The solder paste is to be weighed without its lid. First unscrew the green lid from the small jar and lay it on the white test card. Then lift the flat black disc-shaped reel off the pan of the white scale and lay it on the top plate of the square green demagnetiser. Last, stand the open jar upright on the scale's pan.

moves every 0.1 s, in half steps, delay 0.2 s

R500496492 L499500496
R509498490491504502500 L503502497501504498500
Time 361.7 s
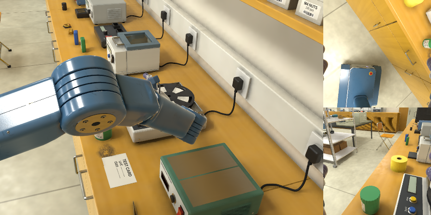C534 R480615444434505575574494567126t500425646i512574647m488574647e473563347 L352581492538590520589470467126t500575645i512426647m488426647e294514403

R498500493484506504500t500501500i500499500m500499500 L514510494504510495500t500499500i500501500m500501500
R488502498469508507500t500512500i500488500m500488500 L534526491505520489500t500488500i500512500m500512500
R482506503450512512500 L553542489507532483500
R476512510432516517500t500511499i500489499m500489499 L572558488511542476500t500489500i500511500m500511500
R473518515421522520500t500507499i500490499m500490499 L587568489515550471500t500493499i500511499m500511499
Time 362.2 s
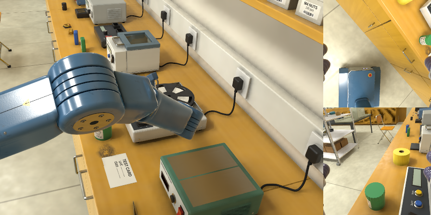C534 R479616445436515576577508563118t500431646i512567647m488567647e472561345 L358585491544588518584467457119t500569646i512433647m488433647e295514404

R472520517417530519500t500506500i500489500m500489500 L595572489518552468500t500494500i500511500m500511500
R471520519415536518500t500506500i500495500m500495500 L598574488521552467500t500494500i500511500m500511500
R469518520418542515500t500506500i500495500m500495500 L596574485524550463500t500494500i500505500m500505500
R466520523419550513500t500500501i500499500m500499500 L597574483527548460500t500493500i500505500m500505500
R466520523424556509500t500503501i500492500m500492500 L597574483529544459500i500501500m500501500
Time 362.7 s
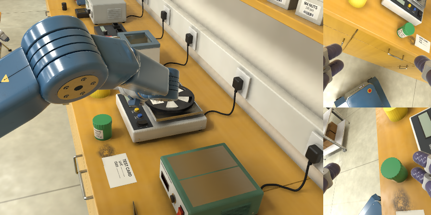C534 R473623450448556564582554520092t500443646i512553647m488553647e465549347 L383603489569572505547460421091t500557646i512449647m488449647e307520416

R464520523427560505500t500502500i500499500m500499500 L603578483530542457500i500507500m500507500
R466520521431566500500i500498500m500498500 L606578482532540455500t500498500i500501500m500501500
R471522520436568497500t500513499i500493500m500493500 L606576482535538454500t500499500i500501500m500501500
R471526519442570493500t500501499i500502500m500502500 L598570481532532455500t500489500i500507500m500507500
R475530515443574487500 L585566480529528459500t500498500i500499500m500499500
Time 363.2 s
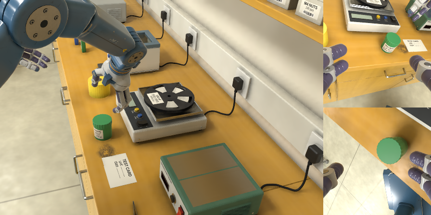C534 R465630457472588537569546443085t500447646i512549647m488549647e447537366 L410622486589545489501475403080t500551646i512454647m488454647e328537432

R478530512453568484500t500495500i500505500m500505500 L563550484522520467500
R483526507463560483500 L539532487515512477500
R489522503473548486500 L522516488508506486500
R492514500483532488500
R495506496492516493500
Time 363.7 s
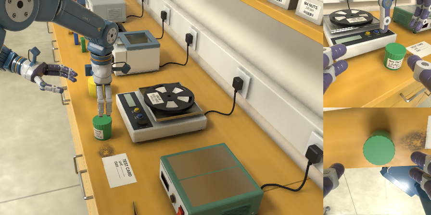C534 R460638460497600505524506403085t500448646i512551647m488551647e429540386 L428636484595523478478499402078t500548646i512453647m488453647e341562442

R497500495497506497500
hold
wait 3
L498496491
R498496493
hold
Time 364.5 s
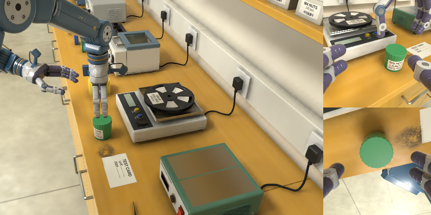C534 R460640460501600499513499401085t500448646i512551647m488551647e426543391 L428636483595521478478500403079t500549646i512453647m488453647e342564442

hold
R497500497t500503500i500499500m500499500
R497510497t500506500i500498500m500498500
R495524496t500512500i500493500m500493500
R495542496t500503500i500497500m500497500
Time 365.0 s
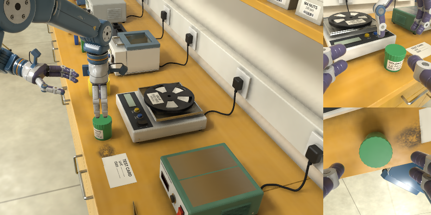C534 R460640460501600499514499401085t500448646i512551647m488551647e426543391 L428636483595521478478500403079t500549646i512453647m488453647e342564442

R496554499t500511499i500491500m500491500
R496552499502500501500t500498500i500497500m500497500
R497544497t500495500i500501500m500501500
R497530495 L498496493
R497516495
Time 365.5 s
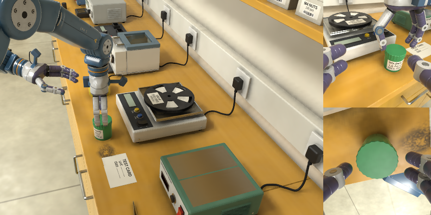C534 R459651461501600499514499401066t500460645i512543647m488543647e427548394 L428636483595521478478500403079t500549646i512453647m488453647e342564442

R497504495
hold
hold
Rt500505500i500495500m500495500
hold
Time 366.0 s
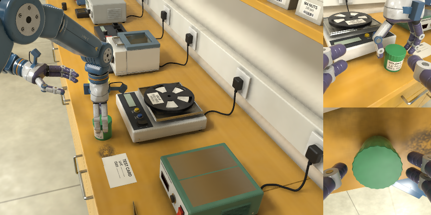C534 R459656460500600500514500401077t500452646i512546647m488546647e428550395 L428636483595521478478500403079t500549646i512453647m488453647e342564442

Rt500505500i500495500m500495500
Rt500504500i500495500m500495500
Rt500504500i500495500m500495500
Rt500504500i500495500m500495500
Rt500505500i500495500m500495500
Rt500505500i500495500m500495500
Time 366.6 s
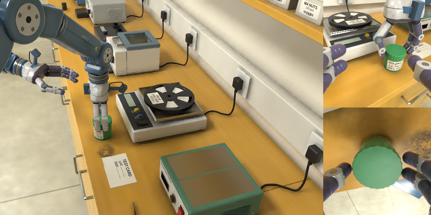C534 R459655460500600500514500401063t500459646i512539647m488539647e428550395 L428636483595521478478500403079t500549646i512453647m488453647e342564442

Rt500505500i500495500m500495500
Rt500501500i500499500m500499500
Rt500510498i500492499m500493499
Rt500520495i500485497m500485497
Rt500528492i500479495m500479495
Ri500479495
Rt500527492i500478495m500479495
Rt500527492
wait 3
R499494496
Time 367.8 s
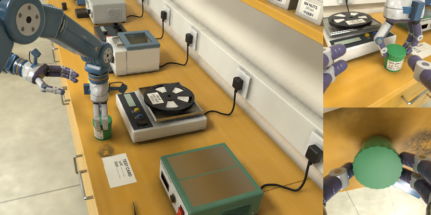C534 R459656461500600500514500401053t500464645i512535646m488534646e428550395 L428636483595521478478500403079t500549646i512453647m488453647e342564442

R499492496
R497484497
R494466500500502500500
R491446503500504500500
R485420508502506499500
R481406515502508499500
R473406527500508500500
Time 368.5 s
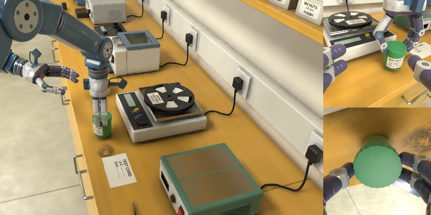C534 R459650461500600499512499401052t500464645i512535647m488534646e427548394 L428636483595521478478500403079t500549646i512453647m488453647e342564442

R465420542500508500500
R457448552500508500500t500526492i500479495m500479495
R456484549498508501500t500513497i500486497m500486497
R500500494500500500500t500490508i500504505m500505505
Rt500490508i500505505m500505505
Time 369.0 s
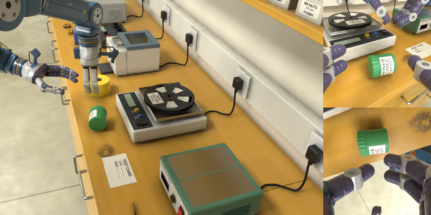C534 R452630471501600500505500400007t500490638i512515642m488514642e419545395 L428635483595521478478500403079t500549646i512453647m488453647e342564442

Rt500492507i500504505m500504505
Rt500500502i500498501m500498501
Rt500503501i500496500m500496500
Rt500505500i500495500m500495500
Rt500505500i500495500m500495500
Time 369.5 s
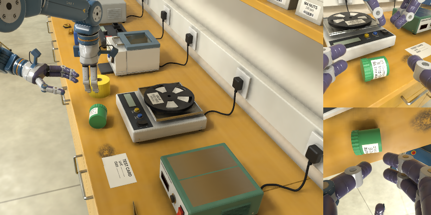C534 R452630471501600500505500400013t500485645i512515647m488515647e419545395 L428635482595521478478500403079t500549646i512453647m488453647e342564442

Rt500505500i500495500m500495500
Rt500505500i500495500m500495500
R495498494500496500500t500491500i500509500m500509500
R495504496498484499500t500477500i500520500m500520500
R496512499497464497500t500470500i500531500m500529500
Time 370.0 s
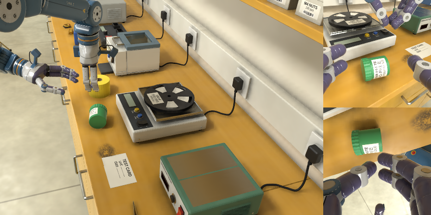C534 R452630471501600500505500400000t500491646i512508647m488508647e419545395 L428636483595521478478500403079t500549646i512453647m488453647e342564442

R498522501495440496500t500467500i500528501m500533500
R496530501492420498500t500476500i500526500m500526500
R494538500488408498500i500516499
R494540500486402498500t500494499
R494544498485400500500
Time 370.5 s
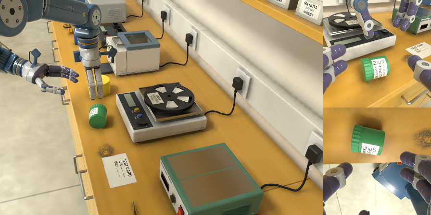C534 R452635472504600497544495410069t500455646i512541648m488542647e419549398 L428636483595521478478500403079t500549646i512453647m488453647e342564442

R493544494484402504500
R493544488482406505500
R492540485482416505500
R491534483484438504500
R490526478489460503500
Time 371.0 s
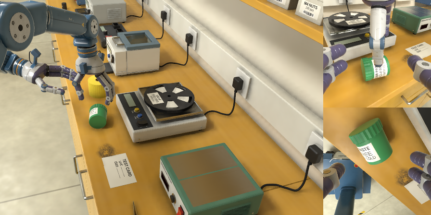C534 R452645475510599490597488478083t500449645i512550646m488549647e419559404 L428636483595521478478500403079t500549646i512453647m488453647e342564442

R491520474491482502500
hold
hold
R490524470
R488536469
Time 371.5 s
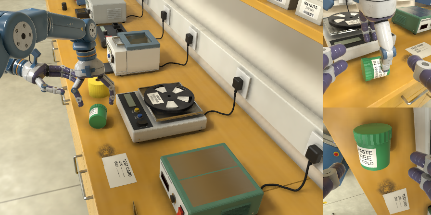C534 R452648477513598488599488511083t500449645i512550646m488549647e418564406 L428636483595521478478500403079t500549646i512453647m488453647e342564442

R488552469495500503500
R490562470
R492566470
R492558470496502501500
R492546470
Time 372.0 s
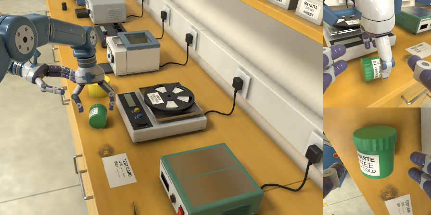C534 R452656476513598488599489511083t500449645i512550646m488549647e419568407 L428636483595521478478500403079t500549646i512453647m488453647e342564442

R492530470
R492520470
R492514470496500501500
hold
Rt500507500i500495500m500496499
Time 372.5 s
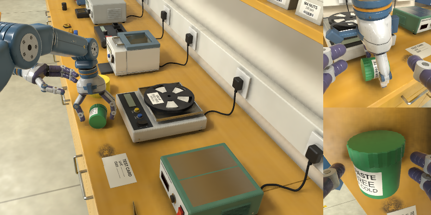C534 R453663476513598488599488510083t500449645i512550646m488549647e420571408 L428636483595521478478500403079t500549646i512453647m488453647e342564442

hold
Ri500495500m500495500
Rt500502500i500495500m500494500
Ri500495500
Rt500501500i500495500m500495500
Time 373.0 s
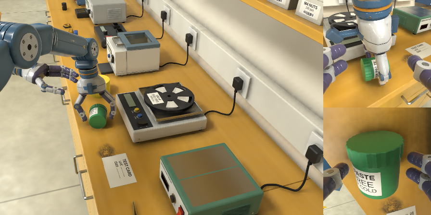C534 R453662476513598489599488509073t500455645i512545646m488546646e420570408 L428636483595521478478500403079t500549646i512453647m488453647e342564442

Rt500505500i500495500m500495500
Ri500495500m500495500
Rt500505500i500495500m500495500
Rt500505500i500495500m500495500
Rt500505500i500495500m500495500
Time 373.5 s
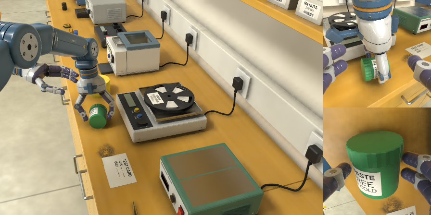C534 R453662476513598489599488509062t500459645i512539646m488538646e419570408 L428636483595521478478500403079t500549646i512453647m488453647e342564442

Rt500505500i500495500m500500501
Rt500500501i500499500
R488514471t500509499i500493499m500492499
Rt500520495i500485497m500484496
Rt500527492i500479495m500478495
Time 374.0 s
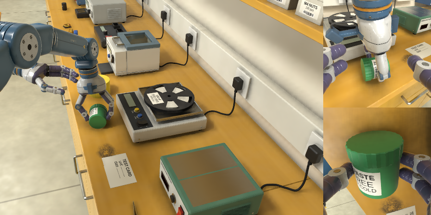C534 R453662476513598489599488509055t500463646i512535647m488536647e420570408 L428636483595521478478500403079t500549646i512453647m488453647e342564442

Rm500480495
Rt500527492i500478495m500478495
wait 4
R489514467
hold
hold
hold
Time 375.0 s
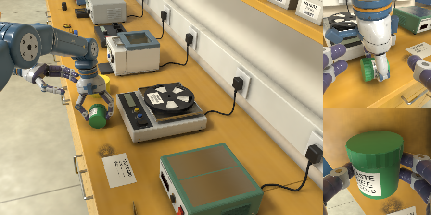C534 R453663476513598489599488509051t500465645i512533646m488534647e419570408 L428636483595521478478500403079t500549646i512453647m488453647e342564442

R490512472
R490510472
R490504472
R490496472498498501500
R490486476503494503500
R491480481510490503500
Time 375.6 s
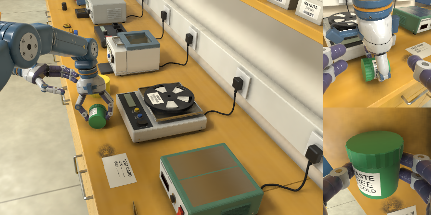C534 R453662476513598489599488509051t500465645i512533646m488534647e419570408 L428636483595521478478500403079t500549646i512453647m488453647e342564442

R493472489522486504500
R493474488529482509500
R495482488534478512500
R498484493540476514500
R498486493542478515500
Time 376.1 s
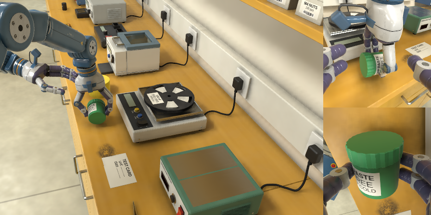C534 R452658475510599504598489518051t500465645i512533646m488534647e419557403 L428636483595521478478500403079t500549646i512453647m488453647e342564442

R498486493543480517500
R497490491542482519500
R497492491542484519500
R498496491544488522500
R498500491544494522500
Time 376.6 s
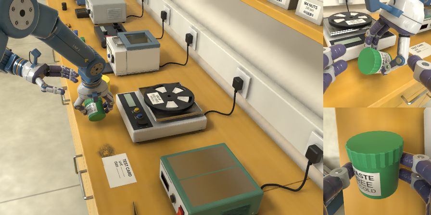C534 R451656476493591540594493533051t500465645i512533646m488534647e427546393 L428636483595521478478500403079t500549646i512453647m488453647e342564442

R497502491544500522500
R496504493544504520500
R495506494546508520500
R495508494547510518500
R495510494547514518500
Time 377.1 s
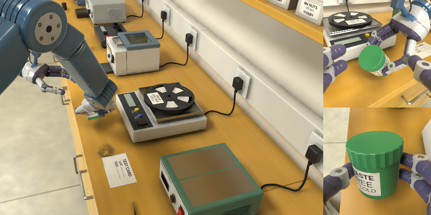C534 R451656476476565572594497534051t500465645i512533646m488534647e444552386 L428636483595521478478500403079t500549646i512453647m488453647e342564442

R495510494543518515500
R495512494540518512500
R495512494537518509500 L496496493
R495514494529514507500
R495512494522510504500
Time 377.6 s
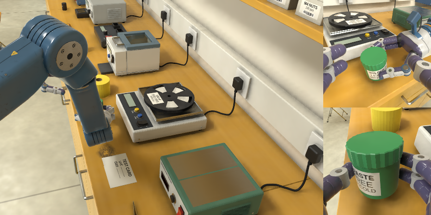C534 R451659476480533592598500521051t500465645i512533646m488534647e449563389 L428636483595521478478500403079t500549646i512453647m488453647e342564442

R495508494513506504500
R497504495
hold
hold
R497494495
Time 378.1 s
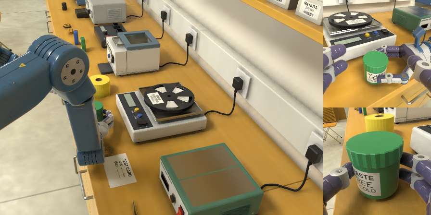C534 R450662476487516598599501513051t500465645i512533646m488534647e448573394 L428636483595521478478500403079t500549646i512453647m488453647e342563442

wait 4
R499494496
hold
R497494495
R497494495
hold
R499498496
R500502494
R498506493
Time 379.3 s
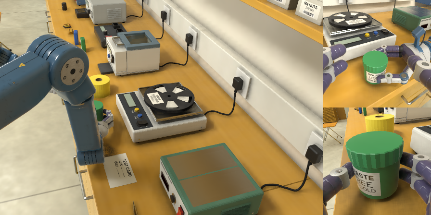C534 R450662476487516598599501513051t500465645i512533646m488534647e448573394 L428636483595521478478500403079t500549646i512453647m488453647e342564442

R497508495
R497508495
R499508496
R497494495500500500500
hold
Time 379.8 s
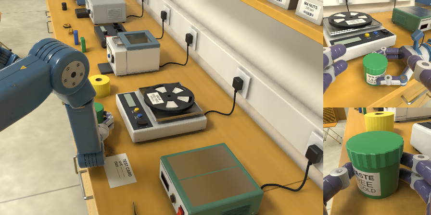C534 R451664476487515598599501513051t500465645i512533646m488534647e448575395 L428636483595521478478500403079t500549646i512453647m488453647e342563442

hold
hold
hold
hold
R499496496t500522494i500482496m500483497
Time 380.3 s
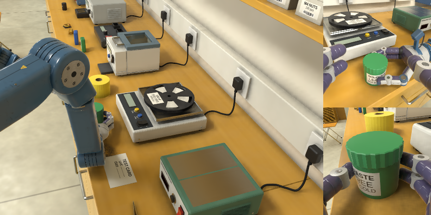C534 R450664476487516598599502513051t500465645i512533646m488534647e448575395 L428636483595521478478500403079t500549646i512453647m488453647e342564442

R499498496501500498500t500509498i500493499m500494499
R499496496t500499500i500501500m500501500
Rt500497500i500503500m500503500
Rt500495500i500505500m500505500
Rt500487500i500513500m500513500
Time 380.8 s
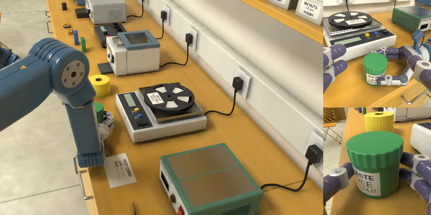C534 R451664476487516598599501513054t500464645i512534647m488535647e448575395 L428636483595521478478500403079t500549646i512453647m488453647e342563442

Rt500489500m500511500
Rt500493500i500508500m500507500
hold
hold
hold
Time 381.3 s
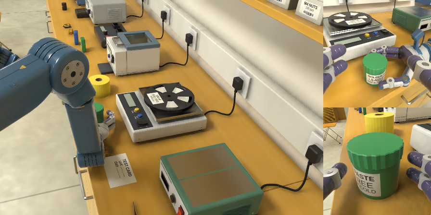C534 R451664476487516598599501513077t500452645i512547647m488546647e448575395 L428636483595521478478500403079t500549646i512453647m488453647e342564442

R498494491
R500488485
R502474480498500501500
R502462473496498501500
R502450473488494505500
R503442478478490510500
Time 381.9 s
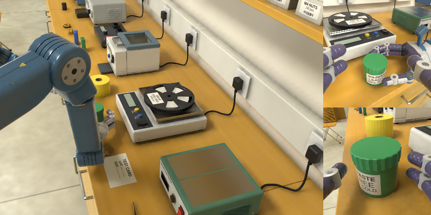C534 R451660474487517598599501512077t500452645i512547647m488546647e449572393 L428636483595521478478500403079t500549646i512453647m488453647e342564442

R501438490463486518500
R501438498453486525500
R501442502446490528500
R503448505444496527500t500499500i500501500m500501500
R502460507444504525500t500496500i500504500m500504500 L500502494
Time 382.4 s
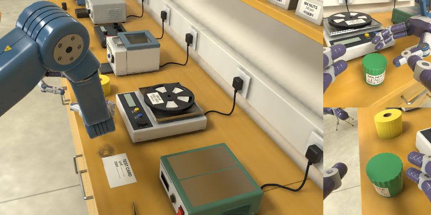C534 R450646471473540588596521519077t500452645i512547647m488546647e452553379 L428636483595521478478500403079t500549646i512453647m488453647e342564442

R500470508443514524500 L500510494
R500480508441524522500 L502522494
R498490508442536520500 L502532494
R496496507444544519500m500501500 L504538493
R494496505447550515500 L505544491
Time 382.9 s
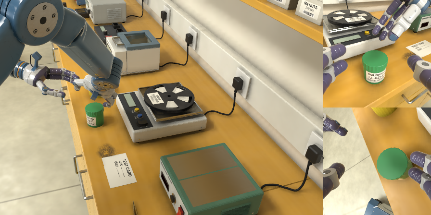C534 R451639473469572562589546492084t500449645i512550647m488550647e442541378 L429639483595521478478500403079t500549646i512453647m488453647e342566442

R494498505450554512500 L507546490502500501500
R496498505452558508500 L505548489
R496500505455560505500 L505544491
R494500505455562503500 L502540492
R492498506460562501500 L502530494
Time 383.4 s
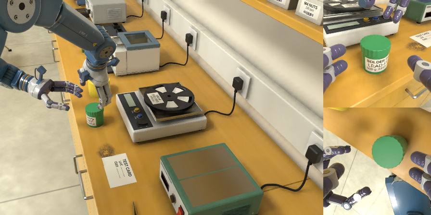C534 R451639475482592535565538435085t500448645i512550647m488550647e430540387 L431652482595522478477500403079t500549646i512453647m488453647e344576445

R493498504464562495500 L500518494
R495500503469558493500 L498508491
R494502498471554493500
R493504494476542495500
R493504489485530495500
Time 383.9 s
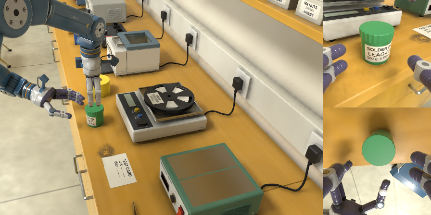C534 R450640476497600508520509402085t500448645i512550647m488550647e422548397 L431658482595522478478500403079t500549646i512453647m488453647e344583446

R493506488490518497500
hold
L498496493
hold
hold
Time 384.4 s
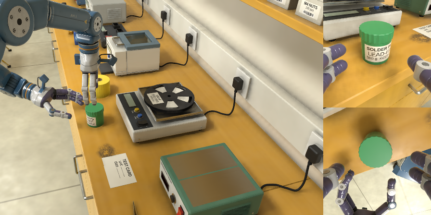C534 R450640477501600499501499400085t500448645i512550647m488550647e420554401 L431658482595522478478500403079t500549646i512453647m488453647e344583446

R493506483
R493508483t500504500i500496500m500496500 L498496491
R492518485t500508500i500495500m500495500 L507500490
R494532486t500503500i500497500m500497500 L519504487499502498500
R493548488t500508500i500494500m500494500 L535512481
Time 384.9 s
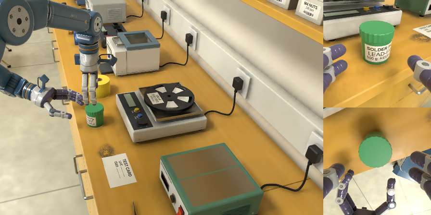C534 R450640477501600499501499400082t500450645i512549647m488549647e420554401 L432659482595522478478500403079t500549646i512453647m488453647e344583446

R493560488t500499500i500500499m500500499 L548516479
R493558488t500504500i500494500m500494500 L551516476
R494550486t500496500i500502500m500502500 L545514474
R494534486t500497500 L532510476498500499500
R494524484 L518504480
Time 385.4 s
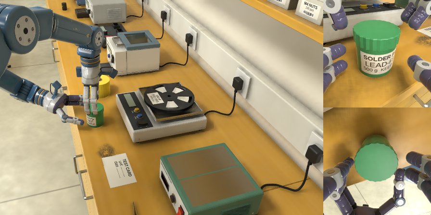C534 R450652477500600499501499400071t500455645i512544646m488544647e421559403 L443663479595521477477500403079t500549646i512453647m488453647e349592443

L505498485
R493508483
hold
Rt500505500i500495500m500495500 Lt500496500i500505500m500505500
hold
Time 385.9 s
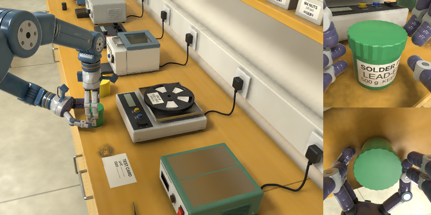C534 R451655478501600499501499400076t500452645i512546647m488546647e422562404 L448665478595521477477500403079t500549646i512453647m488453647e350598441

Rt500505500i500495500m500495500 Lt500496500i500505500m500505500
Rt500505500i500495500m500495500 Lt500497500i500505500m500505500
Rt500505500i500495500m500495500 Li500505500m500505500
Rt500505500i500495500m500495500 Lt500496500i500505500m500505500
Rt500505500i500495500m500495500 Lt500496500i500505500m500505500
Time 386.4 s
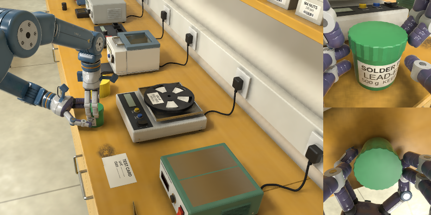C534 R451655478501600499501499400064t500459646i512540647m488540647e422562404 L448665478595520477477500403069t500544646i512459647m488459647e350598441

Rt500505500i500495500m500495500 Lt500495500i500505500m500505500
Rt500500499i500495500m500499500 Lt500495500i500505500m500505500
Rt500509498i500493499m500493499 Lt500495500i500500499m500501500
Rt500519495i500486497m500485497 Lt500495500i500499500
Rt500528492i500479495m500478495 Lt500495500
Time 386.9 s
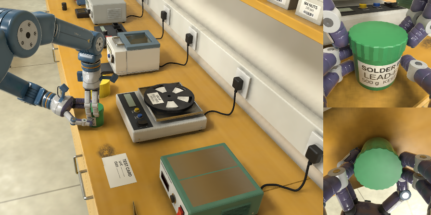C534 R451655478501600499501499400057t500462645i512536647m488537647e422562404 L448665479595521477477500403057t500538646i512464647m488464647e350598441

Rt500526493 Lt500495500
Rt500527492i500479495m500478495 Lt500491498i500507499m500508499
Lt500481495i500515497m500516497
Lt500473491i500522495m500522495
Li500520496
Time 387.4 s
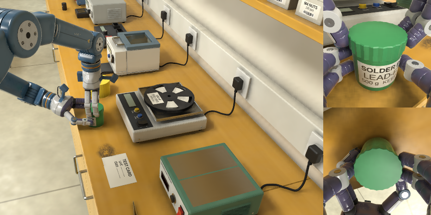C534 R451655478501600499501499400053t500464645i512534646m488535646e422562404 L448664478595520477477500403053t500534646i512464646m488464647e350598441

Lt500473491i500521496m500522495
hold
hold
R491506481498480501500
R491506481498456501500
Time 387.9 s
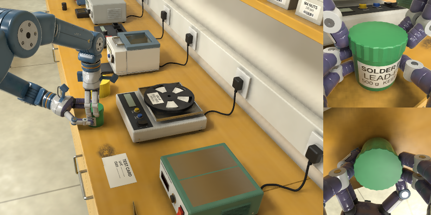C534 R451655478501600499501499400053t500464645i512534646m488535646e422562404 L448664478595520477477500403051t500533645i512465646m488465646e350598441

R491506481497426503500
R493506481497400503500
R493506481497384503500
R491508481497382503500
R491506481497380503500
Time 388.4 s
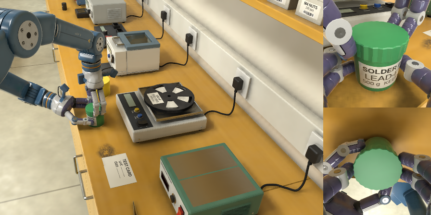C534 R451655478500600499564499423053t500464645i512534646m488535646e422562404 L449664479595520478477501403051t500534645i512466646m488466646e351597441

R492506479497382503500
R492508479499384504500
R492508479499382504500
R494508479497384503500
R494508479497384503500
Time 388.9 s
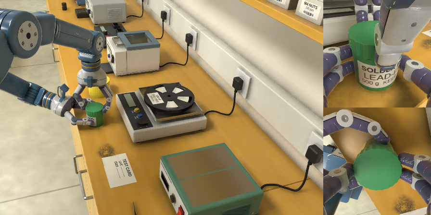C534 R450655478499600500598501519053t500464645i512534646m488535646e422562404 L448664478595520478477500403051t500534645i512465646m488466646e350598441

R494508479497384503500
R494508479497384503500
R493508481497382503500
R493508481497384503500
R494508479497386503500
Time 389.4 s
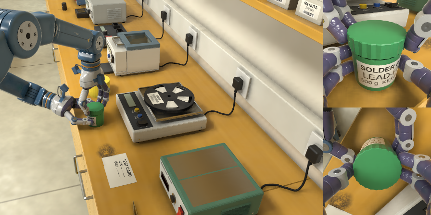C534 R450655478499600499542501591053t500464645i512534646m488535646e422562404 L448664478595520478477500403051t500533645i512464647m488465647e350598441

R494508479497382503500
R494508479497380503500 Lt500475492i500523494m500524494
R494508479497382503500
R493510481497384503500
R493508481497382503500
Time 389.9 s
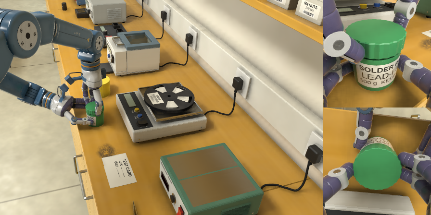C534 R450655478499600499443500582053t500464645i512534646m488535646e422562404 L448664478595521478477499403051t500532645i512464647m488464647e350598441

R493508481497380503500
R493506481497380503500
R493504481498384501500
R493504481498388501500
R491506481498402501500
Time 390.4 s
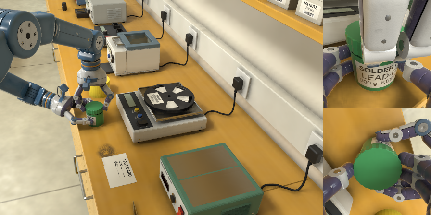C534 R450654478499600498400499492053t500464645i512534646m488535646e422562404 L448664479595520478477499403051t500532645i512464647m488464647e350598441

R491506481497424503500
R493504483498456501500
hold
R493506483498498501500
hold
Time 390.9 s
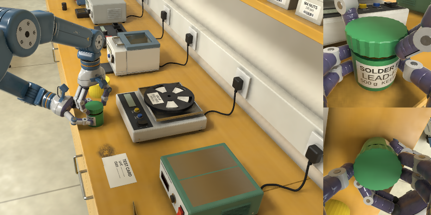C534 R450654478501600498427499432053t500464645i512534646m488535646e421561404 L448665479595520477477500403051t500532645i512464646m488464647e350598441

hold
hold
hold
hold
hold
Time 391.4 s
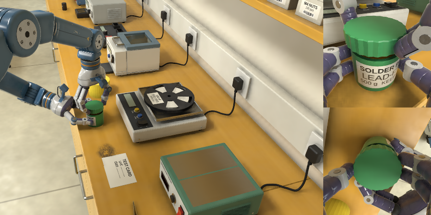C534 R450654478501600499426499432053t500464645i512534646m488535646e421561404 L448665479595520477477500403051t500532645i512464646m488464647e350598441

R492510479
hold
R491508481
hold
R491504481
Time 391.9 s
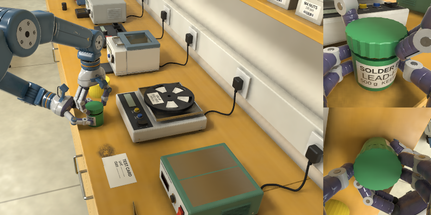C534 R450654478501600498426499432053t500464645i512534646m488535646e421561404 L448664479595520477477500403051t500532645i512464646m488464647e350598441

R493498481
R497488476498502501500
R502478465498504499500
R516476448500510500500
R529486425500514500500
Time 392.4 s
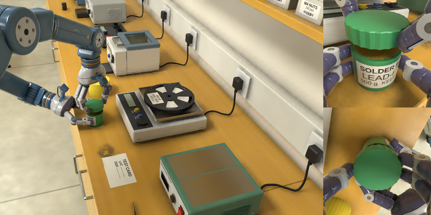C534 R451651477501600499426500433053t500464645i512534646m488535646e421560404 L448665479595520477477500403051t500532645i512464646m488465647e350598441

R540496403499518502500
R547500391500522500500
R552502384500526500500
R550504381500526500500
R552506382499524498500
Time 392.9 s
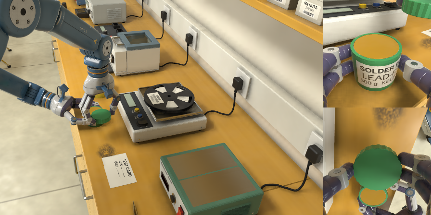C534 R460649456500600500416500446053t500464645i512534646m488535646e427545392 L448665478595520477477500403051t500532645i512464646m488465647e350598441

R551510388499524498500
R545520401498522499500
R540532416496516499500
R532542436497510497500
R520548456497506497500
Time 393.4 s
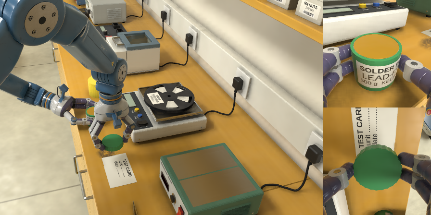C534 R472653429499600501407499463053t500464645i512534646m488535646e445538371 L448665478595520477477500403051t500532645i512464646m488465647e350598441

R511544472
R506532481
R503518484
hold
R500498492
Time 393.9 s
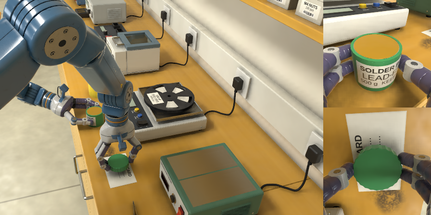C534 R476664421500600500406500466053t500464645i512534646m488535646e454544366 L448665478595520477477500403051t500532645i512464646m488465647e350598441

hold
hold
R500500492
R500504492
R500508492
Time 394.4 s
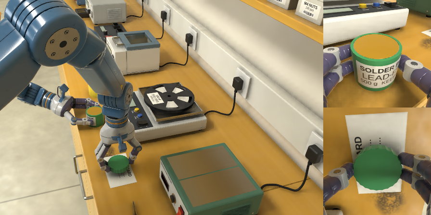C534 R476665421500600500406500466053t500464645i512534646m488535646e454544367 L448665478595521477477500403051t500532645i512464646m488465647e350598441

R500510492
R501510490
R501510490
R500510492
R500496492
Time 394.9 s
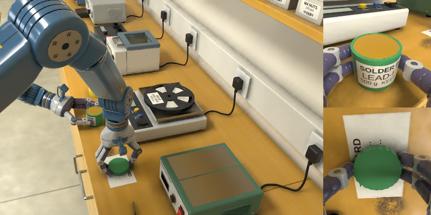C534 R476667421500600500406500466053t500464645i512534646m488535646e455546368 L448665478595521477477500403051t500532645i512464646m488465647e350598441

R500496492
hold
hold
hold
hold
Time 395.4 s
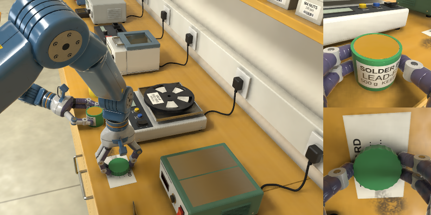C534 R476667421500600499406500466053t500464645i512534646m488535646e455546368 L448665478595521477477500403051t500532645i512464646m488465647e350598441

Rt500515497i500489498m500488498
Rt500501500i500499500m500499500
Rt500498500i500502500m500502500
Rt500496500i500504500m500504500
Rt500492500i500510500m500509500
Rt500490500i500511500m500511500
Rt500493500i500508500m500507500
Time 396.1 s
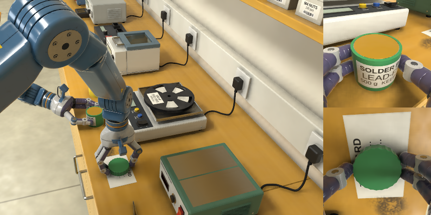C534 R476667421500600500406500466059t500460645i512537646m488538646e455546368 L448665478595521477477500403051t500532645i512464646m488465647e350598441

Rt500497500
hold
hold
R500494492
R500486492
R503470497501504498500
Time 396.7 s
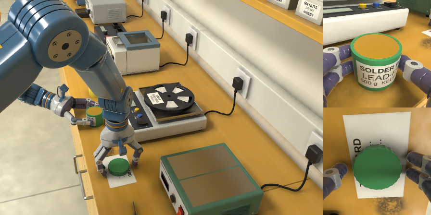C534 R476667421500600500406500466076t500453645i512546646m488546646e455546368 L448665478595521477477500403051t500532645i512464646m488465647e350598441

R509450505505510497500
R517434520510518495500
R524422537517526493500
R529418550522532490500 Lt500475493
R535420558524538490500
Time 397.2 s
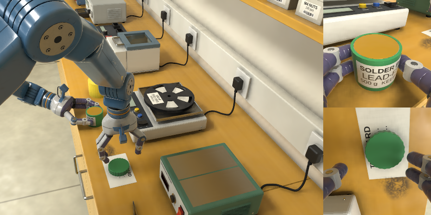C534 R479656426503600505403504475076t500453645i512546646m488546646e453541364 L448665478595521477477500403051t500532645i512464646m488465647e350598441

R538426568528540492500t500490500i500510500m500510500
R542442575531540493500t500479501i500521501m500518501
R549458586533540493500t500475501i500523501m500523501
R555476596535542496500t500484501
R555488600536540498500t500493500i500510499m500512499
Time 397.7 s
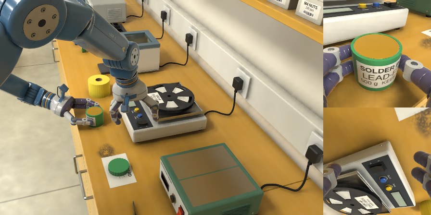C534 R489638446515595526401512512102t500439646i512559647m488558647e447536364 L448665478595521477477500403051t500533645i512464646m488465647e350598441

R559492601537538501500t500495499
R557494596537536501500t500497499
R549496588535532500500
R537496570531526501500i500501500
R522496544521516500500
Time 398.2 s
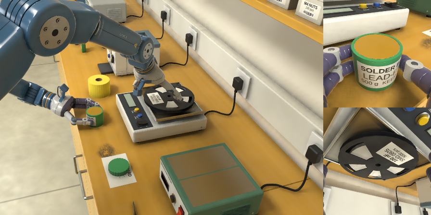C534 R504635474527584546412503547126t500425645i512573647m488574647e446546379 L448664479595521477477500403051t500533645i512465646m488465646e350598441

R512496522513510500500
hold
hold
R498496491502500499500
hold
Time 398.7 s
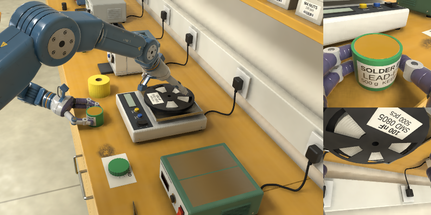C534 R509634485532578554418495557126t500425645i512574646m488574647e446555386 L448665479595521477477500403051t500533645i512465646m488465646e350598441

hold
Rt500499500i500501500m500501500
Rt500492496i500508496m500508496
Rt500483489i500518490m500518490
R498498491t500477483i500524485m500524485
Rt500480483i500521485m500522485
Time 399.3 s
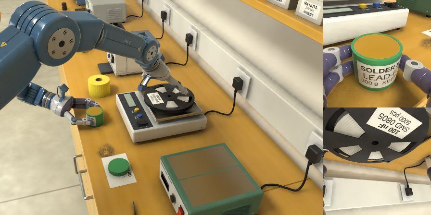C534 R509634485532577555417494556126t500423645i512576646m488576646e446555386 L448665478595520477477500403051t500533645i512465646m488465646e350598441

Rt500488489i500513490
hold
hold
hold
R503508497
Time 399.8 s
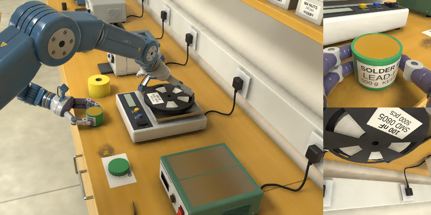C534 R509634484532577555417494556126t500399626i512601629m488602629e446555386 L448665478595521477477500403051t500533645i512465646m488465646e350598441

R505522504
R509542511498500501500
R512560516496500501500
R507572511
R498572499498500501500
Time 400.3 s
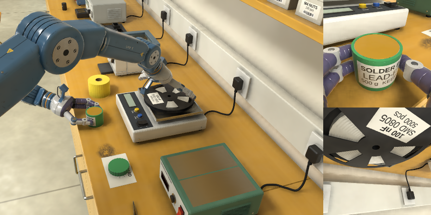C534 R512640488532578554417494556126t500398626i512602629m488602629e447560389 L448665478595521477477500403051t500533645i512465646m488465646e350598441

R489558486
R484546476
R481536471
hold
hold
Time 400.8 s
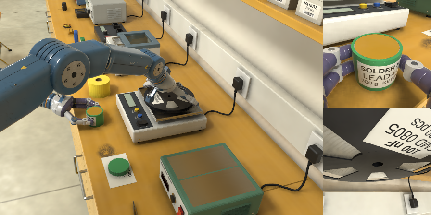C534 R515649493533577555417495556126t500398626i512602629m488602629e448575394 L448665479595521477477500403051t500533645i512465646m488465646e350598441

hold
hold
hold
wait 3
R472538469
R471544470
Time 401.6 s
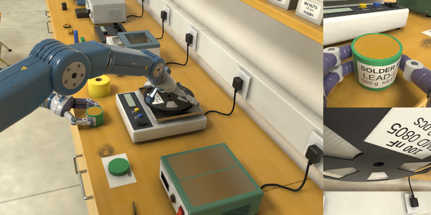C534 R516649493533576555417495556126t500398626i512602629m488602629e448576394 L448665478595521477477500403051t500533645i512465646m488465646e350598441

R471548470
R474548469
R476542468
hold
R476532468
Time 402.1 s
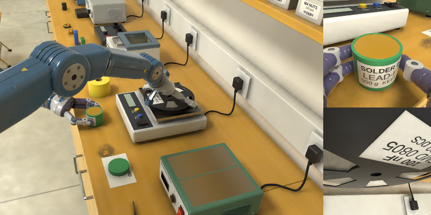C534 R515652493533576555417495556126t500398626i512602629m488602629e448577395 L448665478595520477477500403051t500533645i512465646m488465646e350598441

Rt500505505i500495504m500494504
hold
Ri500495503m500495503
Rt500499499i500501499m500495503
Rt500505504i500499501m500498501
Rt500514509i500493506m500493505
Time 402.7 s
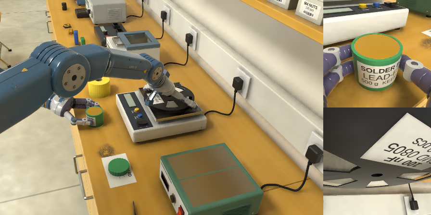C534 R515652493533576556417495556126t500401629i512599630m488596632e448577395 L448665478595521477477500403051t500533645i512465646m488465646e350598441

Rt500522513i500485510m500487508
Rt500522512i500482512m500485509
Rt500522511i500475514m500484507
Rt500516508i500479512m500493503
Rt500510506i500482511m500501499
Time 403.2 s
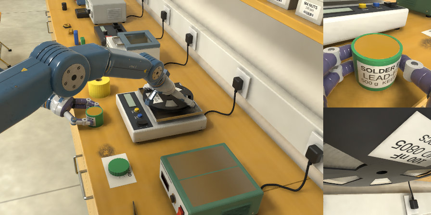C534 R515651493533576556417495556126t500410635i512601630m488585640e448577395 L448665478595521477477500403051t500533645i512465646m488465646e350598441

Rt500507504i500484510m500507496
Rt500505504m500509495
Rt500501501i500486509m500503498
R474542467t500501501m500501500
R472540467m500499500
R469534465493500502500i500488507m500501499
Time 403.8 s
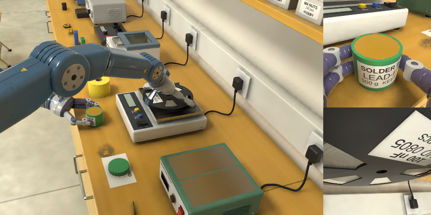C534 R515651493533576556417494556126t500408634i512599631m488588637e448577395 L448665478595520477477500403051t500533645i512465646m488465646e350598441

R465528464t500503502i500490506m500502499
R463522464494498500500i500491506
R462516466496498499500
R464512468
R465506471496500499500
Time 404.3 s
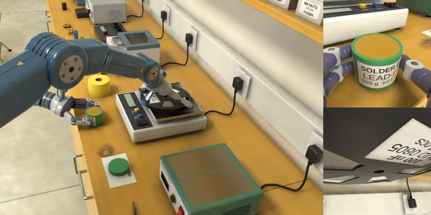C534 R511651491533576556418494556126t500404631i512597632m488589637e447571394 L448665478595520477477500403051t500533645i512465646m488465646e350598441

R465506471
R467506471
R475506478
R486504485
R491504489
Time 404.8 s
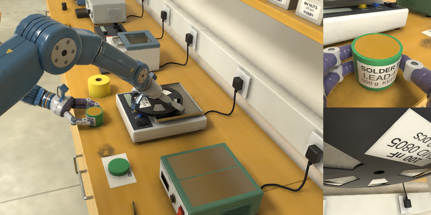C534 R503651486533576556418494556126t500404631i512597632m488590637e445561391 L448665478595521477477500403051t500533645i512465646m488465646e350598441

hold
hold
hold
R500500494
Rt500503503i500494504
R500498494t500501501i500498502
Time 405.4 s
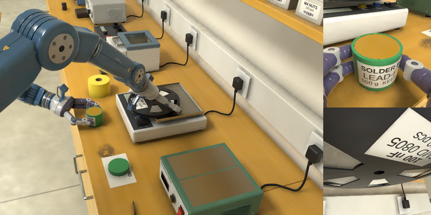C534 R502651485533576556418494556126t500404631i512597632m488590637e445559391 L448665478595520477477500403051t500533645i512465646m488465646e350598441

Rt500499499i500501499m500501499
Rt500497497i500504498m500504498
R498500493501500498500t500495495i500504497m500506496
Rt500494494i500504497m500512492
Rt500496496
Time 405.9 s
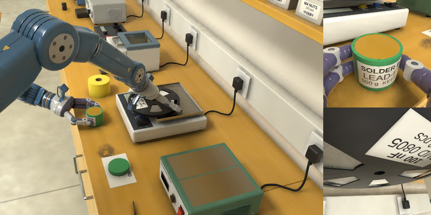C534 R502651485533576556417495556126t500402630i512601630m488592636e445559391 L448665478595520477477500403051t500533645i512465646m488465646e350598441

hold
hold
R498490493i500501500
R498484493498500499500m500501499
R498480493489498503500
R498480493479496506500
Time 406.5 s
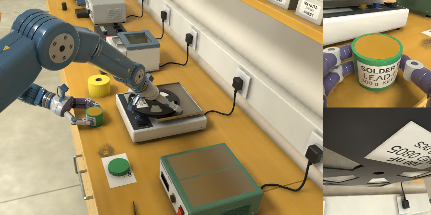C534 R502651485533576556417495556126t500398626i512603628m488601629e445559391 L448665478595520477477500403051t500533645i512465646m488465646e350598441

R491494487469494514500i500499500
R484512478458492521500
R477522472461492519500
R473528465468494515500
R474530463480496511500
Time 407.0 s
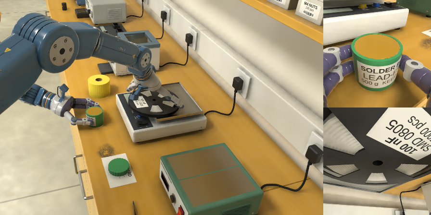C534 R501648485524588541415499553126t500398626i512602629m488601630e444564393 L448664478595521477477500403051t500533645i512465646m488465646e350598441

hold
hold
hold
hold
hold
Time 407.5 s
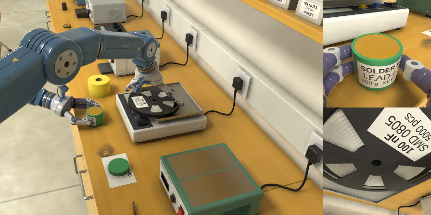C534 R501648485518593532413500550126t500398626i512602629m488601630e444571396 L448665478595521477477500403051t500533645i512465646m488465646e350598441

hold
R477532464
hold
hold
R475528465492500506500
hold
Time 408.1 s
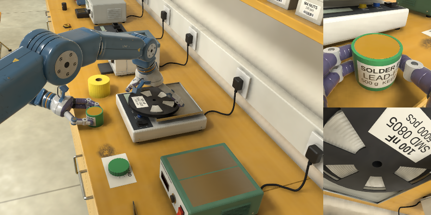C534 R501648484518593532413500550126t500398626i512602629m488601630e444571396 L448665478595521477477500403051t500533645i512465646m488465646e350598441

R476532463
R476538463494502507500
R476546463
R476552463493500508500
R476552463
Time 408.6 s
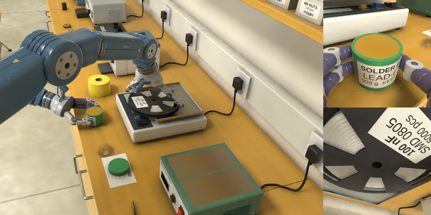C534 R501649484518593531414499550126t500398626i512602629m488601630e444572396 L448665478595521477477500403051t500533645i512465646m488465646e350598441

R477546464494500507500
R476538463
R476532463
hold
hold
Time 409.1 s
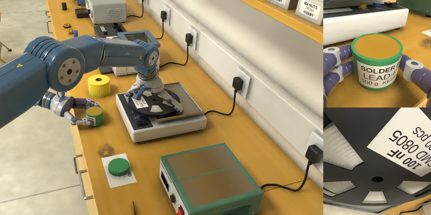C534 R501654484516593532414497550126t500398626i512602629m488601630e445575397 L448665478595520477477500403051t500533645i512465646m488465646e350598441

hold
R474526463
Rt500505505m500494504
Rt500505504
Rt500505504m500494503
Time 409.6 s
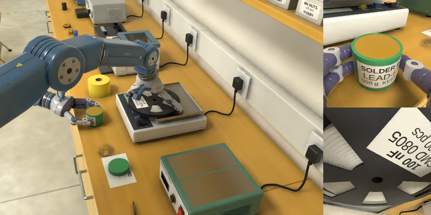C534 R501653484516593532414497550126t500398626i512602629m488601630e445574397 L448665478595520477477500403051t500533645i512465646m488465646e350598441

Rt500501500i500498501m500499500
Rt500507505i500493505m500494504
Rt500516510i500487509m500489507
Rt500523513i500485510m500484510
Rm500483510
Rt500522512i500486509m500482510
hold
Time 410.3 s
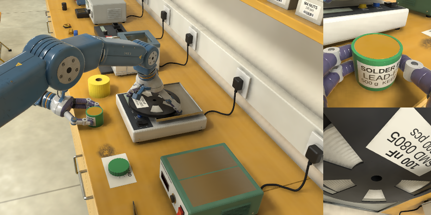C534 R501653484516593532414497550126t500404630i512598632m488595633e445574397 L448665478595521477477500403051t500533645i512465646m488465646e350598441

hold
R473528465
R475524465493500504500
R476514463494500500500
R476502463496500499500
R476502463496500499500t500520510i500485509m500482509
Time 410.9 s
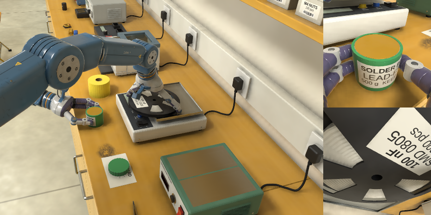C534 R501652484517593532414498550126t500405631i512597632m488595634e445574397 L448665478595520477477500403051t500533645i512465646m488465646e350598441

R477510466496500499500t500518508i500482509m500486505
R480514471t500516507i500482507m500486505
R484520476t500519508i500480508m500482507
Rt500522507i500477508m500479508
Rt500520505i500478508m500481506
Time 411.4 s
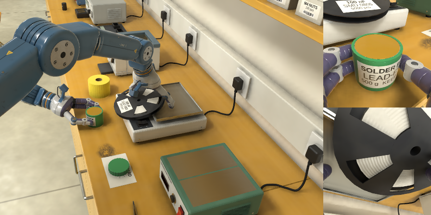C534 R499648483520592535414500550121t500434646i512576643m488570645e444564394 L448665478595520477477500403051t500533645i512465646m488465646e350598441

Rt500516502i500479506m500484503
Rt500512499i500479504m500486500
R487534473
Rt500500498i500491502m500500499
R485532475t500474494i500515495m500527494
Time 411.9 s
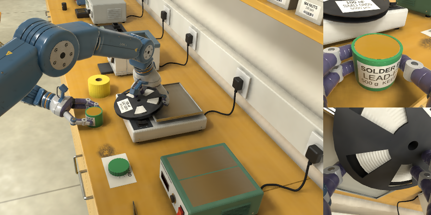C534 R499646483519591536414498550088t500452651i512564649m488551651e444565394 L448664478595521477477500403051t500533645i512465646m488465646e350598441

R485528475t500454483i500529487m500545484
R484526476t500452479i500538480m500541484
R485514479t500467481i500532479m500531482
R484508476t500484487i500516488
R485506475t500494494i500504496
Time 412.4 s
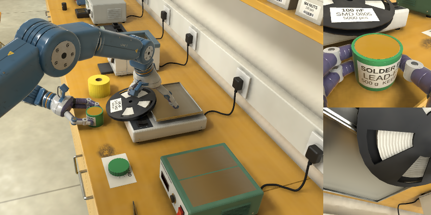C534 R499648483519592534414499550126t500408635i512594636m488591637e444565394 L448665479595520477477500403051t500533645i512465646m488465646e350598441

R485510475t500496496
R478512477493506504500t500498498
R468514476491514503500
R453518477487524502500
R440528478483534501500
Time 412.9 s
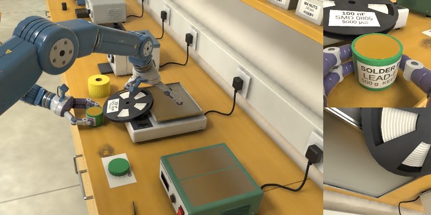C534 R499645483521592533415500553126t500398626i512602629m488602629e443564394 L448664478595521477477500403051t500533645i512465646m488465646e350598441

R435536478481536501500
R439542475481534501500
R452540473485524502500
R467538469489514503500
R481532467
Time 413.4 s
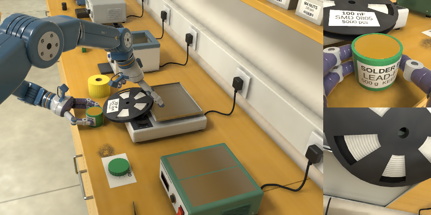C534 R488647484530594518433507574126t500398626i512602629m488602629e434564400 L448665478595520477477500403051t500533645i512465646m488465646e350598441

R485528468493502504500
hold
hold
R478524468490496505500
R470524468488494507500
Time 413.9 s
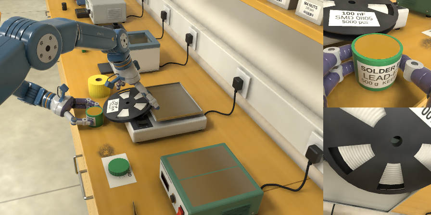C534 R487649484530594515436508577126t500398626i512602629m488602629e433566401 L448665478595520477477500403051t500533645i512465646m488466646e350598441

R456528466485490508500
R446532465483486509500
R446536463482486511500
R455540463482488511500
R469546464
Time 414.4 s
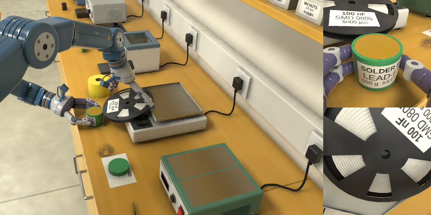C534 R481650484525596512430510570126t500398626i512602629m488602629e431566402 L448664478595520477477500403051t500533645i512465646m488465646e350598441

R482550463488498505500
R486546462
R486540462
R486532462493500504500
hold
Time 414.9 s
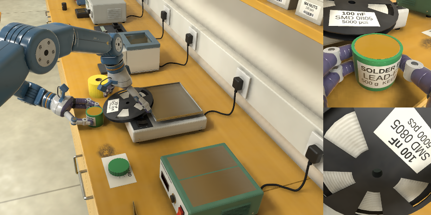C534 R478655483522597509426511567126t500398626i512602629m488602629e430570404 L448664478595520477477500403051t500533645i512465646m488466646e350598441

hold
hold
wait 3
R484524464
hold
R482524463
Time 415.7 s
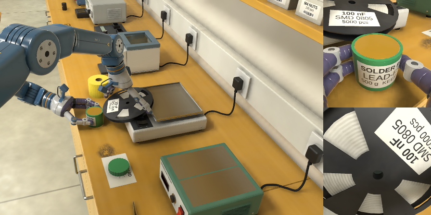C534 R478656483522597509426511567126t500398626i512602629m488602629e431571404 L448665478595520477477500403051t500533645i512465646m488465646e350598441

hold
hold
R482528461
R482530461
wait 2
Rt500505504i500494503m500494503
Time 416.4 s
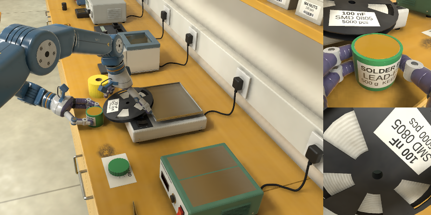C534 R478656484522597509426511567126t500398626i512602629m488602629e431571404 L448665478595521477477500403051t500533645i512465646m488465646e350598441

R482526461
Rt500505504i500494503m500495503
Rt500506504i500501499m500494503
Rt500503502i500498501m500498501
Rt500508505i500494504m500494504
Rt500513508i500488507m500491506
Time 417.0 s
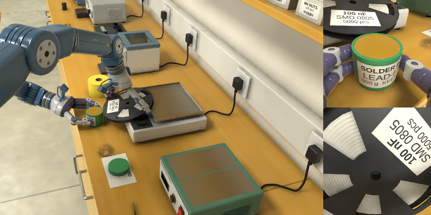C534 R478656483522597509426510567126t500402629i512595633m488594633e431571404 L448665478595520477477500403051t500533645i512465646m488465646e350598441

Rt500514509i500487507m500489506
Rm500489506
Ri500488507
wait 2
R484526462
R484522464
R484518464
R484514464
R484512462
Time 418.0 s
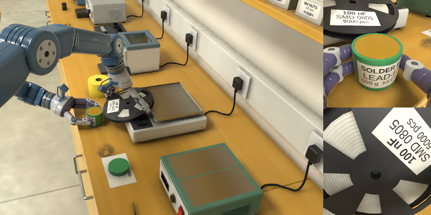C534 R478656484522597509426511567126t500403630i512593634m488593634e431571404 L448665478595520477477500403051t500533645i512465646m488466646e350598441

R484512464
R484516464
hold
hold
hold
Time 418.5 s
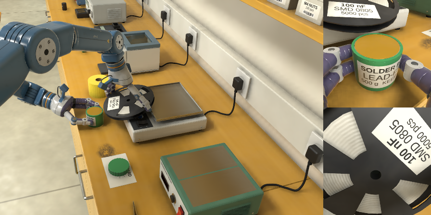C534 R478653484522597509426511567126t500403630i512593634m488593634e431569404 L448665478595520477477500403051t500533645i512465646m488465646e350598441

hold
R484520462
R487514459
R491506453493500504500
R495500448
R506494439493504508500
R517492430493508510500
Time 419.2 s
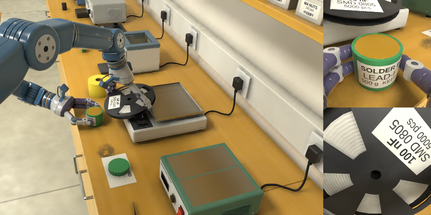C534 R480650482522597509426510567126t500403630i512593634m488593634e431567403 L448665478595520477477500403051t500533645i512465646m488465646e350598441

R529494417494512513500
R535498410493512515500
R542500408493514517500
R545500407493516517500
R543498406493516517500
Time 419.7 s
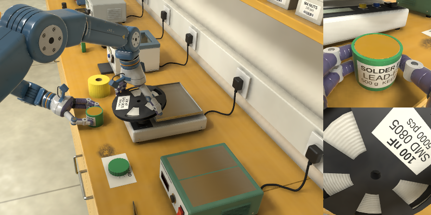C534 R489645469514599508431504573126t500403630i512593634m488593634e438558395 L448665478595520477477500403051t500533645i512465646m488465646e350598441

R542494408493514515500
R543492404492514512500
R545490405495514511500
R547492406495510509500
R551496400496508507500
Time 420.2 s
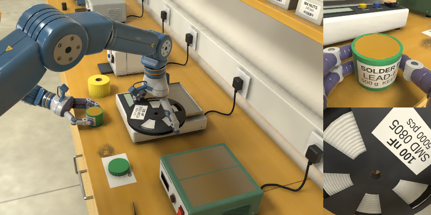C534 R503642448503600504441499581126t500403630i512593634m488593634e451555382 L448665478595520477477500403051t500533645i512465646m488465646e350598441

R555498402
R558494405
R558494405496502499500
R557494407
R554496410
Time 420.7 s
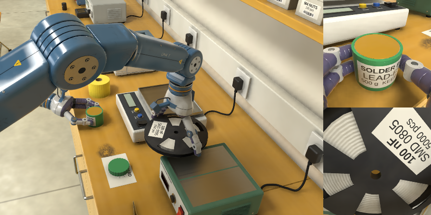C534 R517642425498600502445497583126t500404630i512593634m488593634e461554366 L448665478595520477477500403051t500533645i512465646m488465646e350598441

R553496407
R546500416
R539504426
R526506441498502499500
R516506455
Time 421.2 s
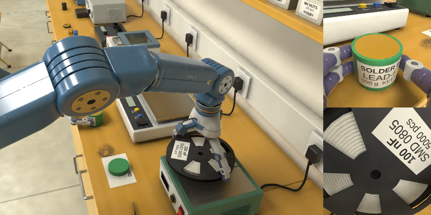C534 R532643405498600502445497583126t500404630i512593634m488593634e469558353 L448665478595521477477500403051t500533645i512465646m488465646e350598441

R507504469
R501502477
R496500484
Li500520496m500523494
hold
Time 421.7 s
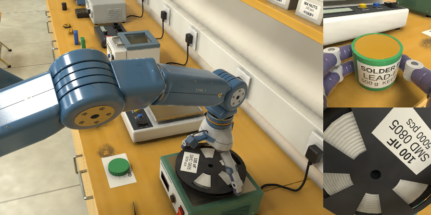C534 R536645398498600502445497583126t500404630i512593634m488593634e472562349 L448665478595520477477500403051t500533645i512465646m488465646e350598441

Rt500512507i500488507m500490506
hold
R493500488
R493504488
R493508488
R493508489
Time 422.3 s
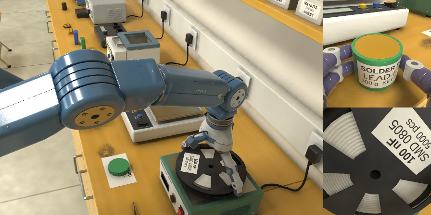C534 R537646398498600501445498583126t500403630i512593634m488593634e472562349 L448665478595520477477500403051t500533645i512465646m488466646e350598441

R491508489
R491506487
R494506486
R493494488
hold
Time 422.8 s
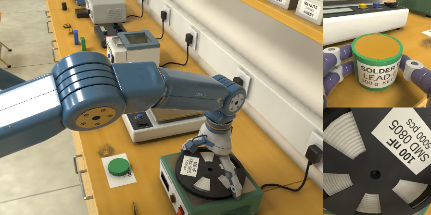C534 R536648399498600501445498583126t500403630i512593634m488593634e472563350 L448665478595520477477500403051t500533645i512465646m488466646e350598441

hold
R493496488
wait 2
Rt500510507i500492505m500494504
R493496488t500503502i500497501m500498501
Rt500499499i500501499m500501499
Rt500497497i500504498m500504498
Rt500498498i500506497m500505497
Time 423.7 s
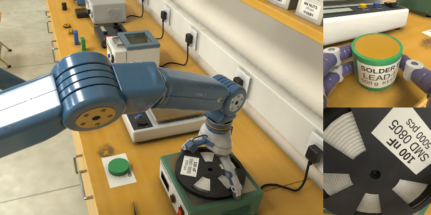C534 R536648399498600501445498583126t500403629i512593634m488593634e472563350 L448665478595520477477500403051t500533645i512465646m488465646e350598441

hold
Ri500505497m500505496
Rt500498499
Ri500502498m500504497
Rm500504497
R493494488t500499499
R493486488
R491474489500500500500t500506505i500493504m500493504
R482454499502498499500t500512510i500487508m500487508
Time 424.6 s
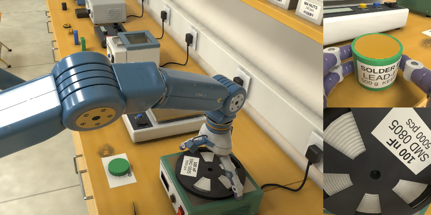C534 R537648399498600501445498583126t500399626i512601630m488600630e472563350 L448665478595520477477500403051t500533645i512465646m488465646e350598441

R468436509505494497500t500512510i500487508m500487508
R449426524510488495500t500512509i500488508m500488508 L490496484
R432430538512484495500t500511508i500488508m500488508
R419448549514482494500t500511507i500489507m500489507 L491492483
R407462560515478492500t500510506i500489506m500489506 L492486485
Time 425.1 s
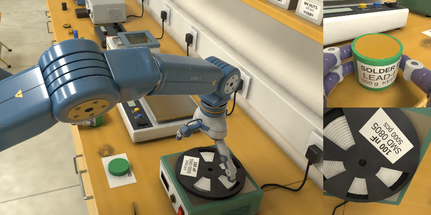C534 R531636403500600506440495580126t500410636i512587638m488587638e469555344 L448665478595521477477500403051t500533645i512465646m488465646e350598441

R401474564515478492500t500510505i500489504m500489504 L493474488500500500500
R398480568517478493500t500508503i500489502m500489502 L493462489
R396486567517478493500t500507502i500487501m500487501 L489452488501500498500
R396486567517478493500t500505500i500487500m500487500 L489444488
R398486569517478491500t500506500i500488500m500488500 L488440490
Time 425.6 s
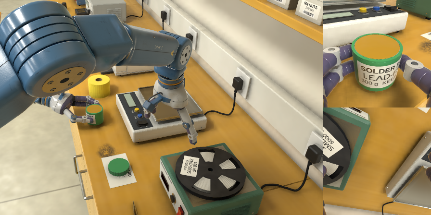C534 R509627422505598520425491566126t500426645i512571646m488571646e461542341 L448661479595521478477500403051t500533645i512465646m488466646e351593441

R402486569518478489500t500510500i500488500m500488500 L490442491
R403488573516478488500t500510500i500488500m500488500 L490440491
R402488575516478488500t500510500i500495500m500495500 L493440489
R400490576516478488500t500509500i500495500m500495500 L493444489
R400490574517480486500t500509500i500496500m500496500 L494452492
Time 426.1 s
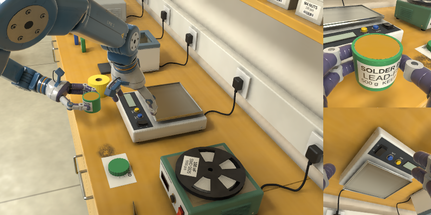C534 R483624442510594534413491548097t500438646i512552647m488552647e446529352 L446648479595521478478500403051t500533645i512465646m488466646e351580440

R404492576517480486500t500509500 L494464492
R405494578516480488500t500501500i500497500m500497500 L494474492
R415502568513484491500t500509500i500490500m500490500 L494484492
R426506557508488494500t500503500i500499500m500499500 L497490491
R445510538i500499500m500499500
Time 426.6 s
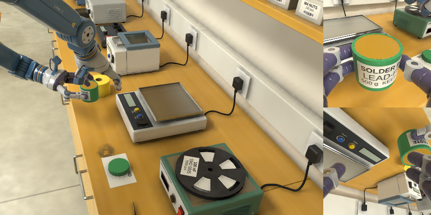C534 R459622463514587547405498532079t500450646i512546646m488546647e420523370 L445639479595521478477500403051t500533645i512465646m488466646e351572438

R462508522i500504500m500505500
R479504508i500503500m500503500
hold
hold
hold
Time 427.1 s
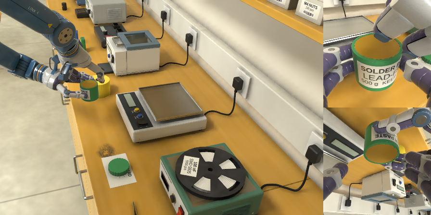C534 R447624473515585550404500527074t500453646i512544647m488545647e406526379 L445638479595521478477500403051t500533645i512465646m488466646e351572438

R492508498
R490518499
R489528501
R491538503
R493540508501498502500
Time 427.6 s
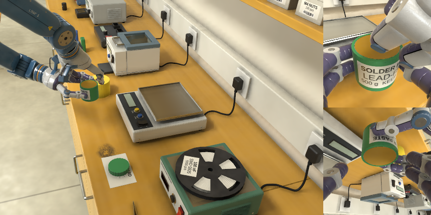C534 R447626474514585551404500527075t500453646i512545647m488545647e407527380 L445638479595521478477500403051t500533645i512465646m488466646e351572438

R495534509
R494524505
R494512500
R493504496
hold
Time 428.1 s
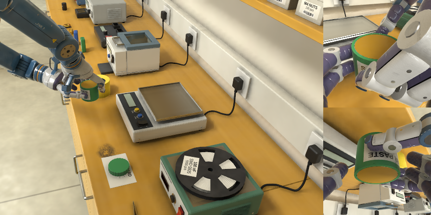C534 R447635477513585551404499526075t500453646i512545647m488545647e409532386 L445638479595521478477500403051t500533645i512465646m488466646e351572438

hold
Rt500505500i500495500m500495500
hold
Ri500495500m500495500
Rt500504500i500495500m500495500
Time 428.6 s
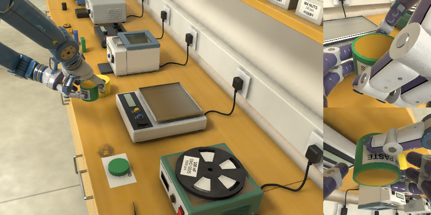C534 R447635477513585551404499526071t500455646i512544647m488543647e409532386 L445638479595521478477500403051t500533645i512465646m488466646e351572438

Rt500504500i500495500m500495500
Rt500505500i500495500m500495500
Rt500505500i500495500m500495500
Rt500505500i500495500m500495500
Rt500505500i500495500m500495500
Rt500500499i500499500m500495500
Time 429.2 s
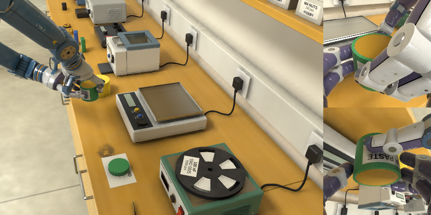C534 R447635477513585551404499526056t500462646i512536647m488536647e409532386 L445638479595521478477500403051t500533645i512465646m488466646e351572438

Rt500505499i500496500
Rt500516497i500489498m500489498
Rt500526493i500481496m500483496
Rt500528492i500480495m500480495
Rt500528491i500478494m500479494
Rm500478494
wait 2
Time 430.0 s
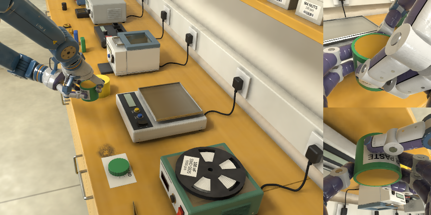C534 R447635477513585551404499526049t500466645i512533646m488532647e409532386 L445638479595521478477500403051t500533645i512465646m488466646e351572438

L497496491t500486497i500510498m500512498
Lt500501500i500501500m500501500
Lt500502500i500498500m500498500
Lt500504500i500496500m500496500
Lt500510500i500489500m500489500
Lt500516500i500486500m500486500
Lt500513500i500490500m500490500
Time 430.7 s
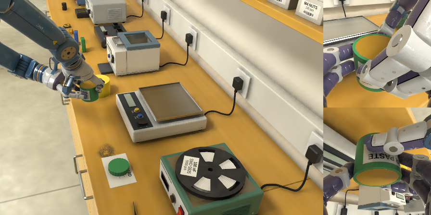C534 R447636477513585551404499526049t500466645i512533646m488532647e409532386 L445638479595520478477500403056t500537645i512463646m488464646e351572438

Lt500506500
hold
hold
L494494492
R494496492 L487492494
R503496490 L474490496
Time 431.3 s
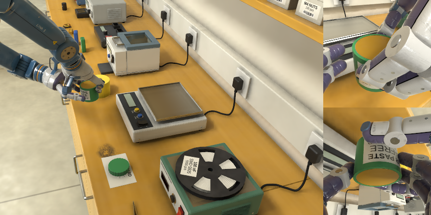C534 R447636477513585551404499526049t500466645i512533646m488532647e409532386 L445638479595521478477500403082t500550646i512451646m488452647e351572438

R516496490 L461486499
R534494491502504501500 L452484500
R556492496502508501500 L449484503500500500500
R575492500502512501500 L455486503
R586494507501514498500 L468490501
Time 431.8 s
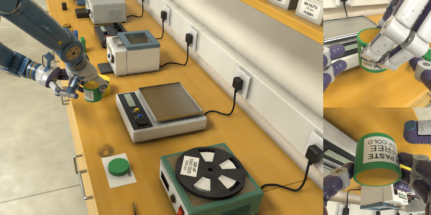C534 R451636477513585551404499527049t500466645i512533646m488532647e414533386 L438637480595520478478500403082t500550646i512451646m488452647e348568439

R593494511501518498500 L480494498
R595496512500520500500
R595496510500520500500
R594496507501520498500
R594494507501522498500
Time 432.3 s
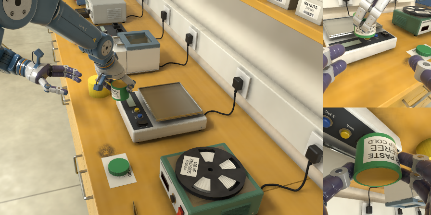C534 R474636480519585549408498540049t500466645i512533646m488532647e430540386 L431635482595521478478500402082t500550646i512451646m488452647e344564441

R591494511501520496500
R581502508499518498500
R565518499498514499500
R548530492498512501500
R531532488
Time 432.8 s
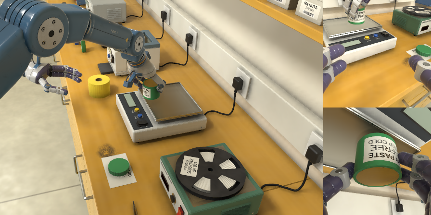C534 R499637485527586544416499554049t500466645i512533646m488532647e441554390 L431635482595521478478500403082t500550646i512451646m488452647e344564441

R512524487498504499500
R499524483
R489518480
hold
R485516475
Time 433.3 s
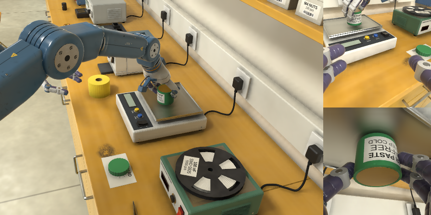C534 R510642486530586542420499559049t500466645i512533646m488532647e445566393 L431635482595521478478500403082t500550646i512451646m488452647e344564441

R483518474
hold
hold
hold
R479514473494500505500
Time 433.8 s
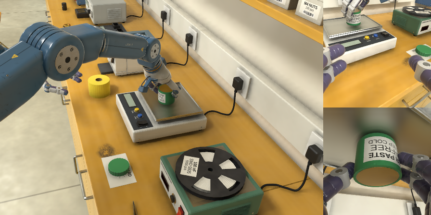C534 R510642487530585543420499559049t500466645i512533646m488532647e446566393 L431635482595521478478500403082t500550646i512451646m488452647e344564441

R479512473 L496494493
hold
hold
hold
R481522473
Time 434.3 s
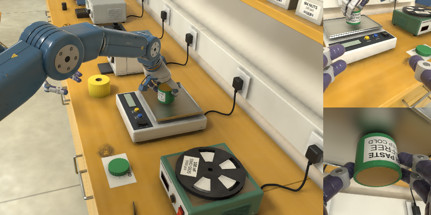C534 R510641487530585543419499559049t500466645i512533646m488532647e445566393 L431635482595521478478500403082t500550646i512451646m488452647e344564441

R481526473
R481530473
R481532471
R480532471
R480532471
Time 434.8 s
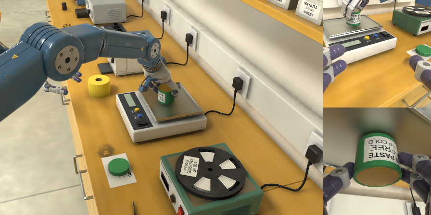C534 R510642487530585543419499559049t500466645i512533646m488532647e445567394 L431635482595521478478500403082t500550646i512451646m488452647e344564441

R480532471
R480534471
R481536471
hold
R481524471
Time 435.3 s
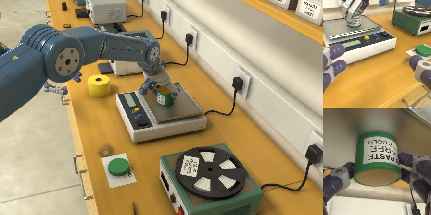C534 R510644487530585543419499559049t500466645i512533646m488532647e446568394 L431635482595521478478500403082t500550646i512451646m488452647e344564441

hold
hold
hold
hold
hold
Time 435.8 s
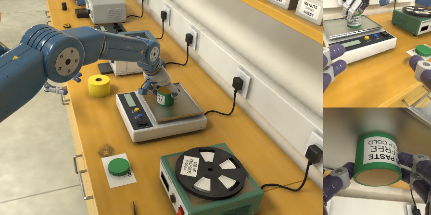C534 R510644487530585543419499559049t500466645i512533646m488532647e446568394 L431635482595521478478500403082t500550646i512451646m488452647e344564441

R483526474t500523494i500481496m500481495
Rt500510499i500492499m500492499
Rt500499500i500501500m500501500
Rt500497500i500503500m500503500
Rt500496500i500504500m500505500
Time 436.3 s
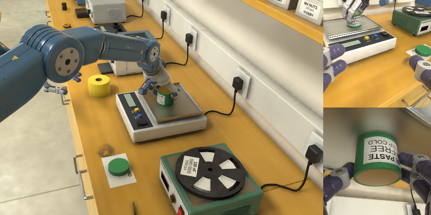C534 R510644487530585543419499559050t500465646i512533646m488533647e446568394 L431635482595521478478500403082t500550646i512451646m488452647e344564441

Rt500486500i500514500m500515500
Ri500514500
Rt500491500i500510500m500510500
Rm500503499
hold
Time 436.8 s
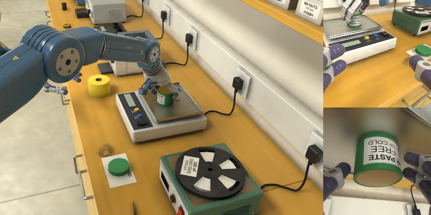C534 R510645487530585543419499559073t500454646i512544647m488545647e446568394 L431635482595521478478500403082t500550646i512451646m488452647e344564441

hold
R480520471
R478510470
R477488466495500503500
R474466461498500501500
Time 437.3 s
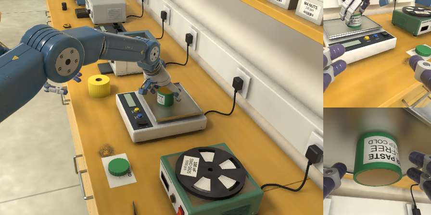C534 R510644487530585543419499559079t500451646i512548647m488547646e446567394 L431635482595521478478500403082t500550646i512451646m488452647e344564441

R472444454498500499500
R467430448498500499500
R465430443
R464442445
R473456456
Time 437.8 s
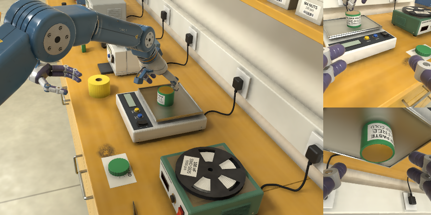C534 R506629481531584545419499559079t500451646i512548647m488547646e443551386 L431635482595521478478500403082t500550646i512451646m488452647e344564441

R483468472
R493484483
R497492491
hold
hold
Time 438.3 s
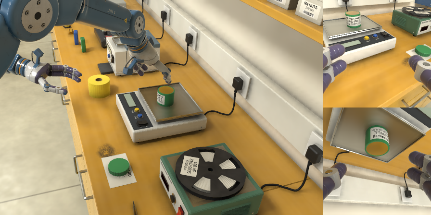C534 R500619473531584544419499559079t500451646i512548647m488547646e440539378 L431635482595521478478500403082t500550646i512451646m488452647e344564441

hold
hold
R500500492
R500504492
R500504494
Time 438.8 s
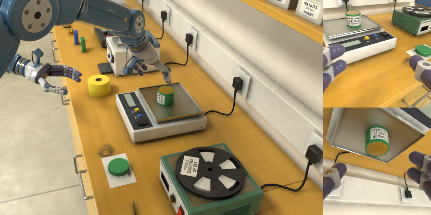C534 R500619473531585543419499559079t500451646i512548647m488547646e440539378 L431635482595521478478500403082t500550646i512451646m488452647e344564441

R500502494500502500500
hold
hold
hold
hold
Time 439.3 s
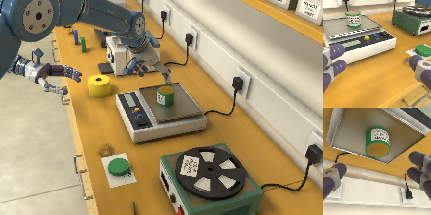C534 R500620473531585543419499559079t500451646i512548647m488547646e441540378 L431635482595521478478500403082t500550646i512451646m488452647e344564441

hold
hold
hold
hold
hold
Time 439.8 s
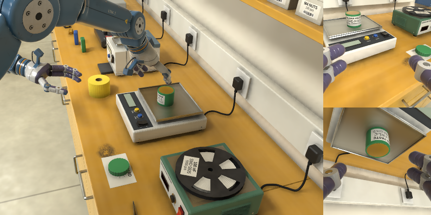C534 R500620473531585543419499559079t500451646i512548647m488547646e441540378 L431635482595521478478500403082t500550646i512451646m488452647e344564441

done
